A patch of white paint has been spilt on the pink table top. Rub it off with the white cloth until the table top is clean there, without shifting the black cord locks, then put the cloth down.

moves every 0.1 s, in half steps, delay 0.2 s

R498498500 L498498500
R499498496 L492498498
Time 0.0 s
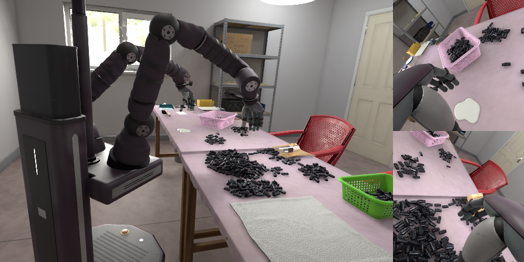C514 R560570514500600500549500587114t515476637i521609641m504609641r487610636l472611618e473476462 L489569633500600500451500413114t515524637i521391641m504391640r487390636l472389618e421493539

R500498488500502500500t500501500i500499500m500499500r500499500l500499500 L484496499
R502498470500506500500t500503501i500498500 L467494501500498500500
R506500450500510500500t500508503i500495501m500497500 L449492502500496500500
R511502427500516500500t500506502l500498501 L423492505500494500500
R516504405500520500500t500502501i500498500m500498500r500498500l500497502 L401490504500492500500
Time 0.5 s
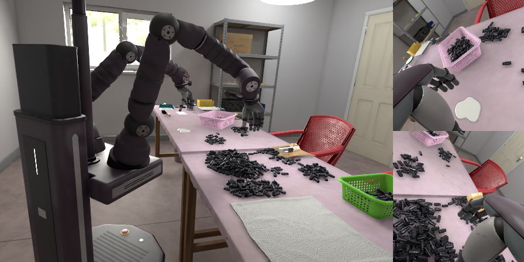C514 R561570511500600500551500586114t515478638i521607641m504609641r487609636l472610618e472476461 L486568633500600500451500413114t515524637i521391641m504391641r487390636l472389618e419491538

R520504386500524500500t500497499m500498500r500497500l501496502 L382488506500490500500
R522504374500526498500t500498499i500501499m500499500r500499500l500498501 L370486506500488500500
R523506368500526500500t500502501r500497500 L364486506500488500500
R524506366500528500500t500501500i500499500m500499500r500499500l500499501 L361486508500488500500
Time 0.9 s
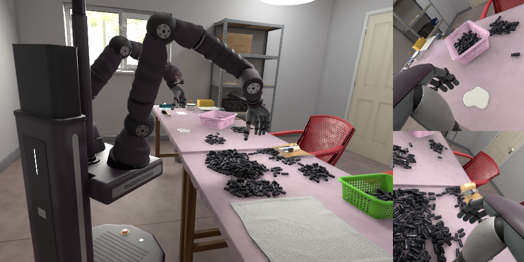C514 R564571495499600500560500580109t515481639i521604641m504605640r488607636l472606620e470475459 L470567634500600500455500411114t515524637i521391641m504391641r487390636l472389618e410484535

R524506366500528500500t500504501r500496500l500499500 L361486508500488500500
R522506366498528500500t500507502i500496501m500498500r500495500l500498500 L361486508500490502500
R522506366498528500500t500501500i500499500m500499500l500498500 L362486506500490502500
R522506366498528500500t500506501i500496500m500498500r500497500l500500498 L362488506500490502500
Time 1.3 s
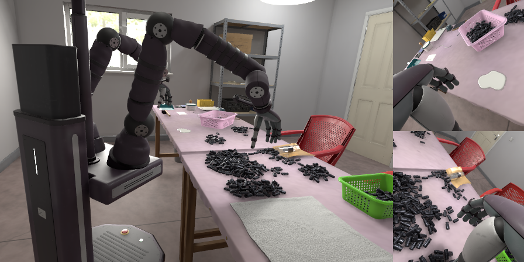C514 R568572473500600501572500569105t515484640i521604641m504605640r488604636l472603622e472476459 L447564635501600500462501408114t515524637i521391641m504391641r487390636l472389618e398478533

R524508366500530500500t500500499m500495500r500497500 L362488506500488500500
R524512366500534500500t500500499i500496500m500495500r500497500 L362488506500488500500
R523518368500538500500t499500499i500496500m500495500r500496500l500498499 L361486508500488500500
R523522370498540500500t499500500i500501500m500499500l500497500 L361486508498488502500
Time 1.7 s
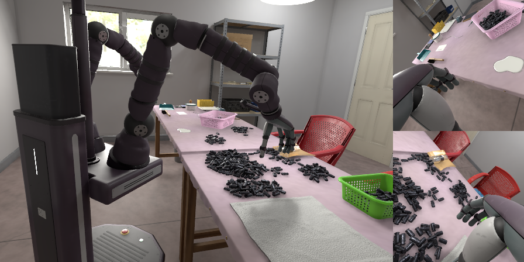C514 R573574451499600500583500556096t516488640i521599641m504600640r488599636l473601621e478478460 L424562636500600501467501405114t515524637i521391641m504391640r487390636l472389618e386474531

R522528372498532498500t500506501i500498500m500498500 L366488507498488502500
R522536374t500499500i500501500m500499500 L370488506498490502500
R521546380t500505501i500497500m500498500 L385490505500490502500
R519554388500502500500t500511501i500493500m500496500 L401490506500492500500
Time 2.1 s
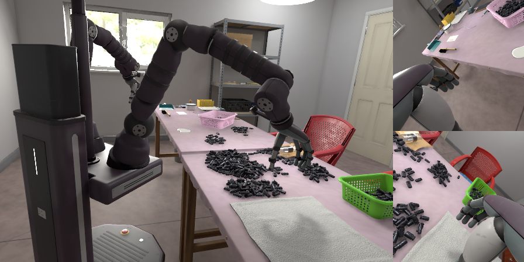C514 R577578429499600500593500537091t515491641i521597641m504597640r488596636l473599621e490483461 L401560638500600500474500403114t515524637i521391641m504391641r487390636l472389618e376471529

R516556405t500514501i500492500m500496500 L425494505
R512556423t500494499i500501500m500499500 L446496503500496500500
R509546447t500488498m500502500 L469498502
R505534466 L484498501
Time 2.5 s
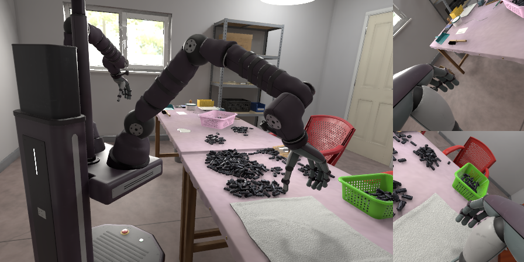C514 R580587411499600500593501536075t515501641i521590641m504593640r488596636l473599621e505494458 L386559638501600500478500402114t515524637i521391641m504391641r487390636l472389618e370471529

R502518482
R499508494
hold
hold
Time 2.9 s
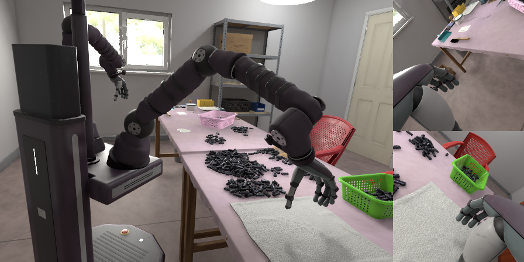C514 R582592405499600500593500536091t515489640i521595641m504595640r488596636l473599621e509499455 L383558639500600500479500402114t515524637i521391641m504391641r487390636l472389618e369471529

hold
hold
hold
R498496500
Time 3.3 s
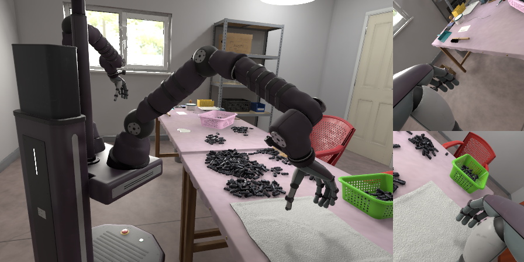C514 R582593405500600500593500536091t515489640i521595641m504595640r488596636l473599621e509499455 L383558639500600500479500402114t515524637i521391641m504391641r487390636l472389618e370471528

R498494502
hold
L496500501
hold
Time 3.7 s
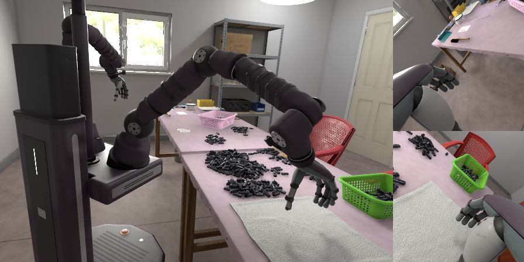C514 R582593405500600500593500536091t515489640i521595641m504595640r488596636l473599621e509499455 L383558639500600500479500402114t515524637i521391641m504391641r487390636l472389618e370471528

hold
hold
R498506500
R498518500
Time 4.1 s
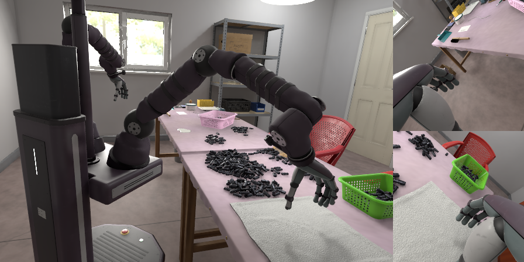C514 R581592405500600500593500536091t515489640i521595641m504595640r488596636l473599621e509499455 L383558639500600500479500402114t515524637i521391641m504391641r487390636l472389618e369471529

R498540500
R498556500
R498566500
R500564500
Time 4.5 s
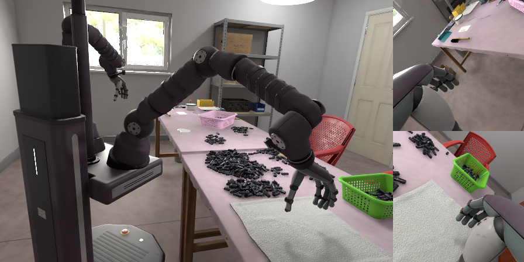C514 R581596405499600500593500536091t515489640i521595641m504595640r488596636l473599621e511501455 L383558639500600500479500402114t515524637i521391641m504391641r487390636l472389618e369471529

R500554500
R500544500
R498532500
R498526500 L498500500
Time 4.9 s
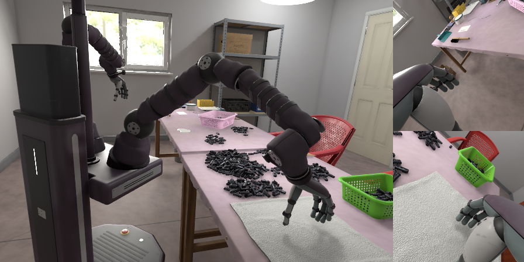C514 R582607405499600500593501536091t515489640i521595641m504595640r488596636l473599621e514505453 L383558639500600500479500402114t515524637i521391641m504391641r487390636l472389618e369471529

hold
hold
R498506502
hold
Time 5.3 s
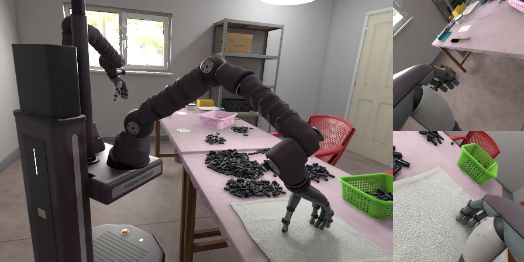C514 R582611405500600500593500536091t515488639i521594641m504595640r488596636l473599621e515507452 L383558639500600500479500402114t515524637i521391641m504391641r487390636l472389618e369471529

Rt500501500
Ri500501500
hold
R498508500
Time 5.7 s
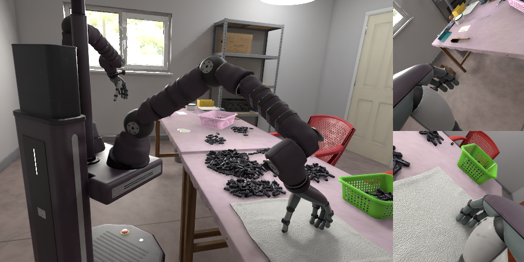C514 R582611405500600500593500536091t515488639i521594641m504595640r488596636l473599621e515507452 L383559639500600500479500402114t515524637i521391641m504391640r487390636l472389618e370471528

Rt500507501i500495500m500495501r500495500l500495500
Rt500506500
Rt500506500i500495500m500495500r500495500l500496500
Rt500505500i500495500m500495500r500495500l500496500
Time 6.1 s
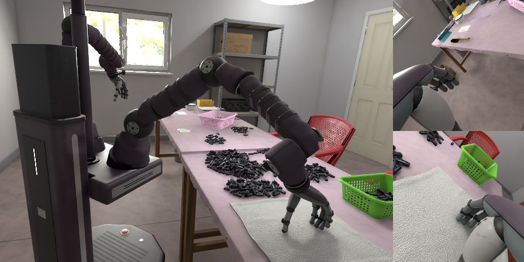C514 R582611405501600500593499536088t515490640i521593641m504594640r488592636l473595621e515507452 L383559639500600500479500402114t515524637i521391641m504391641r487390636l472389618e370471528

R496508501t500506500i500495500m500495500r500495500l500496500
Ri500495500m500495500r500495500l500496500
Rt500505500i500495500m500495500r500495500l500496500
Rt500505500i500495500m500495500r500495500l500496500
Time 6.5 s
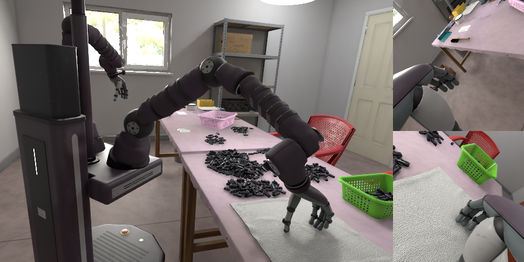C514 R582611404500600500593500536079t515496639i521590640m504590640r488586636l473590621e515507452 L383559639500600500479500402114t515524637i521391641m504391641r487390636l472389618e370471528

Ri500495500m500495500r500495500l500496500
Rt500505500i500495500r500495500l500496500
Rt500505500i500495501m500495501r500495500l500496500
Ri500495501r500495500l500495500
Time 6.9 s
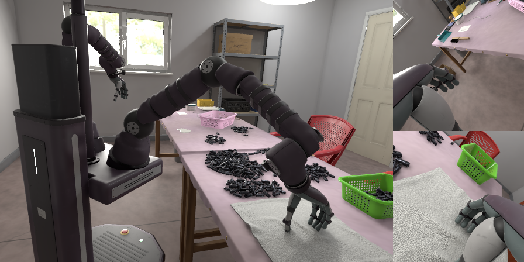C514 R582611404500600500593500536072t515498639i521586640m504585640r488580636l473584621e515507452 L383559639500600500479500402114t515524637i521391641m504391641r487390636l472389618e370471528

Rt500505500i500500501m500495500r500495500l500496500
Ri500501500m500495500r500495500l500495500
Rt500505500m500495500r500495500l500495500
Rt500505500r500495500l500495500
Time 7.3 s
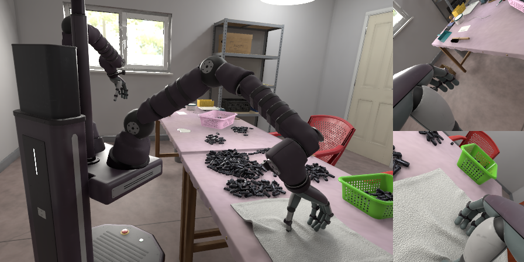C514 R582611405500600500593500536066t515502639i521584641m504582640r488573636l473579621e515507452 L383559639500600500479500402114t515524637i521391641m504391641r487390636l472389618e370471528

Rt500505500m499495500r500495500l500495500
Rt500505500r500495500l500495500
Rt500505500m499500500r500495500l500495500
Rt500506500i500497500m500498500r500511500l500508500
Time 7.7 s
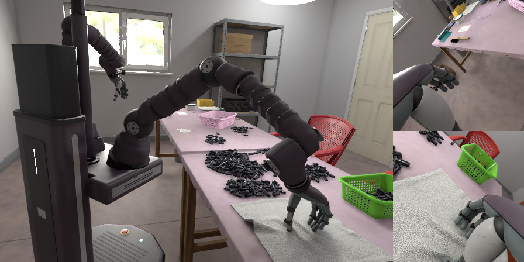C514 R582611405500600500593500536062t515505640i521585641m504580640r488566636l473572621e515507452 L383559639500600500479500402114t515524637i521391641m504391641r487390636l472389618e369471528

Rt501517498i500490499m500495499
Rt501528496i500484498m500491499
Rt502529495i500484498m500491499r500501500l500500499
Rt502522495i499486498m500489499r500494500l500494500
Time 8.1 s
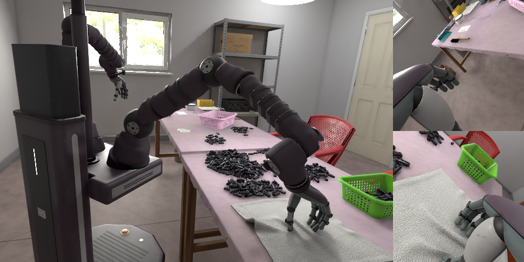C514 R582611404500600500593500536047t515515639i521579640m504577640r488575636l473578621e515507452 L383559639500600500479500402114t515524637i521391641m504391641r487390636l472389618e369471528

Rt501514496i499488498m500488499r500490500l500490500
Rt500509497i500489498m500489499r500490500l500490500
Rt500508498i500490498m500491499r500492500l500492500
Rt500509497i500490498m500493499r500494500l500494500
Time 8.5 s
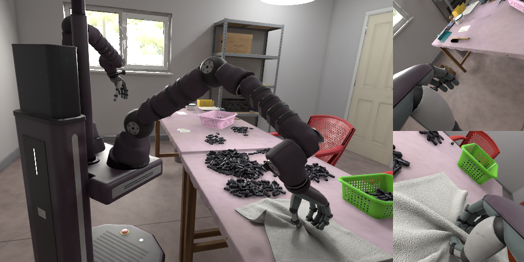C514 R582611405500600500593500536007t517541634i520563638m504563638r488568636l473570621e515507452 L383558639500600500479500402114t515524637i521391641m504391641r487390636l472389618e369471528

Rt500511497i500490498m500493499r500495500l500495500
Ri500490497m500493499r500496500
Rt500512496i499489497r500497500l500497500
Rt500513496i499488497m501493499r500497500l500497500
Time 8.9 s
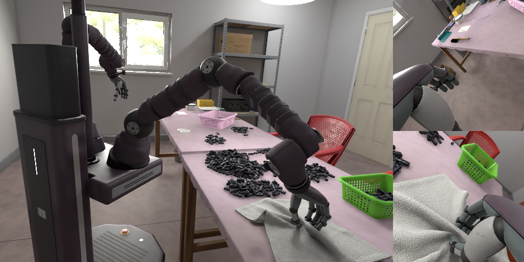C514 R582611405500600500593500536004t518541635i521561639m504559638r488560636l473562621e515507452 L383558639500600500479500402114t515524637i521391641m504391641r487390636l472389618e370471528

hold
Rt500514495i500488496m500492498r500498500
Rt500515494i500487496r500498500l500498500
Rm500492498
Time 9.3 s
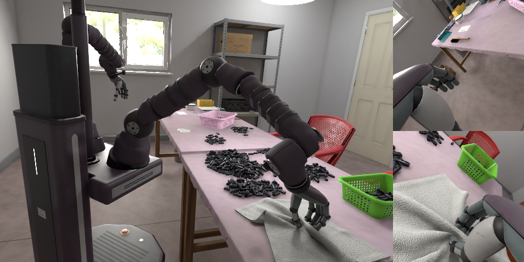C514 R582611405500600500593500536003t518540636i520560639m504558640r488557636l473559621e515507452 L383558639500600500479500402114t515524637i521391641m504391641r487390636l472389618e370471528

hold
Rt500516494m501492497r500499500
Ri499487495r500498500l500499500
Ri499486495m500491497
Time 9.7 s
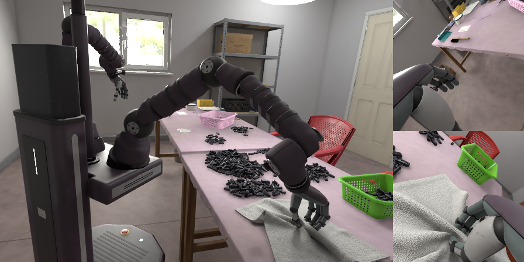C514 R582611405500600500593500536003t518540636i521560640m504557640r488555636l473557621e515507452 L383558639500600500479500402114t515524637i521391641m504391641r487390636l472389618e369471528

hold
hold
Rt500517493
hold
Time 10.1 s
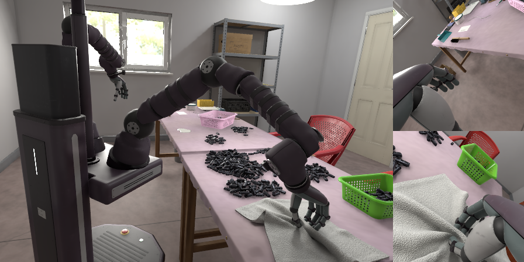C514 R582611405500600500593500536003t518540636i521559640m504556640r488554636l473556620e515507452 L383558639500600500479500402114t515524637i521391641m504391641r487390636l472389618e369471528

hold
hold
hold
hold
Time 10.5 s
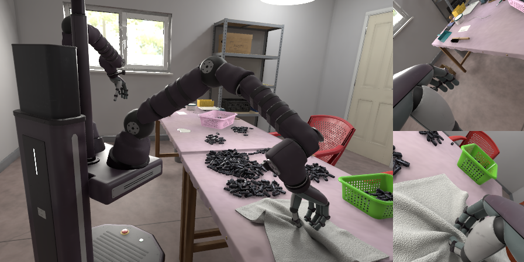C514 R582611405500600500593500536003t518540636i521559640m504556640r488554636l473556620e515507452 L383558639500600500479500402114t515524637i521391641m504391641r487390636l472389618e369471528

hold
R496500499
R496488499
R496468499
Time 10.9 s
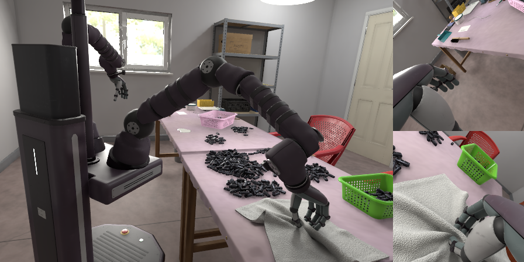C514 R582611405500600500593500536003t518540636i521559640m504556640r488554636l473556620e515507452 L383558639500600500479500402114t515524637i521391641m504391641r487390636l472389618e369471528

R496446499l500499500
R498422502t500518493r500499500
R498408502m501492497
R500394500i499485495
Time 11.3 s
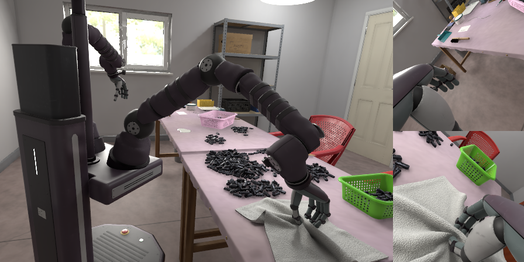C514 R582606405500600500593500536002t518540636i521560640m503556640r488553636l473555621e512503453 L383558639500600500479500402114t515524637i521391641m504391641r487390636l472389618e369471528

R498384500
R498390500m500491496r500499499l500499500
R498406502t500519492i499485494
R498432500r500499500
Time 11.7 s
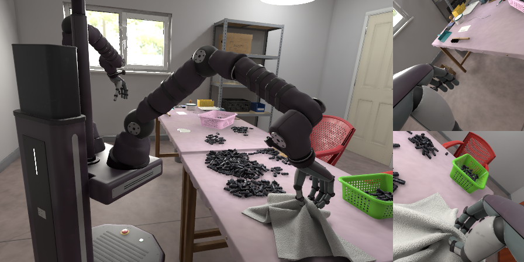C514 R582588405500600500593500536002t518540637i521559640m504555641r488553636l473555620e506496456 L383558639500600500479500402114t515524637i521391641m504391641r487390636l472389618e369471528

R498454500
R498474500
Rm501491496
hold
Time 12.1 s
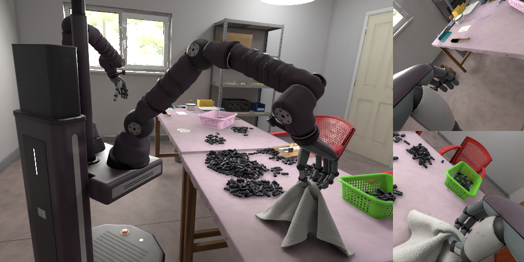C514 R582577405500600500593500536002t518540637i521559640m503555640r488552636l473554620e504493456 L383558639500600500479500402114t515524637i521391641m504391641r487390636l472389618e370471528

hold
Ri499484494
hold
hold
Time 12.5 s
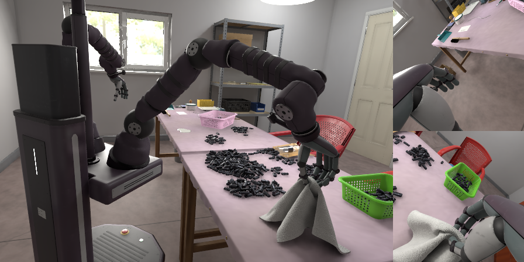C514 R582576405500600500593500536002t518540637i521559640m504555641r488552636l473554620e503493456 L383558639500600500479500402114t515524637i521391641m504391641r487390636l472389618e369471528

Rr500499500
R498494500t500520492
R498486500
R498470500l500499500
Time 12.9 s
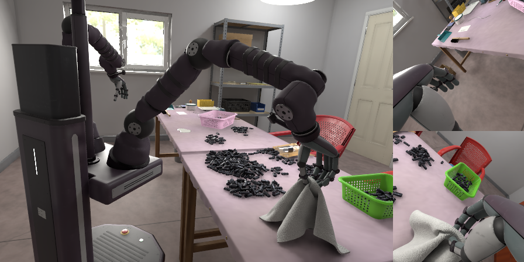C514 R582576405499600500593500536002t518540637i521559641m504555641r488551636l473554620e503493457 L383558639500600500479500402114t515524637i521391641m504391641r487390636l472389618e369471529

R498448502
R500424502
R500398502
R500384512
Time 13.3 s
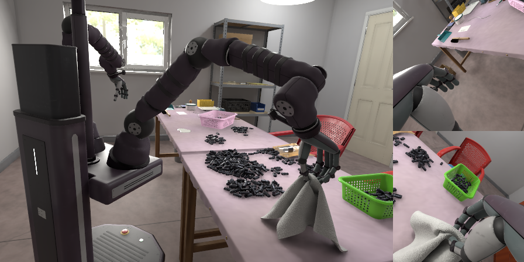C514 R582571405499600500593500536002t518540637i521559641m504555641r488551636l473553620e501492457 L383558639500600500479500402114t515524637i521391641m504391641r487390636l472389618e369471529

R502376529
R507384557500496500500
R510408588500490500500
R515440615500484500500
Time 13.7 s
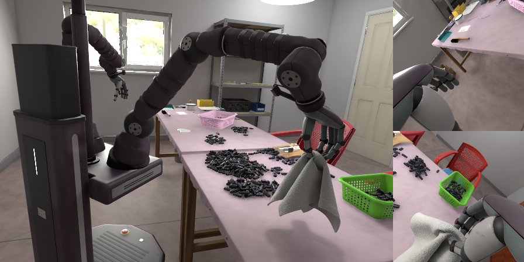C514 R582553407500600500593500536002t518540637i521559641m504555641r488551636l473553620e496487459 L383558639500600500479500402114t515524637i521391641m504391641r487390636l472389618e369471529

R516468632500482500500
R518486639500482500500
R516494638500482500500
R518496641500482498500
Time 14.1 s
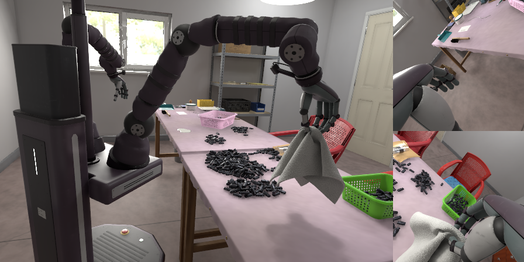C514 R585543426499600500590500544002t518540637i521559641m504555641r488551636l473553620e487481461 L383558639500600500479500402114t515524637i521391641m504391641r487390636l472389618e370471528

R518496641500482498500
R518496641500482498500
R518496641500484500500
R518498641500484500500m501491496
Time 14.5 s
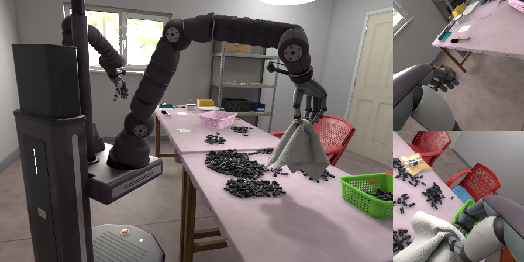C514 R588543449500600500585500553002t519540637i521559641m504555641r488551636l473553620e482479462 L383558639500600500479500402114t515524637i521391641m504391641r487390636l472389618e370471528

R518498641500484500500
R516498638500482498500
R516498638500482498500
R516498640502482498500
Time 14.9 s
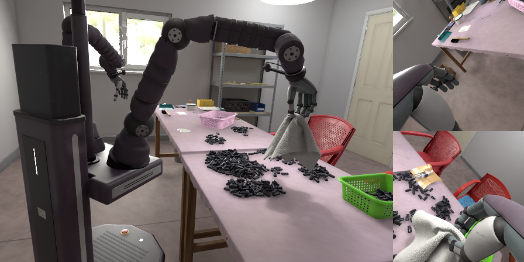C514 R592543473500600500580501560002t519540637i521559641m504554641r488551636l473553620e483479465 L383558639500600500479500402114t515524637i521391641m504391641r487390636l472389618e370471528

R516496640502484500500
R512498639500484500500
R508498639500482500500
R504498640500482498500
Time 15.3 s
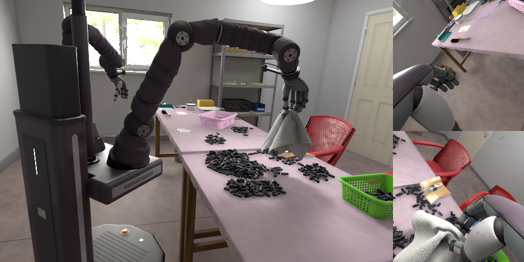C514 R595543496500600500573500568001t519540637i521559641m504554641r488551636l473553620e488480470 L383559639500600500479500402114t515524637i521391641m504391641r487390636l472389618e370471528

R499498641500482498500
R495496642500482498500
R489496641500480500500
R483496640502480500500
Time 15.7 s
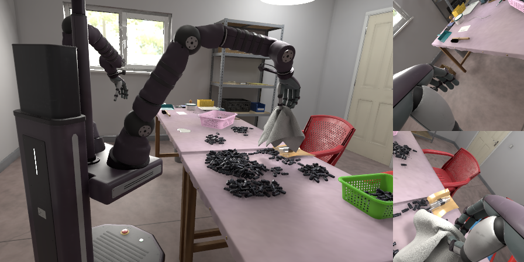C514 R596543520500600500566500575001t520540637i521559641m504554641r488551636l473553620e493483477 L383559639500600500479500402114t515524637i521391641m504391641r487390636l472389618e370471528

R478498636502480500500
R470498637502480498500
R464498635500480498500
R458498634500480498500
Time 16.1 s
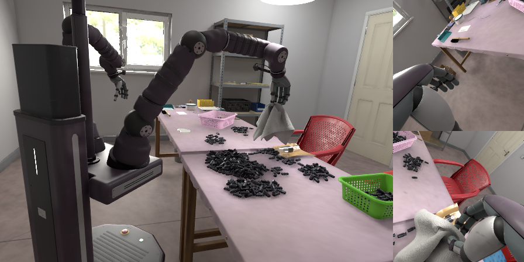C514 R594543543499600500557500582001t520540637i521559641m504553640r488551636l473553620e497486486 L383559639500600500479500402114t515524637i521391641m504391641r487390636l472389618e369471528

R450498631500480500500
R445498629502482500500
R437498626502482500500
R430498622500482498500
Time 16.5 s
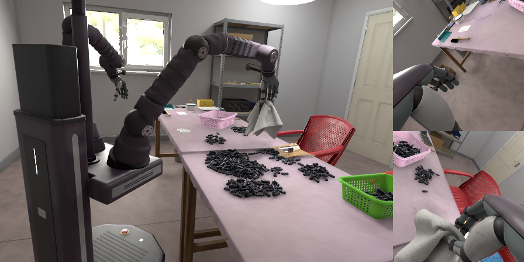C514 R587543566500600500547500588001t521540637i521559641m504553640r488551636l473553620e499488496 L383559639500600500479500402114t515524637i521391641m504391641r487390636l472389618e370471528

R423498617500482498500
R415498613500482498500
R410500608502484500500
R403500604502484500500
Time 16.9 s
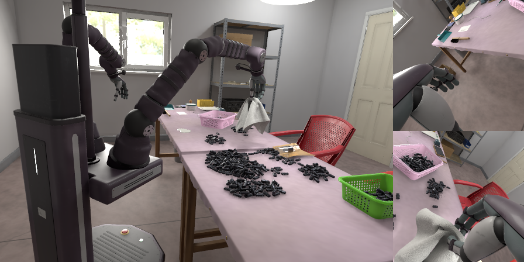C514 R575543587500600500538500593001t521540637i521559641m504553640r488551636l473553620e497490504 L383559639500600500479500402114t515524637i521391641m504391641r487390636l472389618e370471528

R398500597500484500500
R393500592500484500500
R390498587500484500500
R387500583500484500500
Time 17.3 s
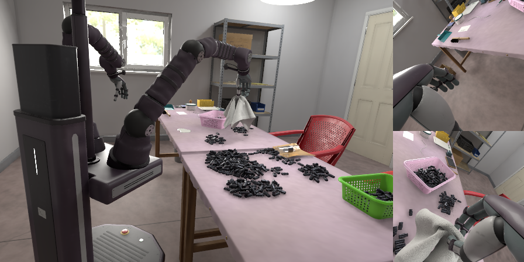C514 R559543604500600500529500596001t521540637i521559641m504553640r488551636l473553620e493490510 L383559639500600500479500402114t515524637i521391641m504391641r487390636l472389618e370471528

R383498580502484500500
R382500578502484500500
R380500577500484500500
R380500575500484500500
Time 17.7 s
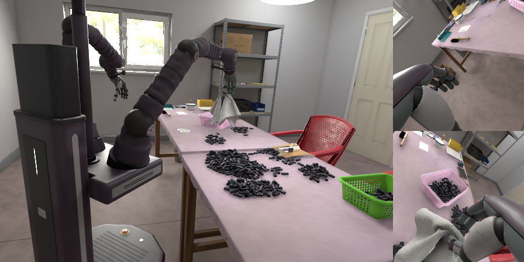C514 R541543619500600500520500598001t521540637i521559641m504553640r488551636l473553620e488489516 L383559639500600500479500402114t515524637i521391641m504391641r487390636l472389618e370471528

R380498575500484500500r500499500
R380498575502484500500
R380498575502484500500
R380502575500482500500
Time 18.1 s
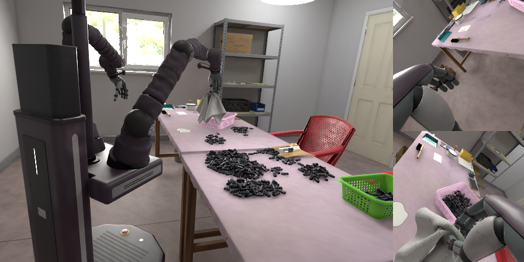C514 R521544632500600500511500599000t522540637i521559641m504552640r488551636l473553620e482490522 L383559639500600500479500402114t515524637i521391641m504391641r487390636l472389618e370471528

R382508576500482500500
R387524573500482500500
R394546568502484500500
R408572559502486500500i499483494
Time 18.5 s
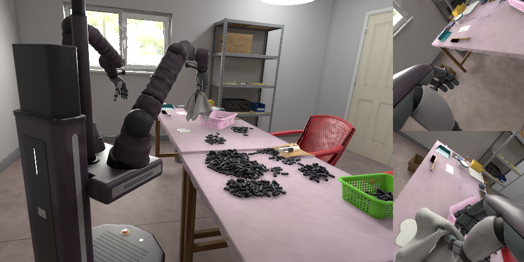C514 R501545645500600500501500600000t522541637i521559641m504552640r488550636l473553620e476494532 L383559639500600500479500402114t515524637i521391641m504391641r487390636l472389618e370471528

R429598545
R451618529
R472630515t496520492m500493497l500499500
R487634505
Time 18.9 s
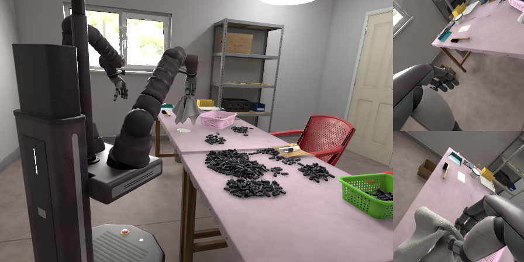C514 R486557655500600500494500600000t522540637i520559641m504552640r488550636l473553620e472499539 L383559639500600500479500402114t515524637i521391641m504391641r487390636l472389618e370471528

R496634501
R500624498i499482493m501492496r500499500
R501606496t496521491
R499588496
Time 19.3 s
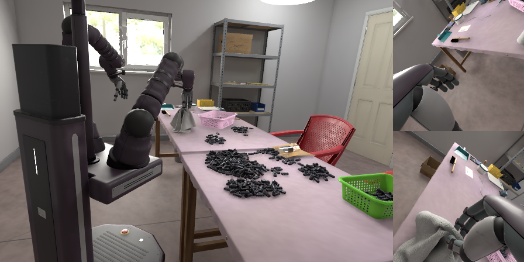C514 R483580656500600500493500600000t522541637i520560641m504552640r488550636l473552620e472503543 L383559639500600500479500402114t515524637i521391641m504391641r487390636l472389618e369471528

R501570496
R500560498
R500552498
R498548498
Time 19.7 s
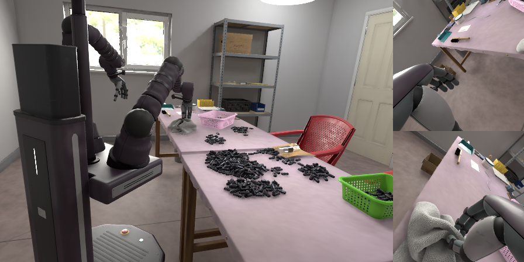C514 R484595656500600500494500600000t522541637i520560641m504551640r488549636l473552620e472507546 L383559639500600500479500402114t515524637i521391641m504391641r487390636l472389618e369471528

R500538498
R500526498
R500516498
R498510498498500500500 L500498498
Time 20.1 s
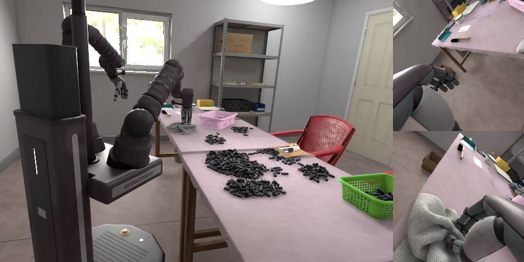C514 R484602656500600501494499600000t522541637i520560641m504551640r488549636l473552620e473509547 L383559639500600500479500402114t515524637i521391641m504391641r487390636l472389618e369471528

hold
R499508496
hold
hold
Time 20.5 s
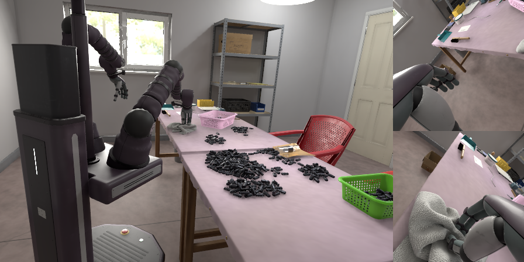C514 R484603656500600500494500600000t522541637i520560641m504551640r488549636l473552620e472510548 L383559639500600500479500402114t515524637i521391641m504391641r487390636l472389618e370471528

hold
hold
R501510496
R503512496
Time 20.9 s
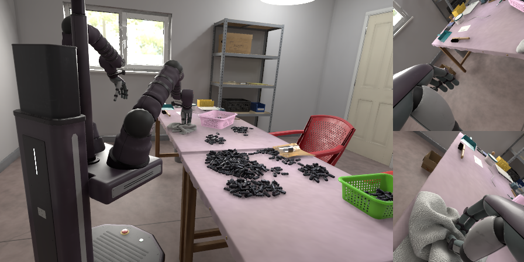C514 R484603656500600501494499600000t522541637i520560641m504551640r488549636l473552620e472509548 L383559639500600500479500402114t515524637i521391641m504391641r487390636l472389618e370471528

R502514498
R504516499
R504516499
R504518501
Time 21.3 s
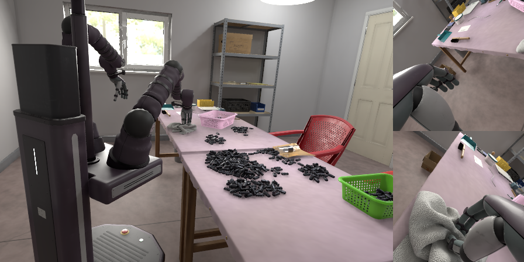C514 R484603656500600501494499600000t522541637i520560641m504551640r488549636l473552620e473510548 L383559639500600500479500402114t515524637i521391641m504391641r487390636l472389618e370471528

hold
R502516502
R502516502m500493497
R499516504
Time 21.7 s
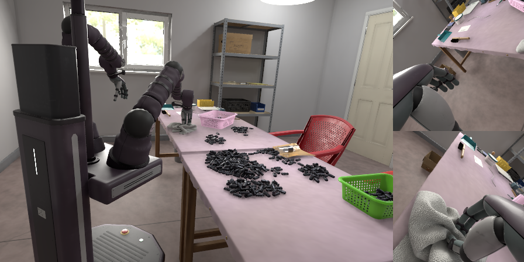C514 R484604657500600501493499600000t522541637i520559641m505551640r488549636l473552620e473511548 L383559639500600500479500402114t515524637i521391641m504391641r487390636l472389618e370471528

R497516504
R493516503
R492516500
R490516500
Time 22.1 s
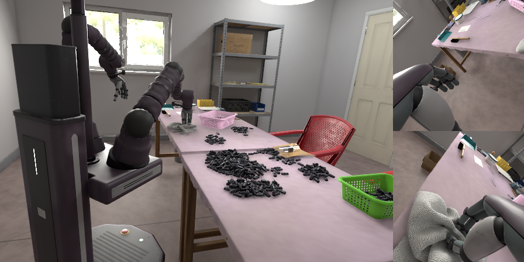C514 R484604658500600501494499600000t522540637i520559641m504550640r488549636l473552620e473512549 L383559639500600500479500402114t515524637i521391641m504391640r487390636l472389618e370471528

R488516498
R485516495
R483516492
R482516490t497521491
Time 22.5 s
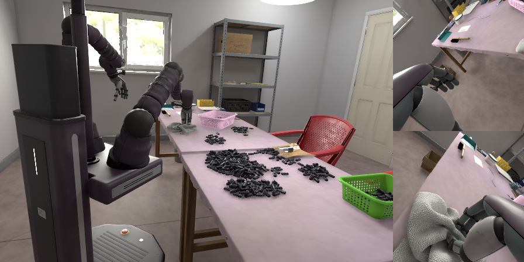C514 R483604658500600501494499600000t522540637i520559641m504551640r488549636l473552620e472511549 L383559639500600500479500402114t515524637i521391641m504391641r487390636l472389618e370471528

R482516486
R485516483
R488516479
R492518478
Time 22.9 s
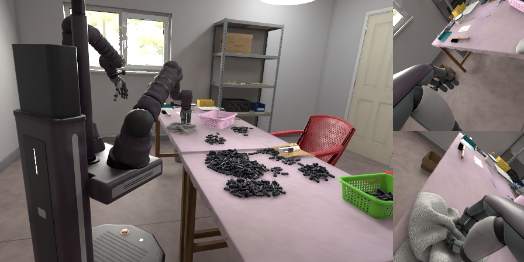C514 R482604657500600501494499600000t522541637i519559641m504551640r488549636l473552620e471510548 L383559639500600500479500402114t515524637i521391641m504391641r487390636l472389618e370471528

R497518477
R503518478
R507518477
R511518478
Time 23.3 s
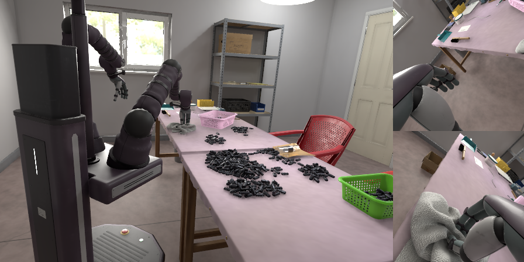C514 R481604655500600502494498600000t522541637i520560641m504551640r488549636l473552620e471508547 L383559639500600500479500402114t515524637i521391641m504391641r487390636l472389618e369471528

R516518481
R522518484 L500498498
R525518489
R526518493
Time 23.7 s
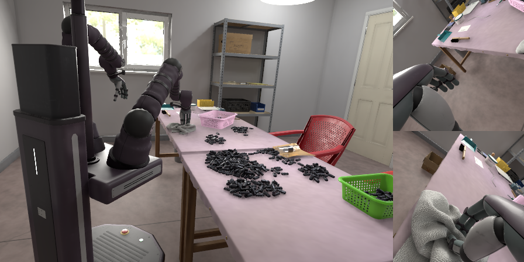C514 R482604654500600502493498600000t522541637i520560641m504551640r488549636l473552620e472507546 L383559639500600500479500402114t515524637i521391641m504391641r487390636l472389618e369471528

R527518499
R526518503
R523516509
R518516512
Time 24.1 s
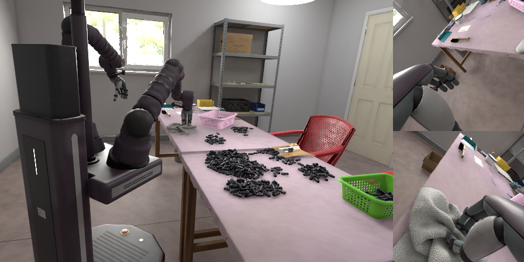C514 R485604654499600501493499600000t522541637i520559641m504551640r488549636l473552620e474509547 L383559639500600500479500402114t515524637i521391641m504391641r487390636l472389618e369471528

R513516515
R509516516
R502518519
R494518517
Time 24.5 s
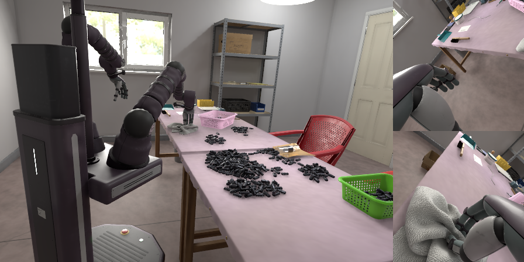C514 R487604656500600501493499600000t522541637i520559641m504550639r488549636l473552620e475512548 L383559639500600500479500402114t515524637i521391641m504391641r487390636l472389618e370471528

R486518518
R481516514
R475518511
R471518504
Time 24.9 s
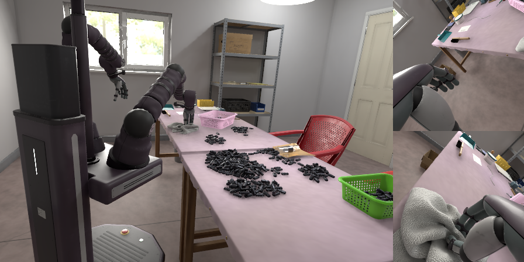C514 R487604659500600501494499600000t522540637i520559641m504549639r488549636l473552620e474514550 L383558639500600500479500402114t515524637i521391641m504391641r487390636l472389618e370471528

R467518499 L500498498
R465518493
R466518485
R468518479
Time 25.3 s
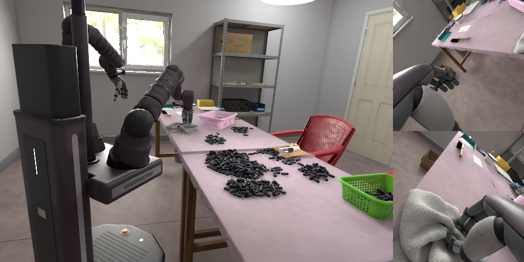C514 R484604661500600501494499600000t522540637i520559641m504549639r488549636l473552620e472514551 L383559639500600500479500402114t515524637i521391641m504391641r487390636l472389618e370471528

R471520472
R478520469
R485520464
R492520462
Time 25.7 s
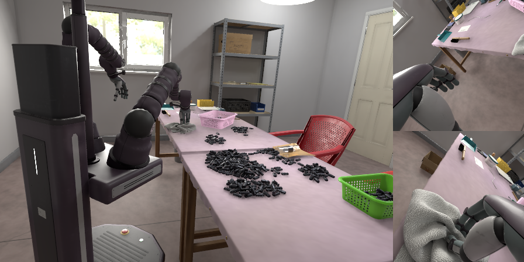C514 R480604659501600502494498600000t522541637i520559641m504550639r488549636l473552620e469511550 L383558639500600500479500402114t515524637i521391641m504391641r487390636l472389618e370471528

R500520461
R508520461 L498498500
R518520465
R525522468
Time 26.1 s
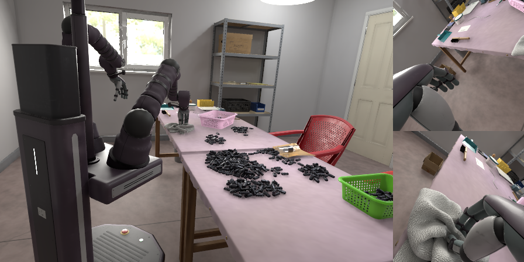C514 R479604655500600502494498600000t522541637i520560641m504551639r488549636l473552620e469507547 L383559639500600500479500402114t515524637i521391641m504391641r487390636l472389618e370471528

R532522474
R537522479
R541522488
R542522494
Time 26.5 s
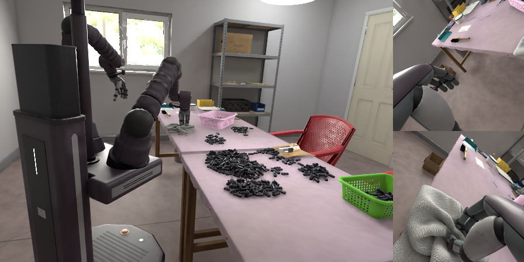C514 R481604652500600502493498600000t522541637i520560641m504551639r488549636l473552620e472506545 L382558639500600500479500402114t515524637i521391641m504391641r487390636l472389618e369471528

R540522504
R538522512
R531522519 L502500498
R526522524
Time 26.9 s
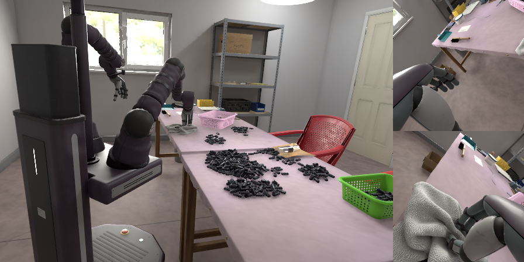C514 R486605652499600501493499600000t522541637i520560641m504550639r488549636l473552620e476508546 L382558639500600500479500402114t515524637i521391641m504391641r487390636l472389618e369471529

R517522528 L502500498
R508522530
R495522532
R486522530
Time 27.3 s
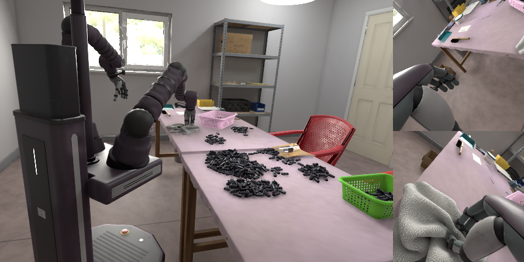C514 R489605657500600501493499600000t522540637i520559641m504549639r488549636l473552620e477513549 L383558639500600500479500402114t515524637i521391641m504391641r487390636l472389618e370471529

R474522527
R467522522
R458522514
R452522504
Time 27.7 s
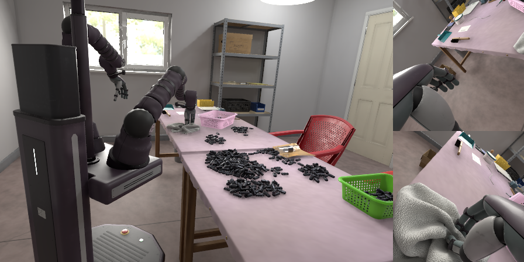C514 R488605662500600501494499600000t522540637i520559641m504549639r488549636l473552620e475517552 L383558639500600500479500402114t515524637i521391641m504391641r487390636l472389618e370471528

R450522494
R452522484
R462522484
hold
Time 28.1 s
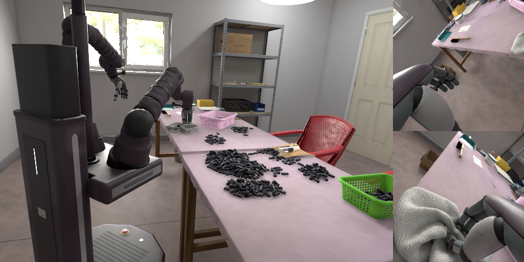C514 R483605663501600501494499600000t522540637i520559641m504549639r488549636l473552620e470516552 L383559639500600500479500402114t515524637i521391641m504391641r487390636l472389618e370471528

R484522489
hold
hold
hold
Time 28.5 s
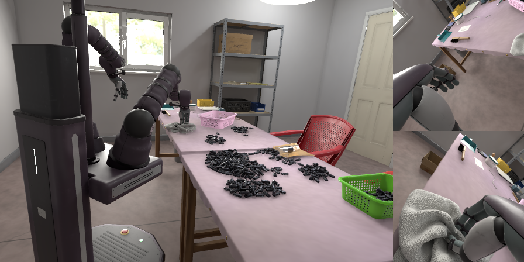C514 R480605663501600502494498600000t522541637i520559641m504549639r488549636l473552620e469514552 L383559639500600500479500402114t515524637i521391641m504391641r487390636l472389618e370471528

hold
R480522479
R470522465
R467520450
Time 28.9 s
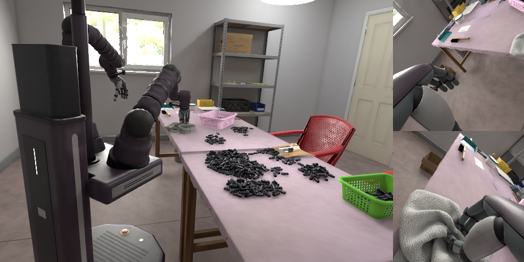C514 R480605662501600502494498600000t522541637i520559641m504549639r488549636l473552620e469514552 L383559639500600500479500402114t515524637i521391641m504391641r487390636l472389618e370471528

R476520440
R493520433
R512520431
R534520434 L500498498
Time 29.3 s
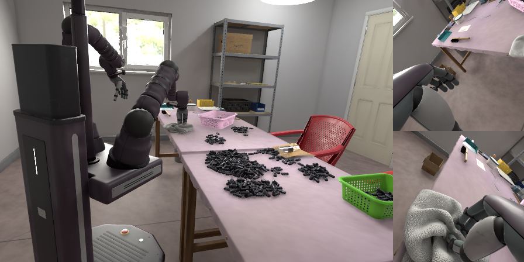C514 R476605656500600502494498600000t522541637i520560641m504550639r488549636l473552620e467507548 L383559639500600500479500402114t515524637i521391641m504391641r487390636l472389618e370471528

R553520444
R568520459
R576520477
R580518498
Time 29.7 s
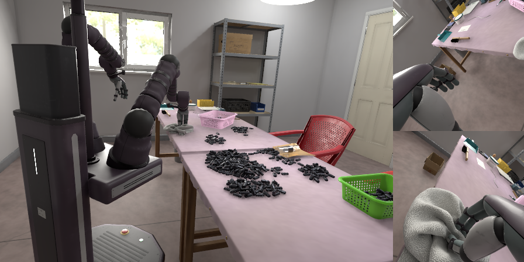C514 R480605648500600502493498600000t522541637i520560641m504550639r488549636l473552620e472503543 L382559639500600500479500402114t515524637i521391641m504391641r487390636l472389618e369471528

R578518518
R568518539
R554518554
R533518566
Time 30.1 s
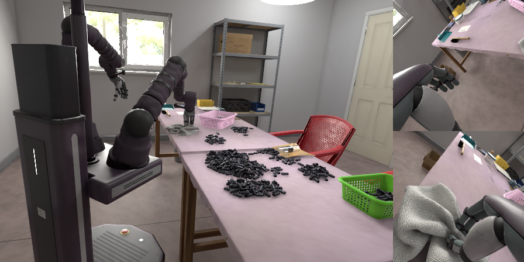C514 R491605649500600501493499600000t522541637i520560641m504550639r488549636l473552620e480508544 L383558639500600500479500402114t515524637i521391641m504391641r487390636l472389618e370471528

R513518574
R488518575
R467518571
R447518560 L500500498
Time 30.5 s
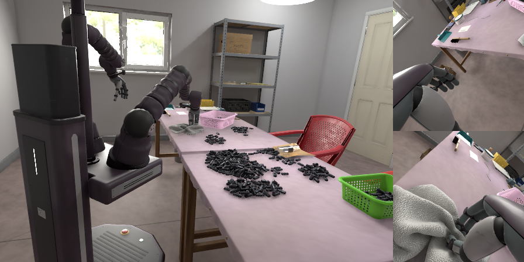C514 R496605660500600500493500600000t522540637i520559641m504549639r488549636l473552620e480520551 L383558639500600500479500402114t515524637i521391641m504391641r487390636l472389618e370471528

R429518549
R416518532
R407518513
R404518492
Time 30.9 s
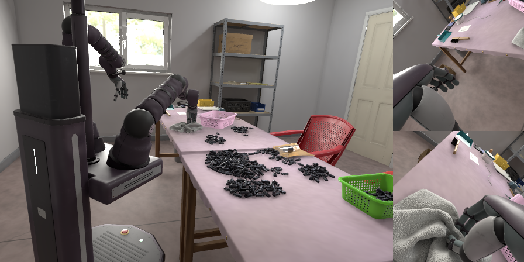C514 R489605670500600500494500600000t522540637i520559641m504549639r488549636l473552620e473527557 L383559639500600500479500402114t515524637i521391641m504391641r487390636l472389618e370471528

R406518472
R412518451
R424518433
R444520417
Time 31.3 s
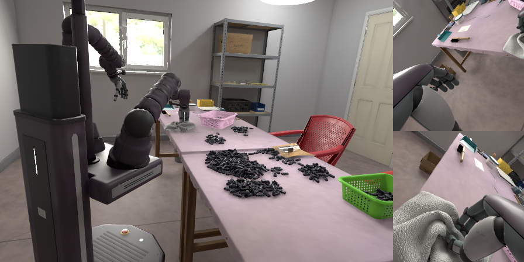C514 R475605670501600501494499600000t522541637i520559641m504549639r488549636l473552620e466520556 L383559639500600500479500402114t515524637i521391641m504391641r487390636l472389618e370471528

R464520407 L500498500
R488520400
R509518398
R532518403 L500498498
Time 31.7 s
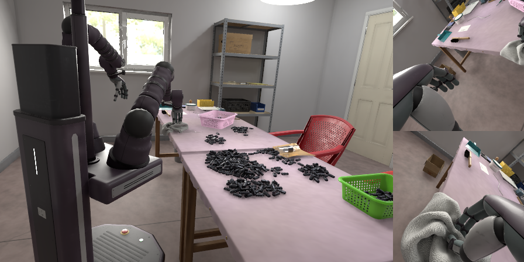C514 R466605659500600502493498600000t522541637i520560641m504550639r488549636l473552620e461507549 L383559639500600500479500402114t515524637i521391641m504391641r487390636l472389618e370471528

R551520411
R571520425
R584520440 L501498496
R596518459
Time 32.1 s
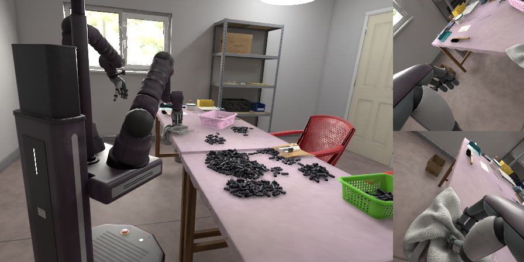C514 R471605645500600502493498600000t522541637i520560641m504550639r488549636l473552620e465499541 L382559639500600500479500402114t515524637i521391641m504391641r487390636l472389618e369471529

R601518478
R602518499
R598518520
R590518541
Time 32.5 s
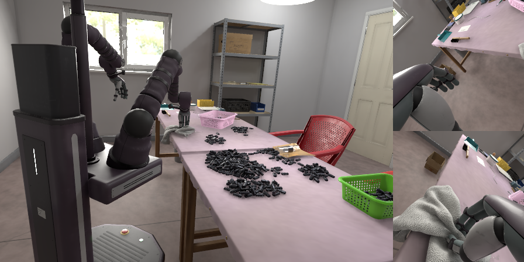C514 R484605640500600502493498600000t522541637i520560641m504550639r488549636l473552620e477500538 L383559639500600500479500402114t515524637i521391641m504391641r487390636l472389618e370471528

R578518559
R558518573
R538518583
R514518589
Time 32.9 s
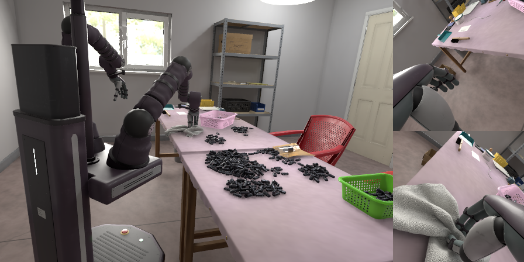C514 R498605647500600500493499600000t522541637i520559641m504549639r488549636l473552620e485510542 L383558639500600500479500402114t515524637i521391641m504391641r487390636l472389618e370471528

R492518590
R468518585 L500500500
R447518577
R426518562
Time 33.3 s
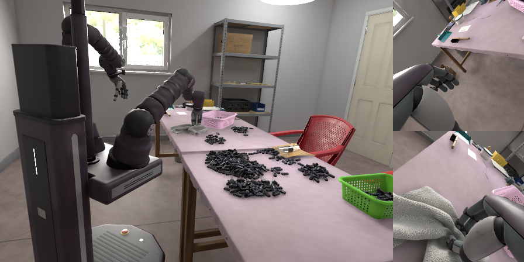C514 R500605662500600500494500600000t522540637i520559641m504549639r488549636l473552620e482524552 L383558639500600500479500402114t515524637i521391641m504391641r487390636l472389618e370471528

R411518547 L500498498
R401518526 L500498498
R394518507
R393518482
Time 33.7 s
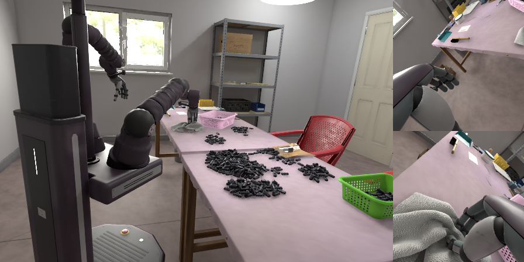C514 R490605673500600500494500600000t522540637i520559641m504549639r488549636l473552620e474531559 L383559639500600500479500402114t515524637i521391641m504391641r487390636l472389618e370471528

R400518461
R413518439
R428518422
R450518406
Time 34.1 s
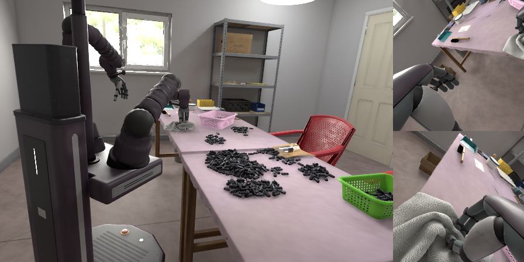C514 R474605671501600501494499600000t522541637i520559641m504550639r488549636l473552620e466520556 L383559639500600500479500402114t515524637i521391641m504391641r487390636l472389618e370471528

R474520397 L498498498
R504520395
R527520399
R552518409
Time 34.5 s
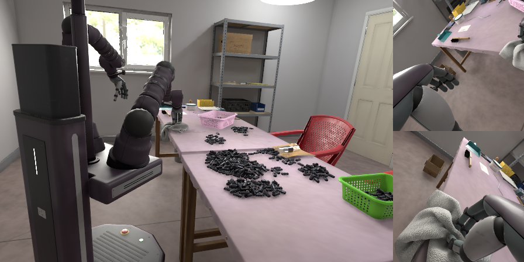C514 R467605658500600502493498600000t522541637i520560641m504550639r488549636l473552620e462506548 L383559639500600500479500402114t515524637i521391641m504391641r487390636l472389618e369471528

R569518422
R586518442
R595518465
R598518492
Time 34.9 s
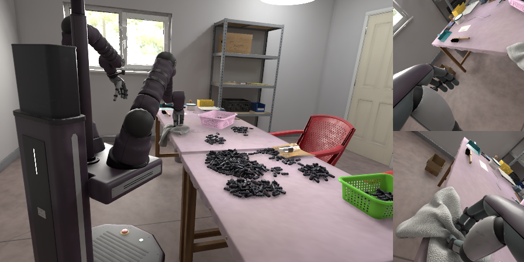C514 R474605645500600502493498600000t522541637i520560641m504550639r488549636l473552620e469500541 L382559639500600500479500402114t515524637i521391641m504391641r487390636l472389618e370471528

R595518514
R582518537
R568518555
R545518569
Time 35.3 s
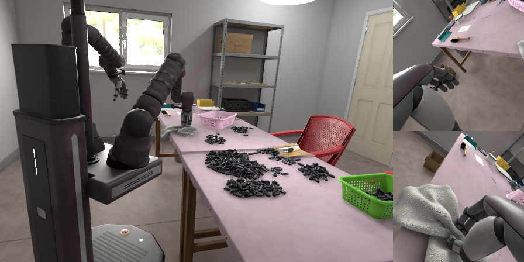C514 R487605645500600501493499600000t522541637i520559641m504550639r488549636l473552620e480504541 L382558639500600500479500402114t515524637i521391641m504391641r487390636l472389618e370471528

R521518576
R490518576
R463518568 L500500500
R441518549
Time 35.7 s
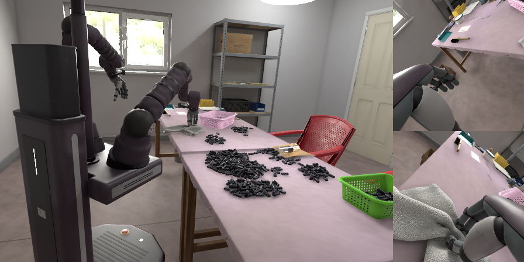C514 R495605656500600500493500600000t522540637i520559641m504549639r488549636l473552620e482516548 L383558639500600500479500402114t515524637i521391641m504391641r487390636l472389618e370471528

R423518527
R419518497 L500498498
R422518472
R444518447
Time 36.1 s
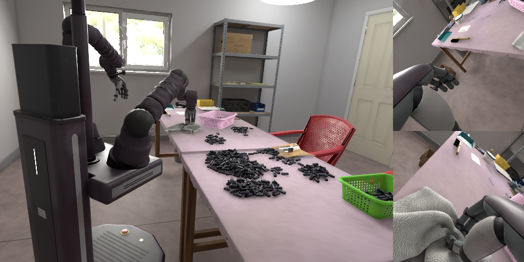C514 R487605664500600501494499600000t522540637i520559641m504549639r488549636l473552620e475518552 L383559639500600500479500402114t515524637i521391641m504391641r487390636l472389618e370471529

R467518434
R499518434
R524518444 L500498498
R541518468
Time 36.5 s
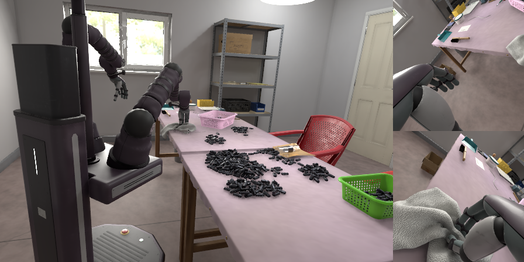C514 R478605658500600502493498600000t522541637i520560641m504550639r488549636l473552620e471509548 L383559639500600500479500402114t515524637i521391641m504391641r487390636l472389618e370471528

R545518489
R539518498 L500498498
R527518499
hold
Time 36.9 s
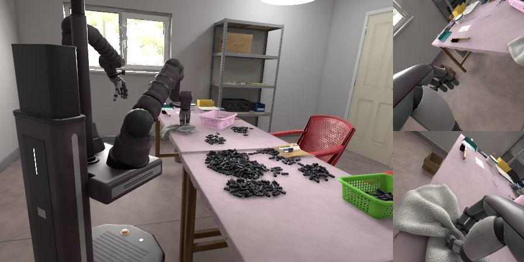C514 R482605654500600501493499600000t522541637i520559641m504550639r488549636l473552620e475509546 L383558639500600500479500402114t515524637i521391641m504391641r487390636l472389618e370471528

R509518494
hold
hold
hold
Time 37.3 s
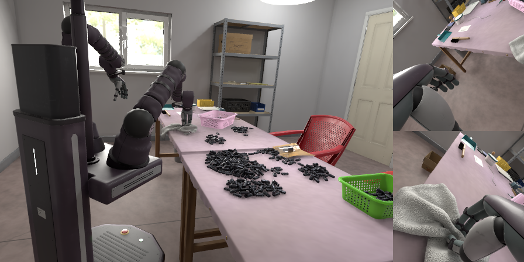C514 R484605655499600501493499600000t522541637i520559641m504550639r488549636l473552620e476510546 L383558639500600500479500402114t515524637i521391641m504391641r487390636l472389618e370471528

R509510494
R509498494
R509476494 L502500498
R507450493
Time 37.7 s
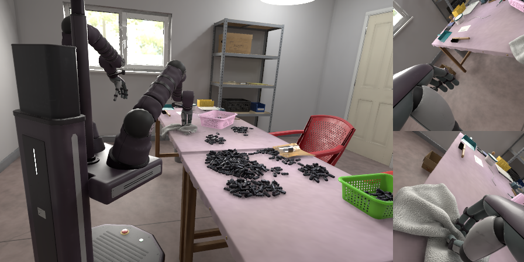C514 R484604655499600501493499600000t522541637i520559641m504550639r488549636l473552620e476509546 L383558639500600500479500402114t515524637i521391641m504391641r487390636l472389618e370471528

R503416495
R500388498l500499500
R498370498
R500362498
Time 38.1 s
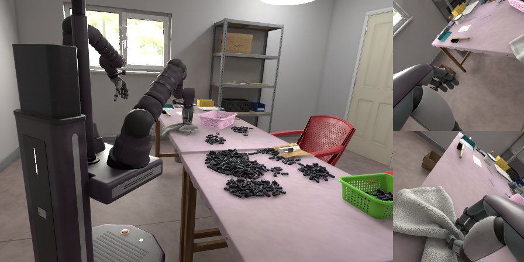C514 R485596654500600500494500600000t522541637i520559641m504550640r488549636l473552620e476505543 L383559639500600500479500402114t515524637i521391641m504391641r487390636l472389618e370471528

R500358498
R503358496
R506358493
R515360489
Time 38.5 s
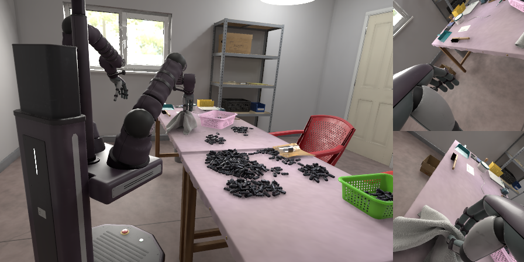C514 R485573654500600500494500600000t522541637i520559641m504550640r488549636l473551620e476500538 L383559639500600500479500402114t515524637i521391641m504391641r487390636l472389618e370471528

R534372474500504500500
R557388461500508500500
R584416442500512500500
R600444433500514500500
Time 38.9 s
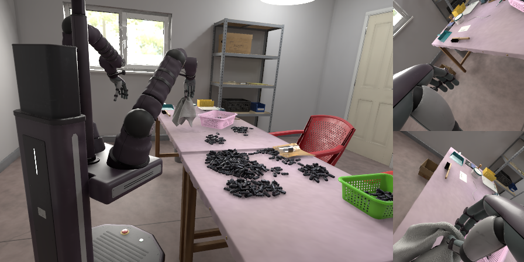C514 R489551652500600500495500600000t522541637i520559641m504550640r488549636l473551620e476496535 L383559639500600500479500402114t515524637i521391641m504391641r487390636l472389618e370471528

R613472426500516500500
R616488422500516500500
R619496420500518500500 L498498498
R616498422500516500500
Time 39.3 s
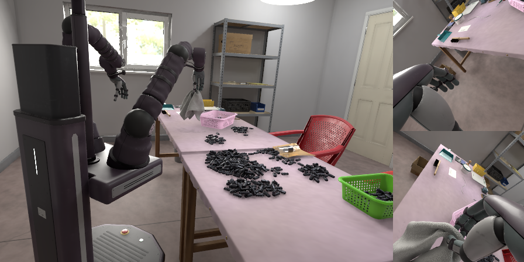C514 R505542641500600500503500600000t522541637i520559641m504550640r488549636l473551620e482492526 L383559639500600500479500402114t515524637i521391641m504391641r487390636l472389618e370471528

R613500426500516500500
R607500428498514500500
R593500436498514500500
R576498446498510500500
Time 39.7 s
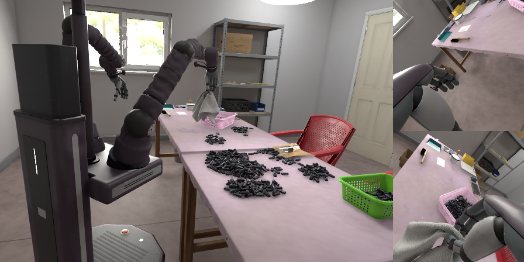C514 R525542629500600501512499599000t522540637i520559641m504550640r488549636l473551620e487490517 L383559639500600500479500402114t515524637i521391641m504391641r487390636l472389618e370471528

R555498462500508500500
R536496475
R517496487
R506498493500502500500
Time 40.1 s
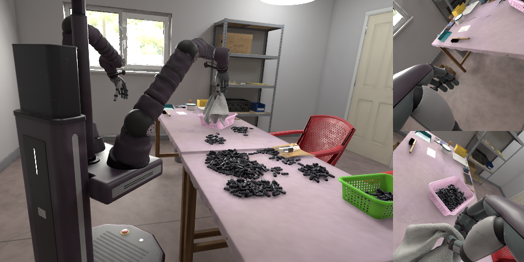C514 R537542620500600500518500598000t522540637i520559641m504550640r488549636l473551620e490490514 L383559639500600500479500402114t515524637i521391641m504391641r487390636l472389618e370471528

R500498498
hold
hold
hold
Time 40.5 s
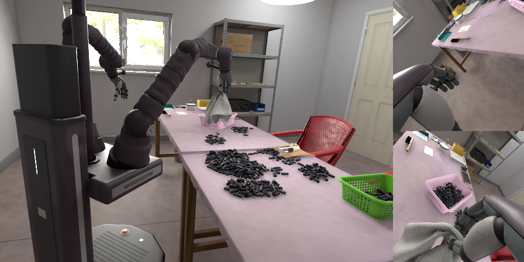C514 R539542619500600500519500598000t521540637i520559641m504550640r488549636l473551620e491490514 L383559639500600500479500402114t515524637i521391641m504391641r487390636l472389618e370471528

R498498498
hold
hold
hold
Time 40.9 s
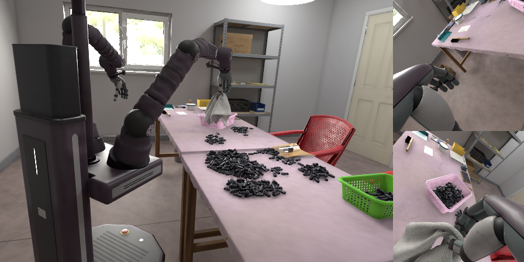C514 R539542620500600500519500598000t521540637i520559641m504550640r488549636l473551620e491490514 L383559639500600500479500402114t515524637i521391641m504391641r487390636l472389618e370471528

hold
hold
hold
hold
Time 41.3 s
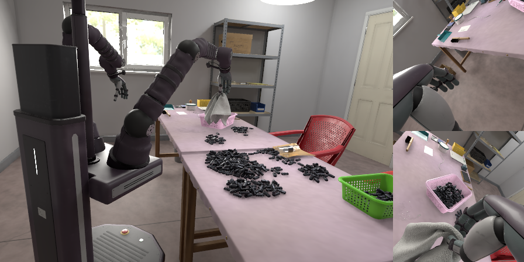C514 R539542619500600500519500598000t521540637i520559641m504550640r488549636l473551620e491490514 L383559639500600500479500402114t515524637i521391641m504391641r487390636l472389618e370471528

hold
hold
hold
hold
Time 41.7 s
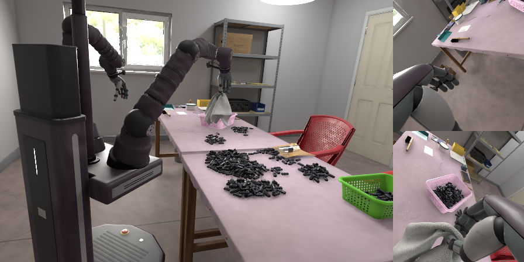C514 R539542619500600500519500598000t521540637i520559641m504550640r488549636l473551620e491490514 L383559639500600500479500402114t515524637i521391641m504391641r487390636l472389618e370471528

hold
hold
hold
R493498505
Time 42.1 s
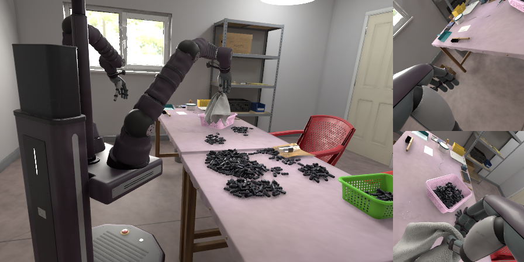C514 R539542619500600500519500598000t521540637i520559641m504550640r488549636l473551620e491490514 L383559639500600500479500402114t515524637i521391641m504391640r487390636l472389618e370471528

R483498511502498500500
R468500526504496499500
R453500541507494497500
R432502560507490497500
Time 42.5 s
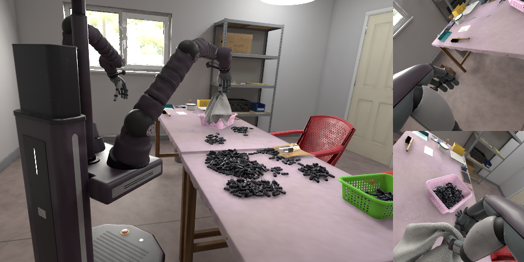C514 R538542621500600500519500598000t521540637i520559641m504550640r488549636l473551620e490490514 L383559639500600500479500402114t515524637i521391641m504391641r487390636l472389618e370471528

R417502573509488498500
R405502582509488496500
R400504589511488496500
R395502593511486496500
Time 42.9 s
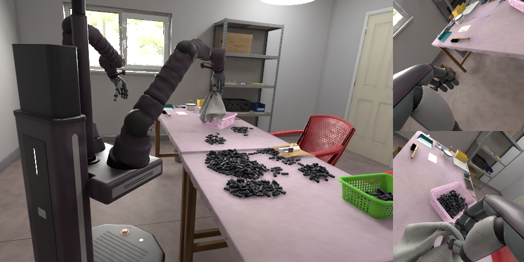C514 R527543631501600504513496599000t522541637i520559641m504550640r488549636l473551620e487491520 L383559639500600500479500402114t515524637i521391641m504391641r487390636l472389618e370471528

R397504593513486497500
R395504593513486497500
R397504593513486497500
R397508593513484495500
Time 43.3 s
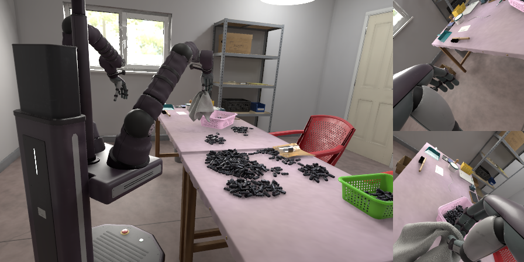C514 R510544647503599511505489599000t522541637i520560641m504550640r488549636l473551620e481494528 L383559639500600500479500402114t515524637i521391641m504391641r487390636l472389618e370471528

R401518592515482495500
R417544585
R440572573509492498500
R478598548
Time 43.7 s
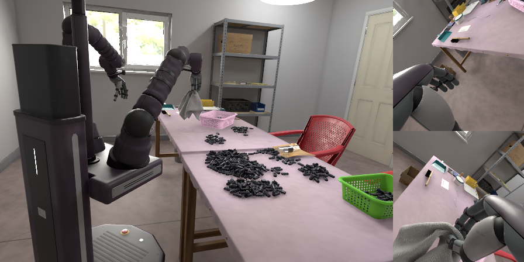C514 R493546663504598518495482598000t522541637i520560641m504550640r488549636l473551620e475500539 L383559639500600500479500402114t515524637i521391641m504391641r487390636l472389618e370471528

R512612523
R542610496
R557602481
R565592471
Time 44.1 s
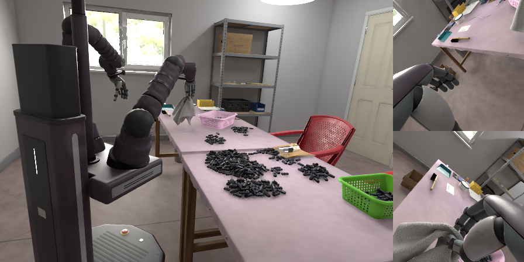C514 R489562672504598520493480598000t522541637i520560642m504550640r488549636l473551620e475507545 L383559639500600500479500402114t515524637i521391641m504391641r487390636l472389618e370471528

R570588468
R570586466
R572586466
R570584468
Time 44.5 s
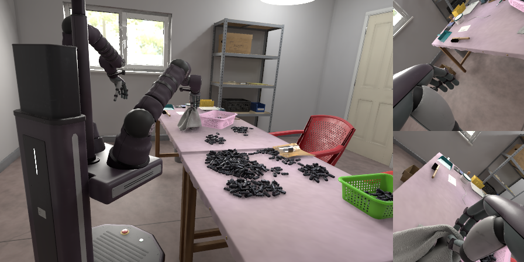C514 R500578668504598521493480598000t522541637i520560642m504550640r488549636l473551620e483509543 L383559639500600500479500402114t515524637i521391641m504391641r487390636l472389618e370471528

R568582469
R555572473
R543562478
R530552484
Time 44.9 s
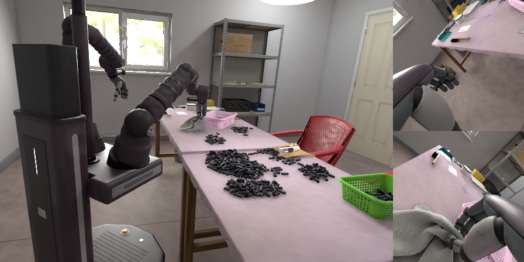C514 R512593663504598520493480598000t522541637i520560642m504550640r488549636l473551620e491514542 L383559639500600500479500402114t515524637i521391641m504391641r487390636l472389618e370471528

R519548490
R510542492
R505532495
R503520496
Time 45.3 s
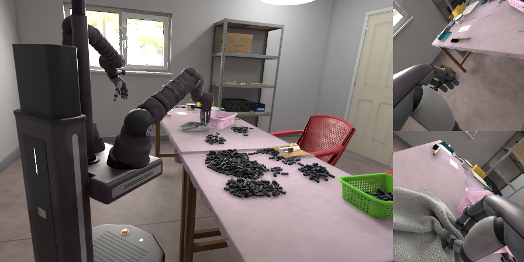C514 R517602660504598521493480598000t522541637i520560641m504550640r488549636l473551620e495518542 L383559639500600500479500402114t515524637i521391641m504391640r487390636l472389618e370471528

hold
hold
Ri500481493
hold
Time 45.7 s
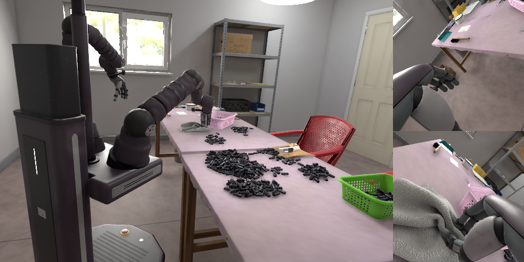C514 R517604660504598521493479598000t522542637i520560641m504550640r488549636l473551620e495519542 L383559639500600500479500402114t515524637i521391641m504391641r487390636l472389618e370471528

hold
R496512491r500499500
R493514484
R492514480
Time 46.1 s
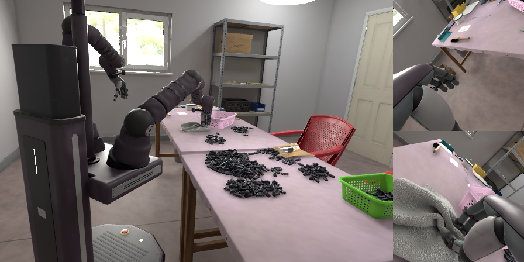C514 R518604660504598522493479597000t523542637i521560642m504550640r488549636l473551620e495519542 L383559639500600500479500402114t515524637i521391641m504391641r487390636l472389618e370471528

R489516475
R487516473
R485516472
R482516470
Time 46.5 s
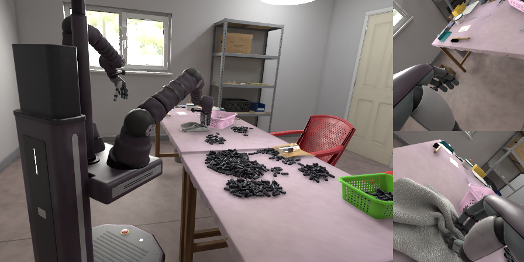C514 R517604658504597522494478597000t523542637i521560642m504550640r488548636l473551620e495516540 L383559639500600500479500402114t515524637i521391641m504391641r487390636l472389618e370471528

R476516466
R469514461
R465514460
R460514465
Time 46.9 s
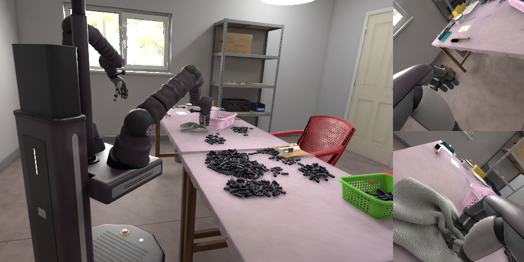C514 R514604654505597523494478597000t523542637i521560642m504550640r488548636l473551620e493512538 L383559639500600500479500402114t515524637i521391641m504391641r487390636l472389618e370471528

R454514474
R451516490
R452514506
R462514525
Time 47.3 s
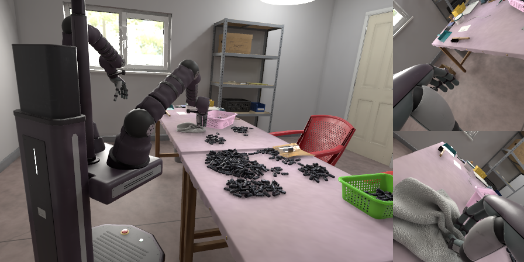C514 R509604650505597522494478597000t523542637i521560642m504550640r488548636l473551620e489507537 L383559639500600500479500402114t515524637i521391641m504391641r487390636l472389618e370471528

R475514540
R494514548
R508514551
R514514552
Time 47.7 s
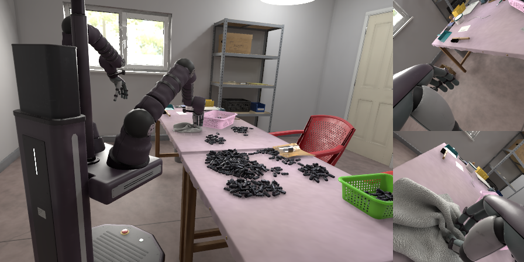C514 R504604654504598522494479597000t523541637i521560641m504550640r488548636l473551620e486509541 L383559639500600500479500402114t515524637i521391641m504391641r487390636l472389618e370471528

R511514553
R497514553
R482514549
R466514544
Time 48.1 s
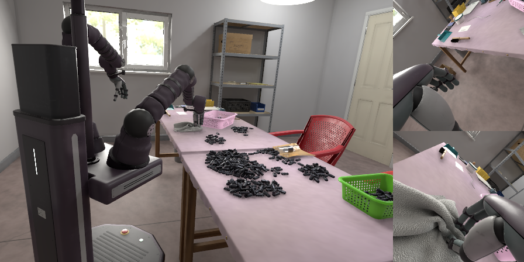C514 R505604663504598521493479598000t523541637i521560641m504550640r488548636l473551620e486517547 L383559639500600500479500402114t515524637i521391641m504391641r487390636l472389618e370471528

R453514537
R443514527
R437514518
R443514509
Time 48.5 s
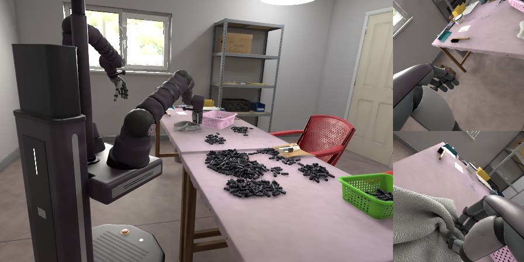C514 R501604670504598521494479598000t523541637i521560641m504550640r488548636l473551620e481521551 L383559639500600500479500402114t515524637i521391641m504391641r487390636l472389618e370471528

R453514502 L500498498
R470514498
hold
hold
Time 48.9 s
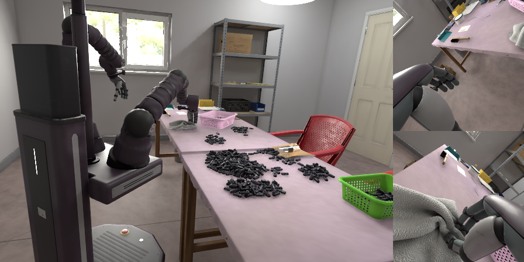C514 R494604673504598522494479597000t523542637i521560641m504550640r488548636l473551620e476520553 L383559639500600500479500402114t515524637i521391641m504391641r487390636l472389618e370471528

R491514496
hold
hold
R493506496
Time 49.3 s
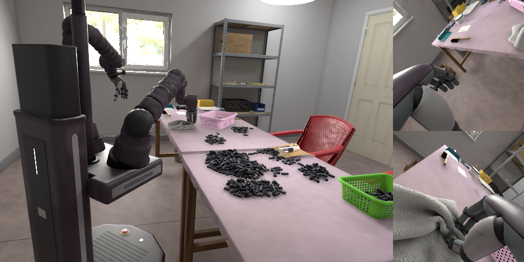C514 R493604673505597522494478597000t523542637i521560641m504550640r488548636l473551620e476519553 L383559639500600500479500402114t515524637i521391641m504391641r487390636l472389618e370471528

R493496496
R493476496
R493452496 L498498498
R495422497
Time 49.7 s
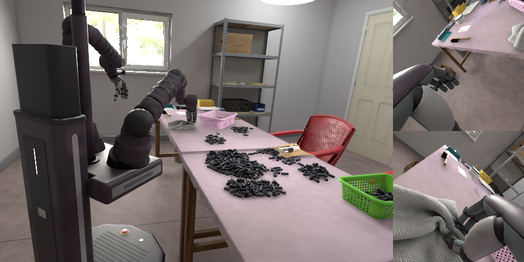C514 R493604672504598521494479598000t523541637i521560642m504550640r488548636l473551620e475519553 L383559639500600500479500402114t515524637i521391641m504391641r487390636l472389618e370471528

R498394498
R500376498
R500366498
R500362498
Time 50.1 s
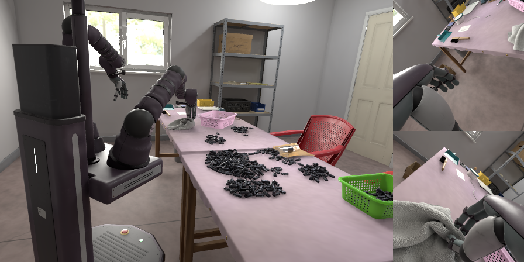C514 R492591672504598521493480598000t523541637i521560642m504550640r488548636l473551620e475513549 L383559639500600500479500402114t515524637i521391641m504391641r487390636l472389618e370471528

R500362498
R504362493
R509366488
R522370472498502502500
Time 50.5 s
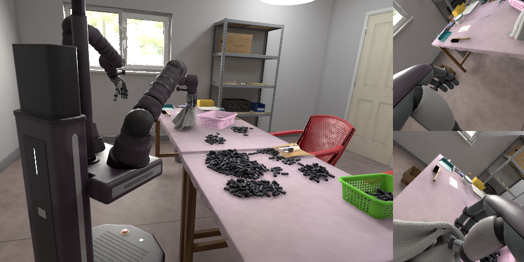C514 R492569672504598521493480598000t523541637i521560642m504550640r488548636l473551620e474508546 L383559639500600500479500402114t515524637i521391641m504391641r487390636l472389618e370471528

R538384455496504501500
R559410433493508503500
R574436417491512504500
R585464407489514506500
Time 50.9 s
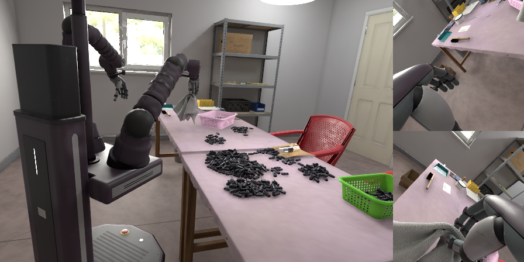C514 R496548668504598519495481598000t523541637i521560642m504550640r488548636l473551620e475503541 L383559639500600500479500402114t515524637i521391641m504391641r487390636l472389618e370471528

R588482402487514503500
R588494400487514503500
R589498398487514503500t496521491
R591498398489514504500
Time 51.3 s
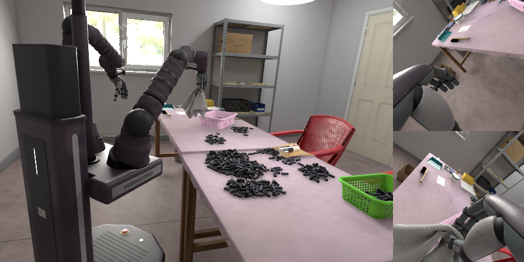C514 R510542652503599513503487599000t523541637i522560642m504550640r488548636l473551620e481496531 L383559639500600500479500402114t515524637i521391641m504391641r487390636l472389618e370471528

R591498398489514504500
R588498402489514504500m500493497
R580498408489512504500
R570498420489510502500i498481492
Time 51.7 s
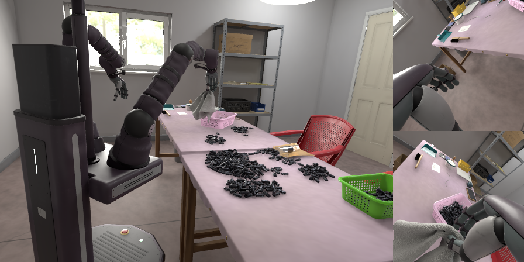C514 R525542635502600507511493599000t523541638i522559642m504550640r488548636l473551620e486491521 L383559639500600500479500402114t515524637i521391641m504391641r487390636l472389618e370471528

R556498436491510502500m501493496l500499500
R538498453
R525498468496504501500
R514498482
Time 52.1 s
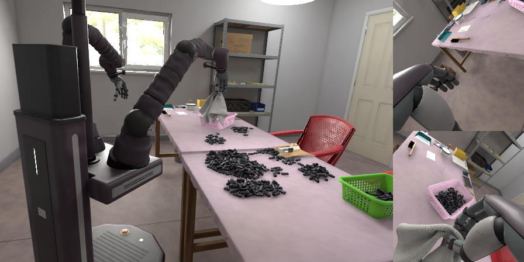C514 R536542622500600501518499598000t522541638i521559642m504550640r488548636l473551620e489490515 L383558639500600500479500402114t515524637i521391641m504391641r487390636l472389618e370471528

hold
hold
hold
hold
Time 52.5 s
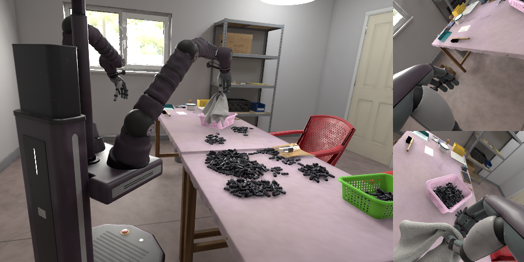C514 R539542620500600500519500598000t522540638i521559642m504550640r488548636l473550620e490490515 L383559639500600500479500402114t515524637i521391641m504391641r487390636l472389618e370471528

hold
hold
R498498498
hold
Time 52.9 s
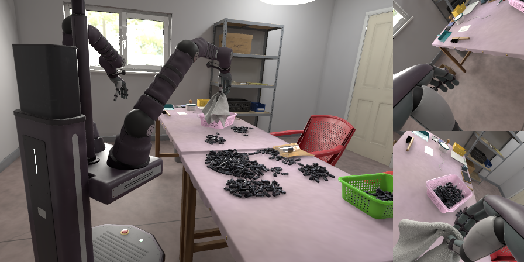C514 R539542620500600500519500598000t522540638i521559642m504550640r488548636l473550620e490490515 L383559639500600500479500402114t515524637i521391641m504391641r487390636l472389618e370471528

hold
hold
hold
hold
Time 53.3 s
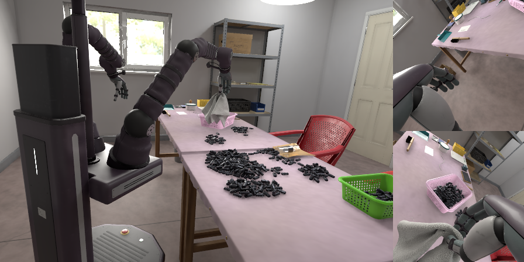C514 R539542619500600500518500598000t522540638i521559642m504550640r488548636l473550620e490490515 L383559639500600500479500402114t515524637i521391641m504391641r487390636l472389618e370471528

hold
hold
R493498503502500500500
R483498511
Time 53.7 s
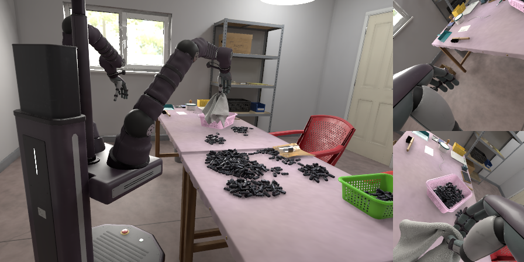C514 R539542619500600500519500598000t522540638i521559642m504550640r488548636l473550620e490490515 L383559639500600500479500402114t515524637i521391641m504391641r487390636l472389618e370471528

R468498524504496499500
R455500540505494497500
R437502556507490497500
R420502571509488498500
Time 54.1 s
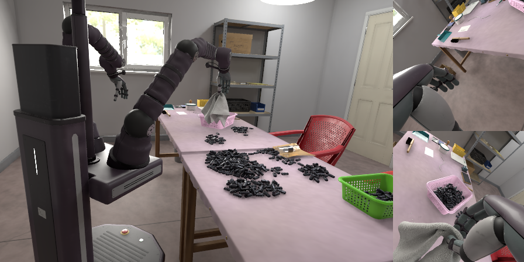C514 R536542622500600501518499598000t522541638i521559642m504550640r488548636l473550620e488489516 L383559639500600500479500402114t515524637i521391641m504391641r487390636l472389618e370471528

R409504583511488496500
R402504590513486497500
R399504593513486497500
R399504593513486497500
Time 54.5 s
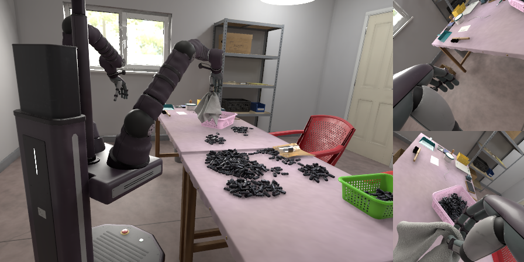C514 R524543635502600506511494599000t522541638i521559642m504550640r488548636l473550620e484491522 L383559639500600500479500402114t515524637i521391641m504391641r487390636l472389618e370471528

R397504593513486497500
R399504591513484495500
R401514592513484495500
R408528589513484495500
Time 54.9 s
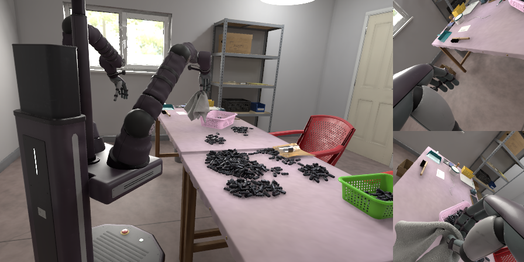C514 R507544651503599513503487599000t522541637i521560642m504550640r488548636l473550620e479495531 L383559639500600500479500402114t515524637i521391641m504391641r487390636l472389618e370471528

R431558576511488496500
R460588557
R498608528
R527612506
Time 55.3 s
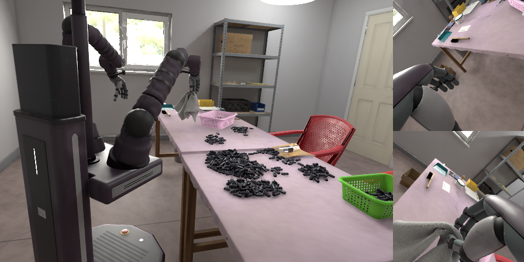C514 R493550666504598519494481598000t523541637i521560642m504550640r488548636l473550620e474501540 L383559639500600500479500402114t515524637i521391641m504391641r487390636l472389618e370471528

R550604486
R561594474
R566588467
R570586466
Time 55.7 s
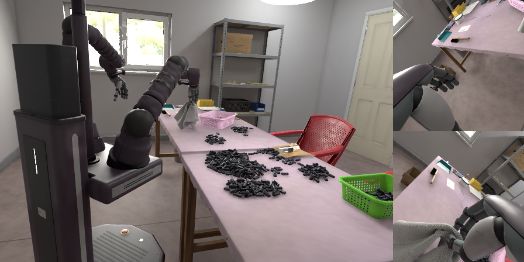C514 R497569667504598520493480598000t523541637i521560642m504550640r488548636l473550620e479505542 L383559639500600500479500402114t515524637i521391641m504391641r487390636l472389618e370471528

R571584464
R570584466
R567582465
R562576468
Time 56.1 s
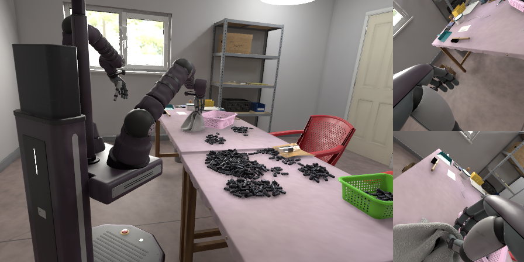C514 R508584662504598520493480598000t523541637i521560642m504550640r488548636l473550620e487509540 L383559639500600500479500402114t515524637i521391641m504391641r487390636l472389618e370471528

R550568474
R539556479
R525550487
R516546491
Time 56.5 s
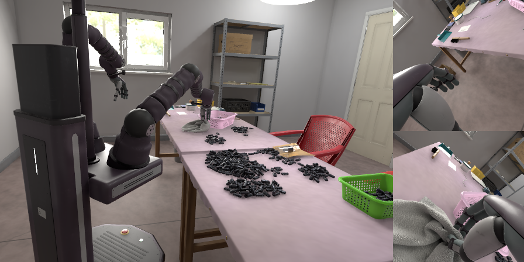C514 R518596657504598520493480598000t523541637i521560642m504550640r488548636l473550620e495514539 L383559639500600500479500402114t515524637i521391641m504391641r487390636l472389618e370471528

R509542494
R505532495
hold
R501518494
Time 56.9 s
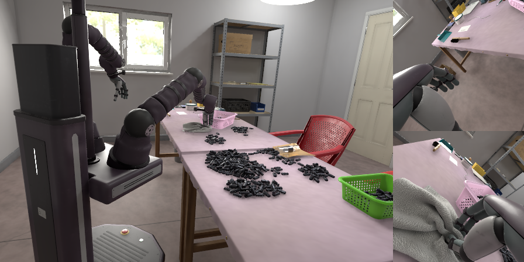C514 R521603656504598521493479598000t523542637i521560642m504550640r488548636l473550620e497517540 L383559639500600500479500402114t515524637i521391641m504391641r487390636l472389618e370471528

hold
hold
hold
R504516493
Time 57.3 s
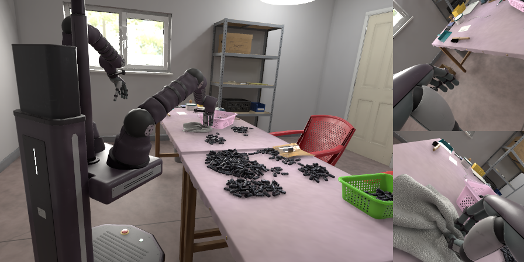C514 R521604656504598522493479597000t523542637i521560642m504550640r488548636l473550620e498518539 L383559639500600500479500402114t515524637i521391641m504391641r487390636l472389618e370471528

R509520494
R515522497
R521522506
R521520517
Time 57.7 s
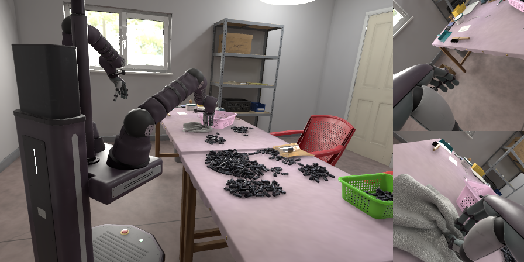C514 R522604656504597522493478597000t523542637i521560642m504550640r488548636l473550620e498518539 L383559639500600500479500402114t515524637i521391641m504391641r487390636l472389618e370471528

R517520528
R497520524
R477520514
R465520491
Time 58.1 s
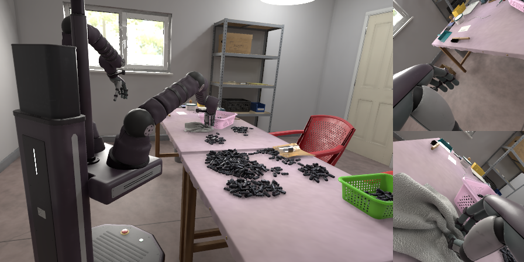C514 R524605659504598522493479597000t523542637i521560641m504550640r488548636l473550620e499523542 L383558639500600500479500402114t515524637i521391641m504391641r487390636l472389618e370471528

R459520471
R458520457
R462520445 L498498498
R467520442
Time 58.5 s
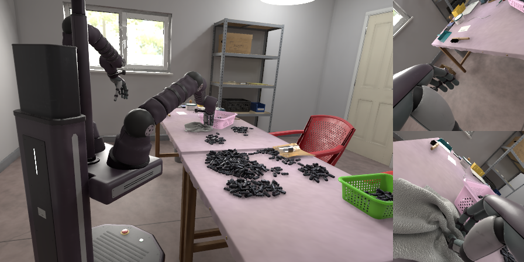C514 R521605659505597522494478597000t523542637i520561641m504550640r488548636l473550620e496518541 L383559639500600500479500402114t515524637i521391641m504391641r487390636l472389618e370471528

R477520442
R496520450
R516518464
R530518486
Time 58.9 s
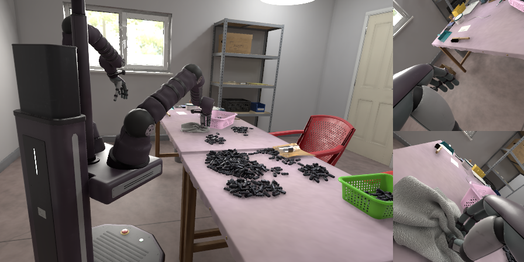C514 R516605651505597523494477597000t523543637i521561642m504550640r488548636l473550620e495511536 L383559639500600500479500402114t515524637i521391641m504391641r487390636l472389618e370471528

R535518507
R534518525 L498498500
R532518535
R528520541
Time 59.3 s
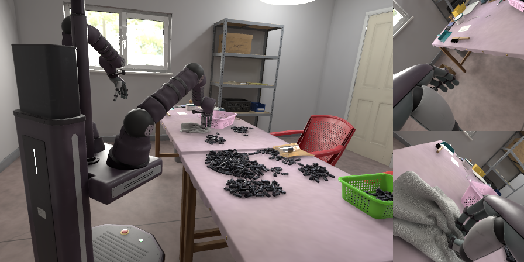C514 R520605650504597522493478597000t523542637i521561641m504550640r488548636l473550620e499514536 L383558639500600500479500402114t515524637i521391641m504391641r487390636l472389618e370471528

R524518542 L500500498
R514518542
R498518538
R481518523
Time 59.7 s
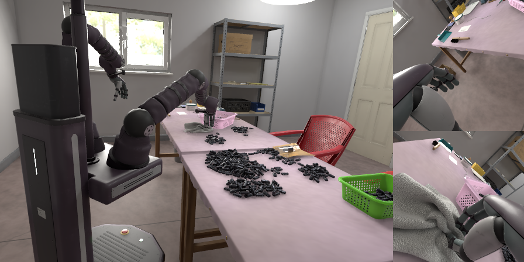C514 R524605657504598522493479597000t523542637i521561641m504550640r488548636l473550620e499521540 L383559639500600500479500402114t515524637i521391641m504391641r487390636l472389618e370471528

R467518503 L500498500
R459518479
R455518462
R460518449 L498498498
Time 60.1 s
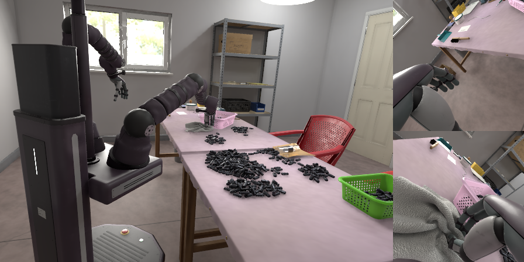C514 R523605660505597522494478597000t523542637i521561641m504550640r488548636l473550620e497521542 L383559639500600500479500402114t515524637i521391641m504391641r487390636l472389618e370471528

R465518444
R475518444
R487518446
R507518458
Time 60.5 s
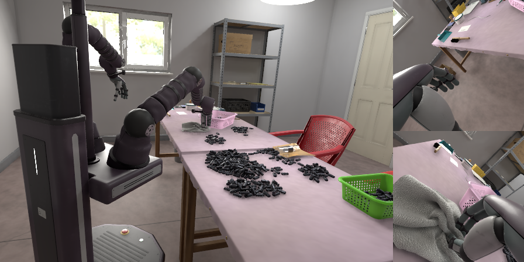C514 R517605654505597523494478597000t523542637i521561641m504550640r488548636l473550620e495513538 L383559639500600500479500402114t515524637i521391641m504391641r487390636l472389618e370471528

R524518474
R533518499
R535518518
R532518531
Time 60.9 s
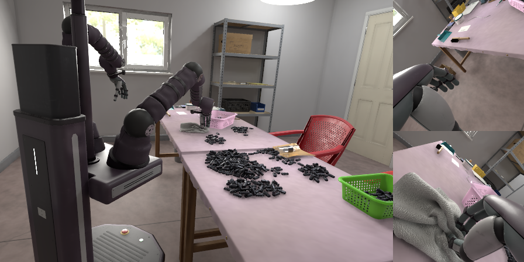C514 R517605649504597523493478597000t523543637i521561641m504550640r488548636l473550620e497512535 L383559639500600500479500402114t515524637i521391641m504391641r487390636l472389618e370471528

R531518539 L500500500
R526518542
R522520541
R506518540
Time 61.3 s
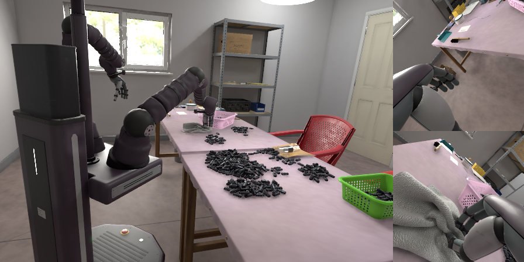C514 R522605654504598522493479597000t523542637i521561641m504550640r488548636l473550620e499519539 L383558639500600500479500402114t515524637i521391641m504391641r487390636l472389618e370471528

R487518532
R471518512
R461518490
R457518469
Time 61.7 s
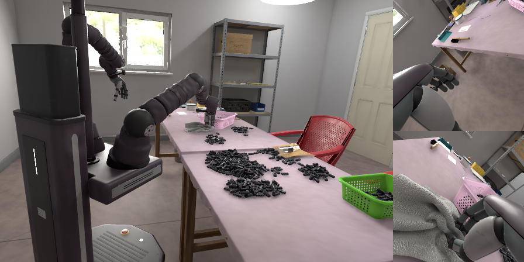C514 R524605661504598522493479597000t523542637i521560641m504550640r488548636l473550620e498523543 L383559639500600500479500402114t515524637i521391641m504391641r487390636l472389618e370471529

R456518454 L498498498
R462518447
R467518444
R483518445
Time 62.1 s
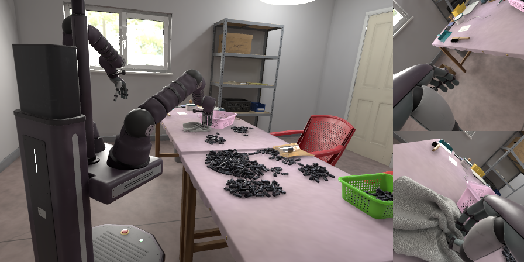C514 R518605657505597523494478597000t523542637i521561641m504550640r488548636l473550620e495516540 L383559639500600500479500402114t515524637i521391641m504391641r487390636l472389618e370471528

R498518449 L500498498
R517518467
R529518488
R528518512
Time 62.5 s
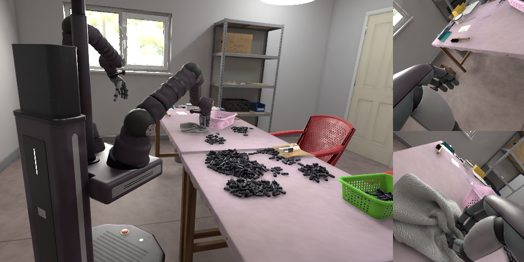C514 R516605650505597523494478597000t523543637i521561641m504550640r488548636l473550620e496511536 L383559639500600500479500402114t515524637i521391641m504391641r487390636l472389618e370471528

R519518526
R498518530
R476518528
R458518524
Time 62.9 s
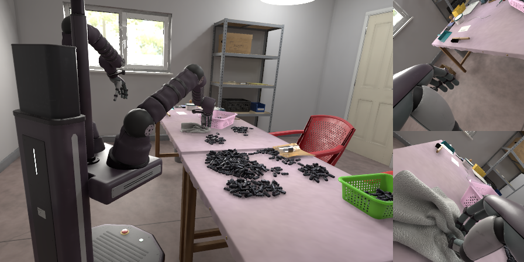C514 R519605652504598522493478597000t523542637i521561641m504550640r488548636l473550620e497515537 L383558639500600500479500402114t515524637i521391641m504391641r487390636l472389618e370471528

R446518524
R442518523
R440518524 L498498498
R439518526
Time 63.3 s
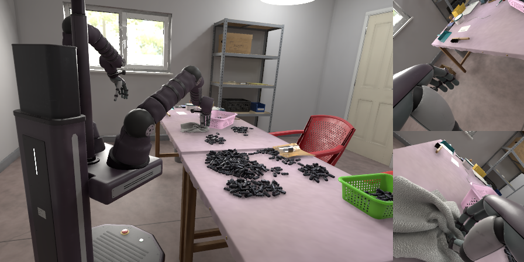C514 R514605657505597522494478597000t523542637i521561641m504550640r488548636l473550620e492515541 L383559639500600500479500402114t515524637i521391641m504391641r487390636l472389618e370471529

R439518526
R448518522
R458518516
R471518510
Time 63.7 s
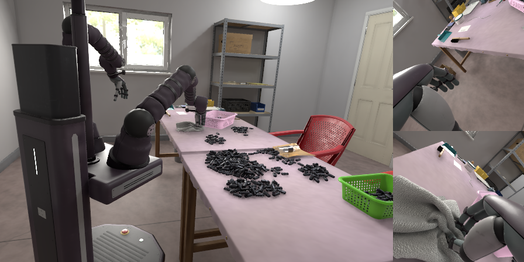C514 R506605661505597522494478597000t523542637i521561641m504550640r488548636l473550620e486515545 L383558639500600500479500402114t515524637i521391641m504391641r487390636l472389618e370471528

hold
R488518500
L498500500
hold
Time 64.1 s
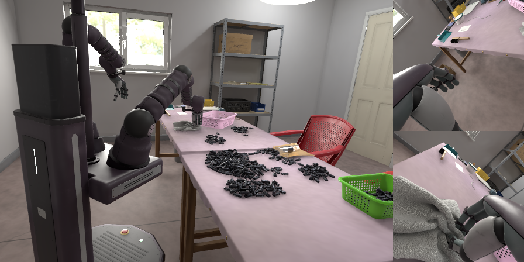C514 R503605663505597522494478597000t523542637i521561641m504550640r488548636l473550620e483515547 L383558639500600500479500402114t515524637i521391641m504391640r487390636l472389618e370471528

hold
R491510496
R491500496
R491480496
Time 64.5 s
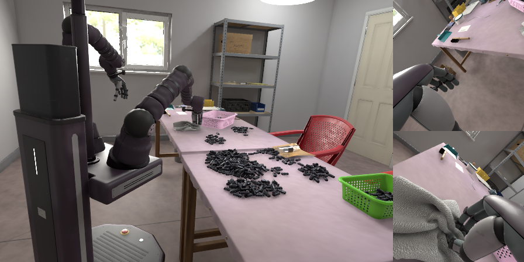C514 R503605663505597522494478597000t523542637i521561641m504550640r488548636l473550620e483515547 L383559639500600500479500402114t515524637i521391641m504391641r487390636l472389618e370471528

R493456496
R495424497
R496396499
R498378500
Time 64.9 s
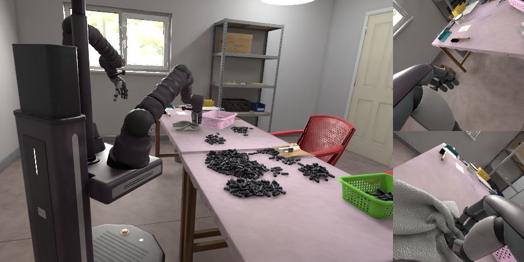C514 R502601663504598521493480598000t523542637i521561641m504550640r488548636l473550620e483512545 L383559639500600500479500402114t515524637i521391641m504391641r487390636l472389618e370471528

R500368498
R502364498
R501362496
R501362496
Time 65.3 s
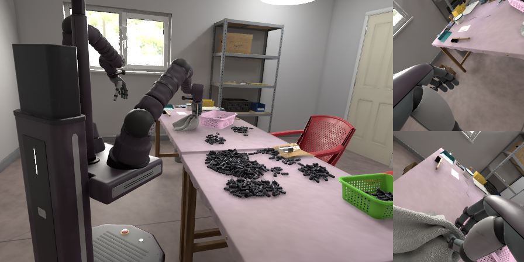C514 R502581663504598521493480598000t523542637i521561642m504550640r488548636l473550620e481505540 L383559639500600500479500402114t515524637i521391641m504391641r487390636l472389618e370471528

R506364491
R519372477498502502500
R533382460498504502500
R552404437493508503500
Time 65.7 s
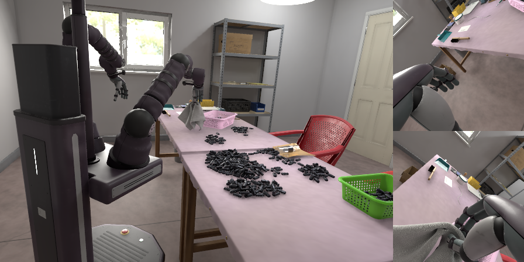C514 R502559663504598521493480598000t523542637i521561642m504550640r488548636l473550620e480501537 L383559639500600500479500402114t515524637i521391641m504391641r487390636l472389618e370471528

R568430420489514504500
R579458406485518505500
R584480401485518505500 L500498498
R586492399485518505500
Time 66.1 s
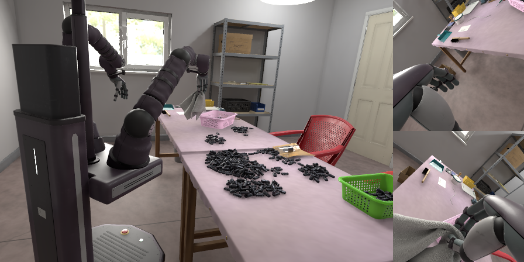C514 R511544652504599516499484599000t523542637i521561642m504550640r488548636l473550620e483495529 L383559639500600500479500402114t515524637i521391641m504391641r487390636l472389618e370471528

R586496399487516505500
R583498403487516505500
R581498406487516503500
R568498420489514504500
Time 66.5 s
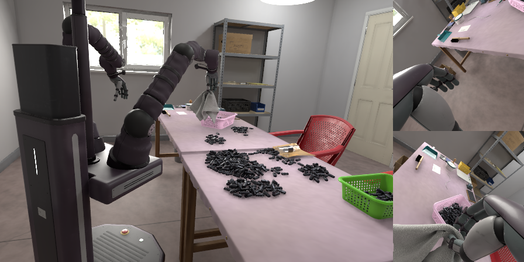C514 R525542635502600508510492599000t522542637i521560641m504550640r488548636l473550620e487491520 L383559639500600500479500402114t515524637i521391641m504391641r487390636l472389618e370471528

R552498435491510502500
R538498453493508503500
R525498468
R514498482
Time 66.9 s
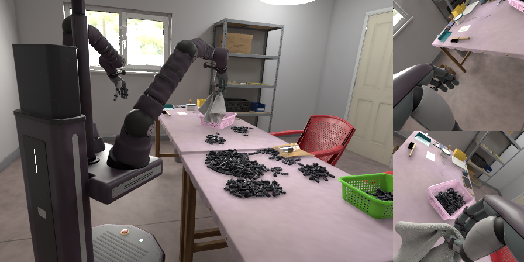C514 R536542622500600502517498599000t522541637i521560641m504550640r488548636l473550620e489489515 L383559639500600500479500402114t515524637i521391641m504391641r487390636l472389618e370471528

R506498491498502500500
R501498496498500500500
hold
R498498500
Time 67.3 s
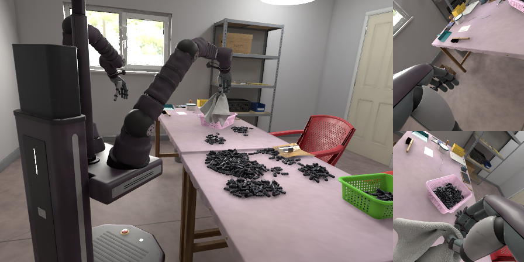C514 R539542619500600501519500598000t522541637i521560641m504550640r488548636l473550620e490489514 L383559639500600500479500402114t515524637i521391641m504391641r487390636l472389618e370471528

hold
hold
hold
hold
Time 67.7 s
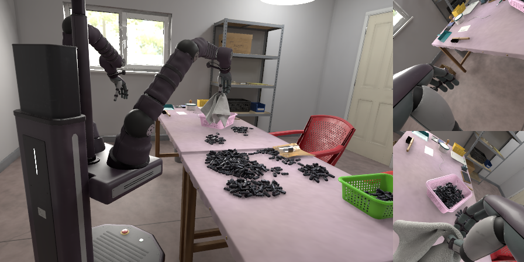C514 R539542619500600500519500598000t522541637i521560641m504550640r488548636l473550620e490489514 L383559639500600500479500402114t515524637i521391641m504391641r487390636l472389618e370471528

hold
hold
hold
hold
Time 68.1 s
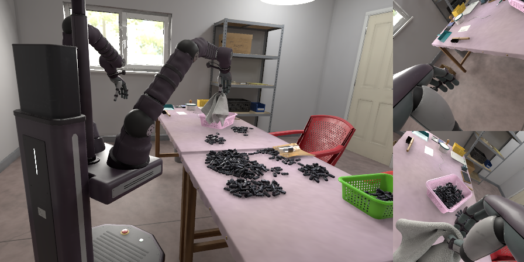C514 R539542619500600500519500598000t522541637i521560641m504550640r488548636l473550620e490489514 L383559639500600500479500402114t515524637i521391641m504391641r487390636l472389618e370471528

hold
hold
hold
hold
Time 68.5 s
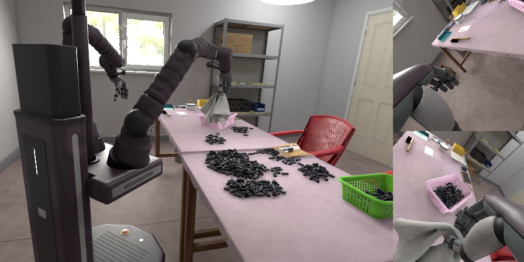C514 R539542619500600500519500598000t522541637i521560641m504550640r488548636l473550620e490489514 L383559639500600500479500402114t515524637i521391641m504391641r487390636l472389618e370471528

hold
hold
hold
hold
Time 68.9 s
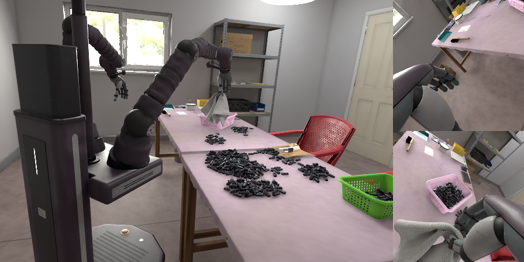C514 R539542619500600500519500598000t522541637i521560641m504550640r488548636l473550620e490489514 L383559639500600500479500402114t515524637i521391641m504391641r487390636l472389618e370471528

hold
hold
hold
hold
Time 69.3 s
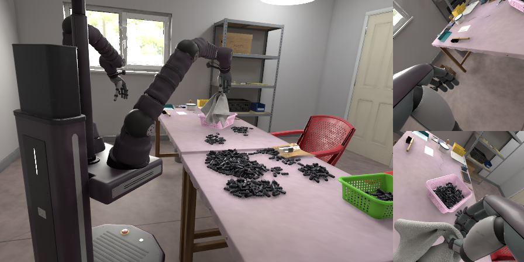C514 R539542619500600500519500598000t522541637i521560641m504550640r488548636l473550620e490489514 L383559639500600500479500402114t515524637i521391641m504391641r487390636l472389618e370471528

hold
hold
hold
hold
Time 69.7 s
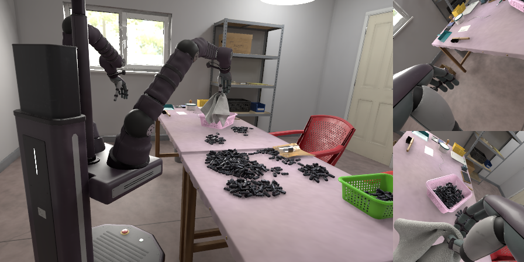C514 R539542619500600500519500598000t522541637i521560641m504550640r488548636l473550620e490489514 L383559639500600500479500402114t515524637i521391641m504391641r487390636l472389618e370471528

hold
hold
hold
hold
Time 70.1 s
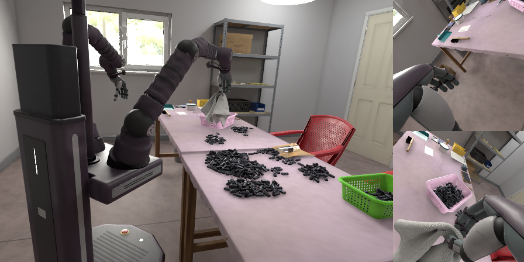C514 R539542619500600500519500598000t522541637i521560641m504550640r488548636l473550620e490489514 L383559639500600500479500402114t515524637i521391641m504391640r487390636l472389618e370471528

hold
hold
hold
hold
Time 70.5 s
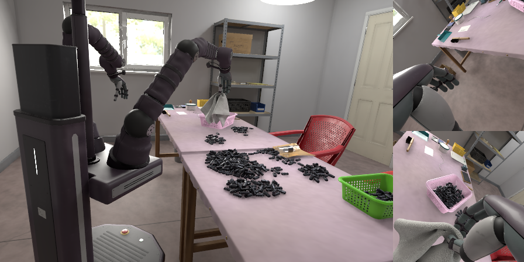C514 R539542619500600500519500598000t522541637i521560641m504550640r488548636l473550620e490489514 L383559639500600500479500402114t515524637i521391641m504391641r487390636l472389618e370471528

hold
hold
hold
hold
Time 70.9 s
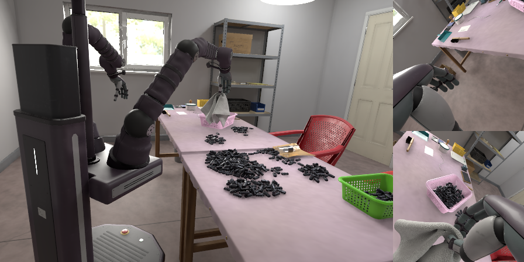C514 R539542619500600500519500598000t522541637i521560641m504550640r488548636l473550620e490489514 L383559639500600500479500402114t515524637i521391641m504391641r487390636l472389618e370471528

hold
hold
hold
hold
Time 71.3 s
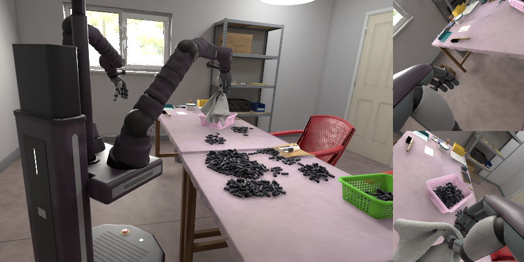C514 R539542619500600500519500598000t522541637i521560641m504550640r488548636l473550620e490489514 L383559639500600500479500402114t515524637i521391641m504391641r487390636l472389618e370471528

hold
hold
hold
hold
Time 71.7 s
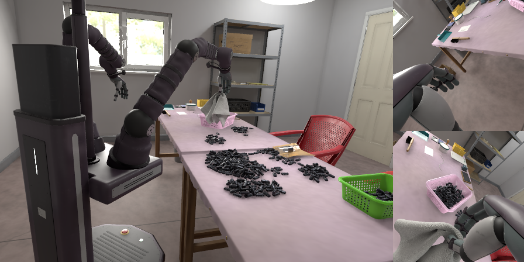C514 R539542619500600500519500598000t522541637i521560641m504550640r488548636l473550620e490489514 L383559639500600500479500402114t515524637i521391641m504391641r487390636l472389618e370471528

hold
hold
hold
hold
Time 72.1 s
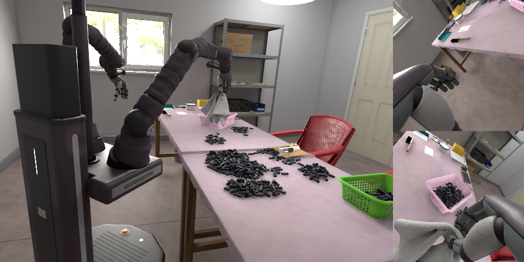C514 R539542619500600500519500598000t522541637i521560641m504550640r488548636l473550620e490489514 L383559639500600500479500402114t515524637i521391641m504391640r487390636l472389618e370471528

hold
hold
R506498493500502500500
R515498489
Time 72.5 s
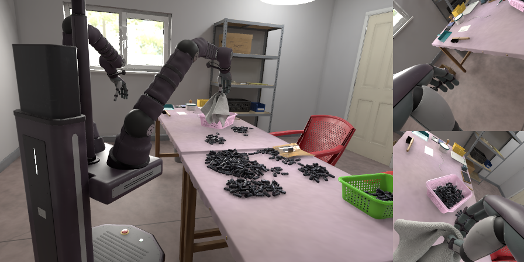C514 R539542619500600500519500598000t522541637i521560641m504550640r488548636l473550620e490489514 L383559639500600500479500402114t515524637i521391641m504391640r487390636l472389618e370471528

R532498476500506500500
R548498465500506500500
R568498447500510500500
R585498434500512500500
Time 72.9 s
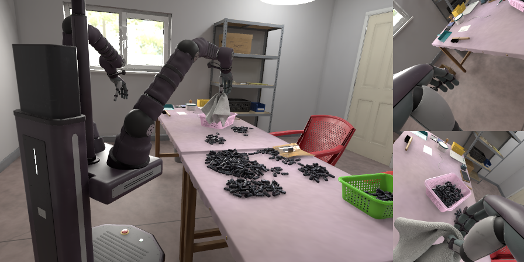C514 R542542617500600500520500598000t522541637i521560641m504550640r488548636l473550620e491490513 L383559639500600500479500402114t515524637i521391641m504391641r487390636l472389618e370471528

R594498419500514500500
R598496412500514500500
R598496404500514500500
R594498399500516500500
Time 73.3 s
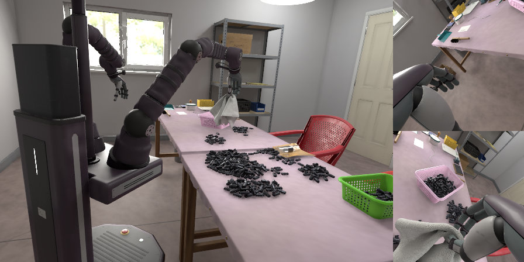C514 R556542607500600500527500596000t522541638i521560641m504550640r488548636l473550620e495490509 L383559639500600500479500402114t515524637i521391641m504391641r487390636l472389618e370471528

R589498394500516500500
R582498388500516500500
R577498385500514500500
R570496380500514500500
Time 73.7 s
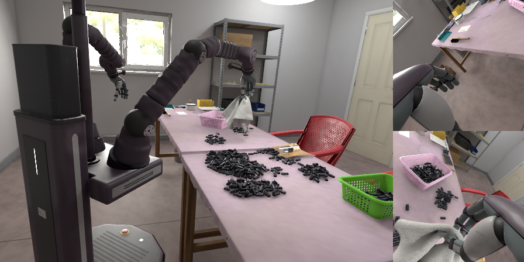C514 R572542590499600500535500594000t521541638i521560641m504550640r488548636l473550620e498490502 L383559639500600500479500402114t515524637i521391641m504391640r487390636l472389618e370471528

R564498377498514500500
R557496375498514500500
R549498371498514500500
R543498370500516500500
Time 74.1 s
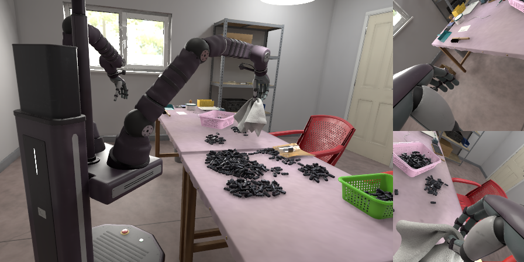C514 R584542570499600500543500590000t521541638i521560641m504550640r488548636l473550620e500489494 L383558639500600500479500402114t515524637i521391641m504391641r487390636l472389618e370471528

R536498365500520500500
R530496365500522500500
R524496364500524500500
R518496363500524500500
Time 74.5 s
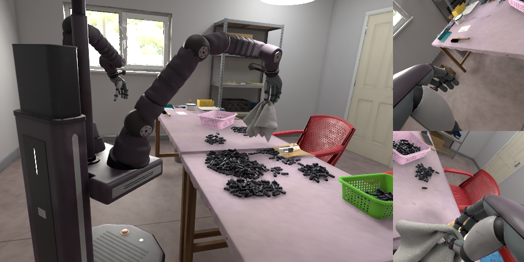C514 R592543548500600500552500586000t521541638i521560641m504551640r488548636l473550620e498486485 L383558639500600500479500402114t515524637i521391641m504391641r487390636l472389618e370471528

R512498362500524500500
R506498362498522500500
R500498361498522500500
R494496360498520500500
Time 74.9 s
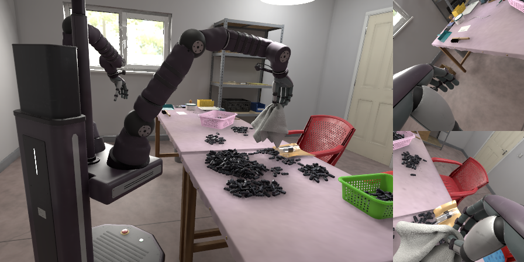C514 R595542525500600500563500578000t521541638i521560641m504551640r488548636l473550620e493483476 L383558639500600500479500402114t515524637i521391641m504391641r487390636l472389618e370471528

R490496361500520500500
R486496360500518500500
R484498362500518500500
R480498361500516500500
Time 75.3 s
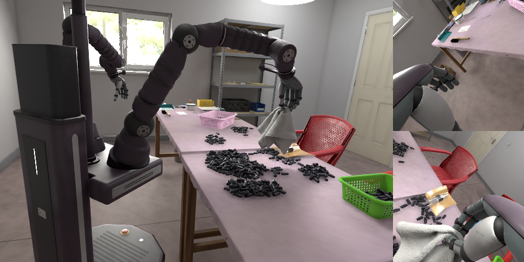C514 R595542502500600500572500570000t520541638i521560641m504551640r488548636l473550620e488480469 L383558639500600500479500402114t515524637i521391641m504391641r487390636l472389618e370471529

R477498363500516500500
R477496363500516500500
R477496363500518500500
R477496363500518502500
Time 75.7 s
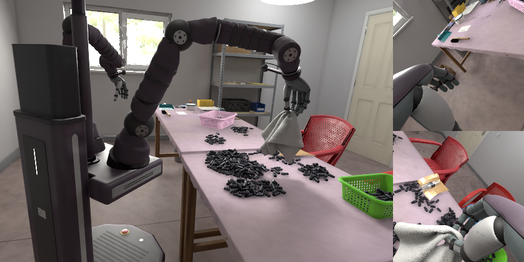C514 R592543479500600500578500563000t520541638i521560641m504551641r488548636l473550620e483479464 L383558639500600500479500402114t515524637i521391641m504391641r487390636l472389618e370471529

R477498363500516502500
R479498363498516500500
R477498363498516500500
R477498363500516500500
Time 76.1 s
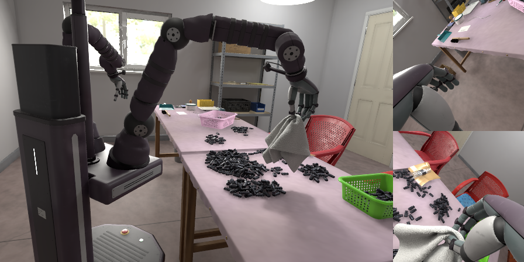C514 R589542456499600500584500555000t520541638i521560641m504552641r488548636l473550620e482479462 L383558639500600500479500402114t515524637i521391641m504391641r487390636l472389618e370471529

R477498363500516500500
R477498363500518500500
R477504365500520500500
R479514367500522500500
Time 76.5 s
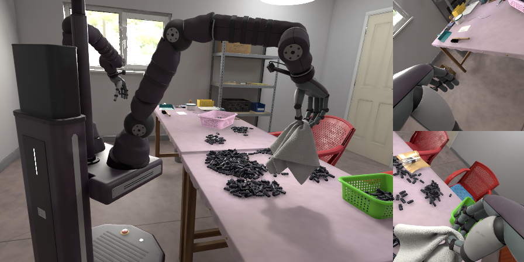C514 R586543433500600500588500547000t520541638i522560641m504552641r488548636l473550620e486481461 L383558639500600500479500402114t515524637i521391641m504391641r487390636l472389618e370471529

R482542382500516500500
R484572401498510500500
R487604434
R491622463
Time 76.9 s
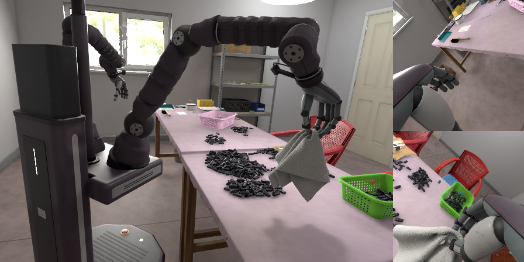C514 R583547412500600500593500537000t519541638i522559641m504552641r488548636l473550620e495486458 L383558639500600500479500402114t515524637i521391641m504391641r487390636l472389618e370471529

R495632485
R497634495
R496634499
R498628502
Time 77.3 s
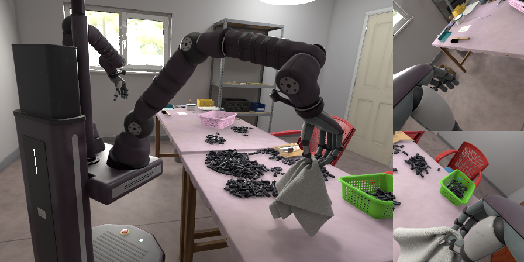C514 R582567405500600500593500536000t519541638i522559641m504552641r488548636l473550620e501491456 L383558639500600500479500402114t515524637i521391641m504391641r487390636l472389618e370471529

R496614501
R498598502
R498582500
R498570500
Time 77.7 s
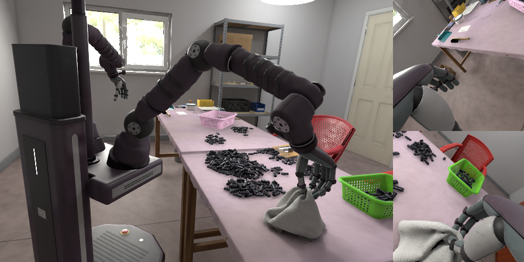C514 R581588405500600500593501536000t519541638i522559641m504552641r488548636l473550620e507497455 L383558639500600500479500402114t515524637i521391641m504391641r487390636l472389618e370471529

R498552502
R498536500
R498518500
hold
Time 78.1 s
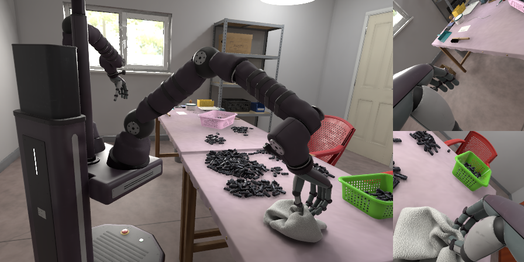C514 R581600405500600500593501536000t519541638i522559641m504552641r488548636l473550620e510501453 L383558639500600500479500402114t515524637i521391641m504391641r487390636l472389618e370471529

hold
hold
hold
hold
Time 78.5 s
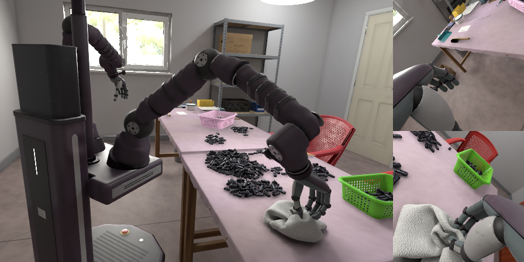C514 R581602405500600499593500536000t519541638i522559641m504552641r488548636l473550620e510501453 L383558639500600500479500402114t515524637i521391641m504391641r487390636l472389618e370471529

R498498502
hold
hold
hold
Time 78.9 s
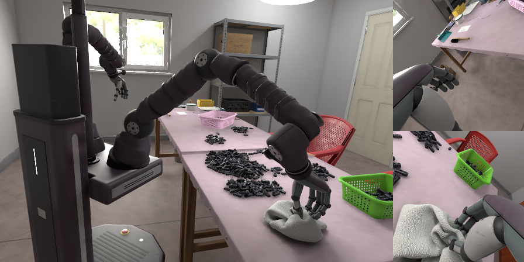C514 R581602405500600499593500536000t519541638i522559641m504552641r488548636l473550620e510501453 L383558639500600500479500402114t515524637i521391641m504391641r487390636l472389618e370471529

R500500502t499521491i498481493
Rt498511495i499487495m500497497r500505500l499505501
Rt496491500i499499498m500507499r500509499l499514501
Rt496478502i499507499m500513500r500514499l500518500
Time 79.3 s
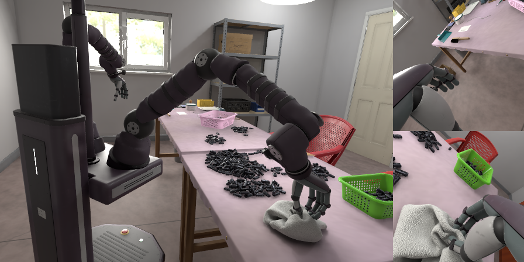C514 R581602405500600499593500536000t519541638i521559642m504552641r488548636l473550620e510501453 L383558639500600500479500402114t515524637i521391641m504391641r487390636l472389618e370471529

Rt496476502i500509500m501515501
Rt497480501r500510501l500507499
Rt499493500m500503500
Rt500501500l500501500
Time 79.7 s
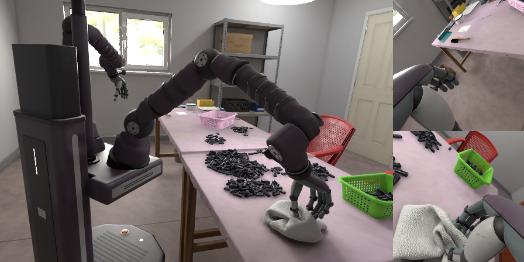C514 R582602405500600500593500536033t515518640i521567641m504566641r488563635l473569621e510501453 L383558639500600500479500402114t515524637i521391641m504391641r487390636l472389618e370471529

Ri500499500
hold
hold
R498490500t500499500i500502500m500501500r500502500l500502500
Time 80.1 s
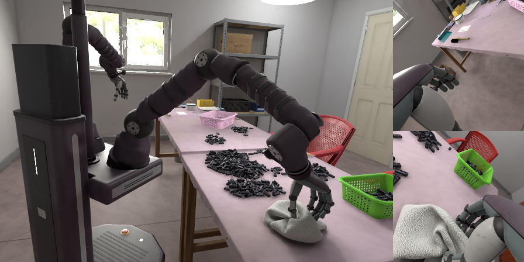C514 R581602405500600500593500536036t515516639i521567641m504568640r488568636l472571621e510501453 L383558639500600500479500402114t515524637i521391641m504391641r487390636l472389618e370471529

R498480500t500494500i500506500m500506500r500506500l500506500
R498464500
R498448502t500495500i500504500r500504500l500504500
R496434501t500493500i500507500m500506500r500507500l500506500
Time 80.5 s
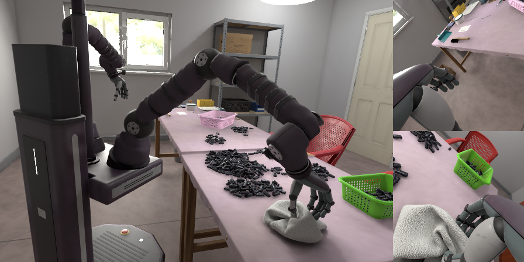C514 R581600405500600499593500536043t515513640i521571641m504571640r488572636l472575621e510500453 L383558639500600500479500402114t515524637i521391641m504391641r487390636l472389618e370471529

R494424501t500495500i500505500m500505500r500505500l500505500
R489420502t500493500i500507500m500507500r500507500l500507500
R486418507502500500500m500505500
R477414514
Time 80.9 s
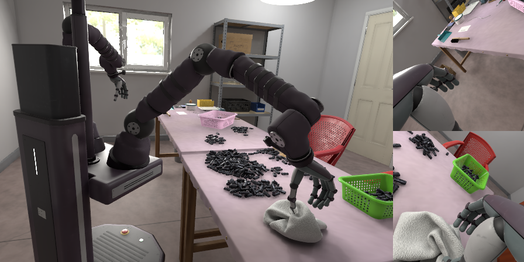C514 R581590405500600499593500536057t515506640i521578641m504578641r488579636l472581621e505495455 L383558639500600500479500402114t515524637i521391641m504391641r487390636l472389618e370471529

R468412516
R465420519
R468432516
R477452514
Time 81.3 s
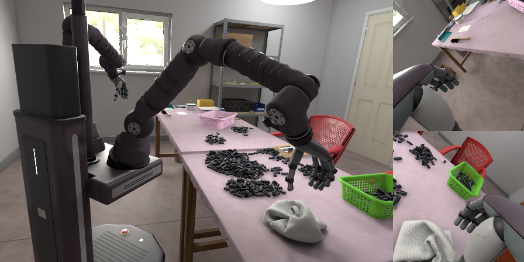C514 R577576407500600500593500536065t515502640i521582641m504582641r488583636l472585621e497488457 L383558639500600500479500402114t515524637i521391641m504391641r487390636l472389618e370471529

R484468509
R491482506
hold
hold
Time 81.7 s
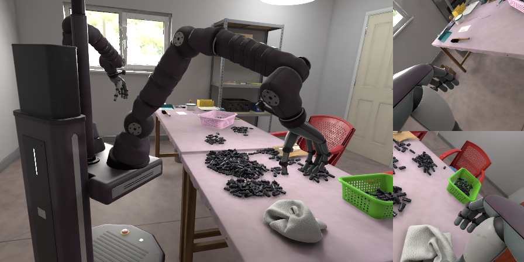C514 R574568409500600500593500536065t515502640i521582641m504582641r488583636l472585621e491484458 L383558639500600500479500402114t515524637i521391641m504391641r487390636l472389618e370471528

hold
R498498500
hold
hold
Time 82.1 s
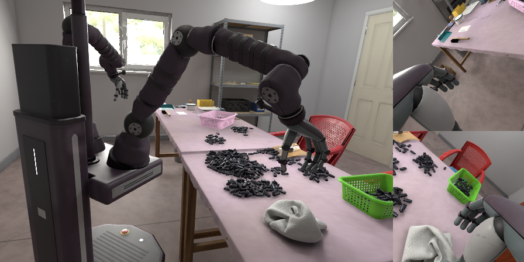C514 R574568410500600500593500536065t515502640i521582641m504582641r488583636l472585621e491484458 L383558639500600500479500402114t515524637i521391641m504391641r487390636l472389618e370471528

hold
hold
hold
hold
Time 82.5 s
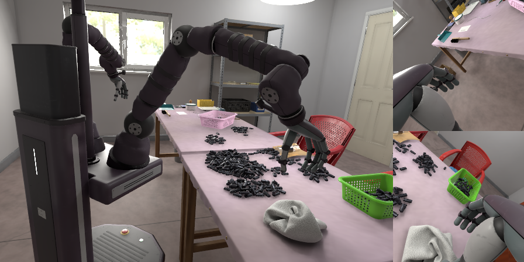C514 R573568409500600500593500536065t515502640i521582641m504582641r488583636l472585621e491484458 L383558639500600500479500402114t515524637i521391641m504391641r487390636l472389618e370471529

hold
hold
hold
hold
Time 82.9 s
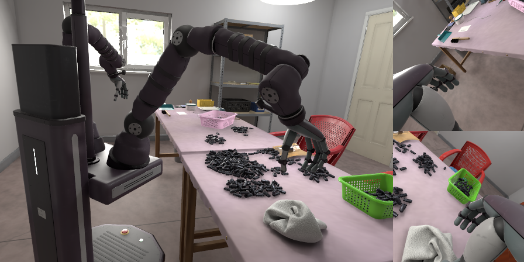C514 R574568409500600500593500536065t515502640i521582641m504582641r488583636l472585621e491484458 L383558639500600500479500402114t515524637i521391641m504391641r487390636l472389618e370471529

hold
hold
hold
hold
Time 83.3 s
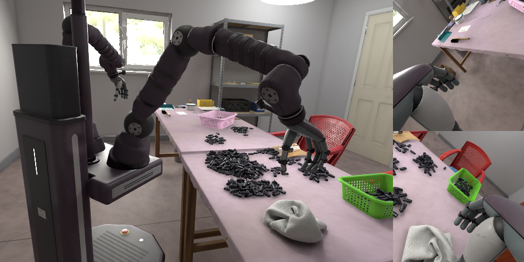C514 R574568409500600500593500536065t515502640i521582641m504582641r488583636l472585621e491484458 L383558639500600500479500402114t515524637i521391641m504391641r487390636l472389618e370471528

done
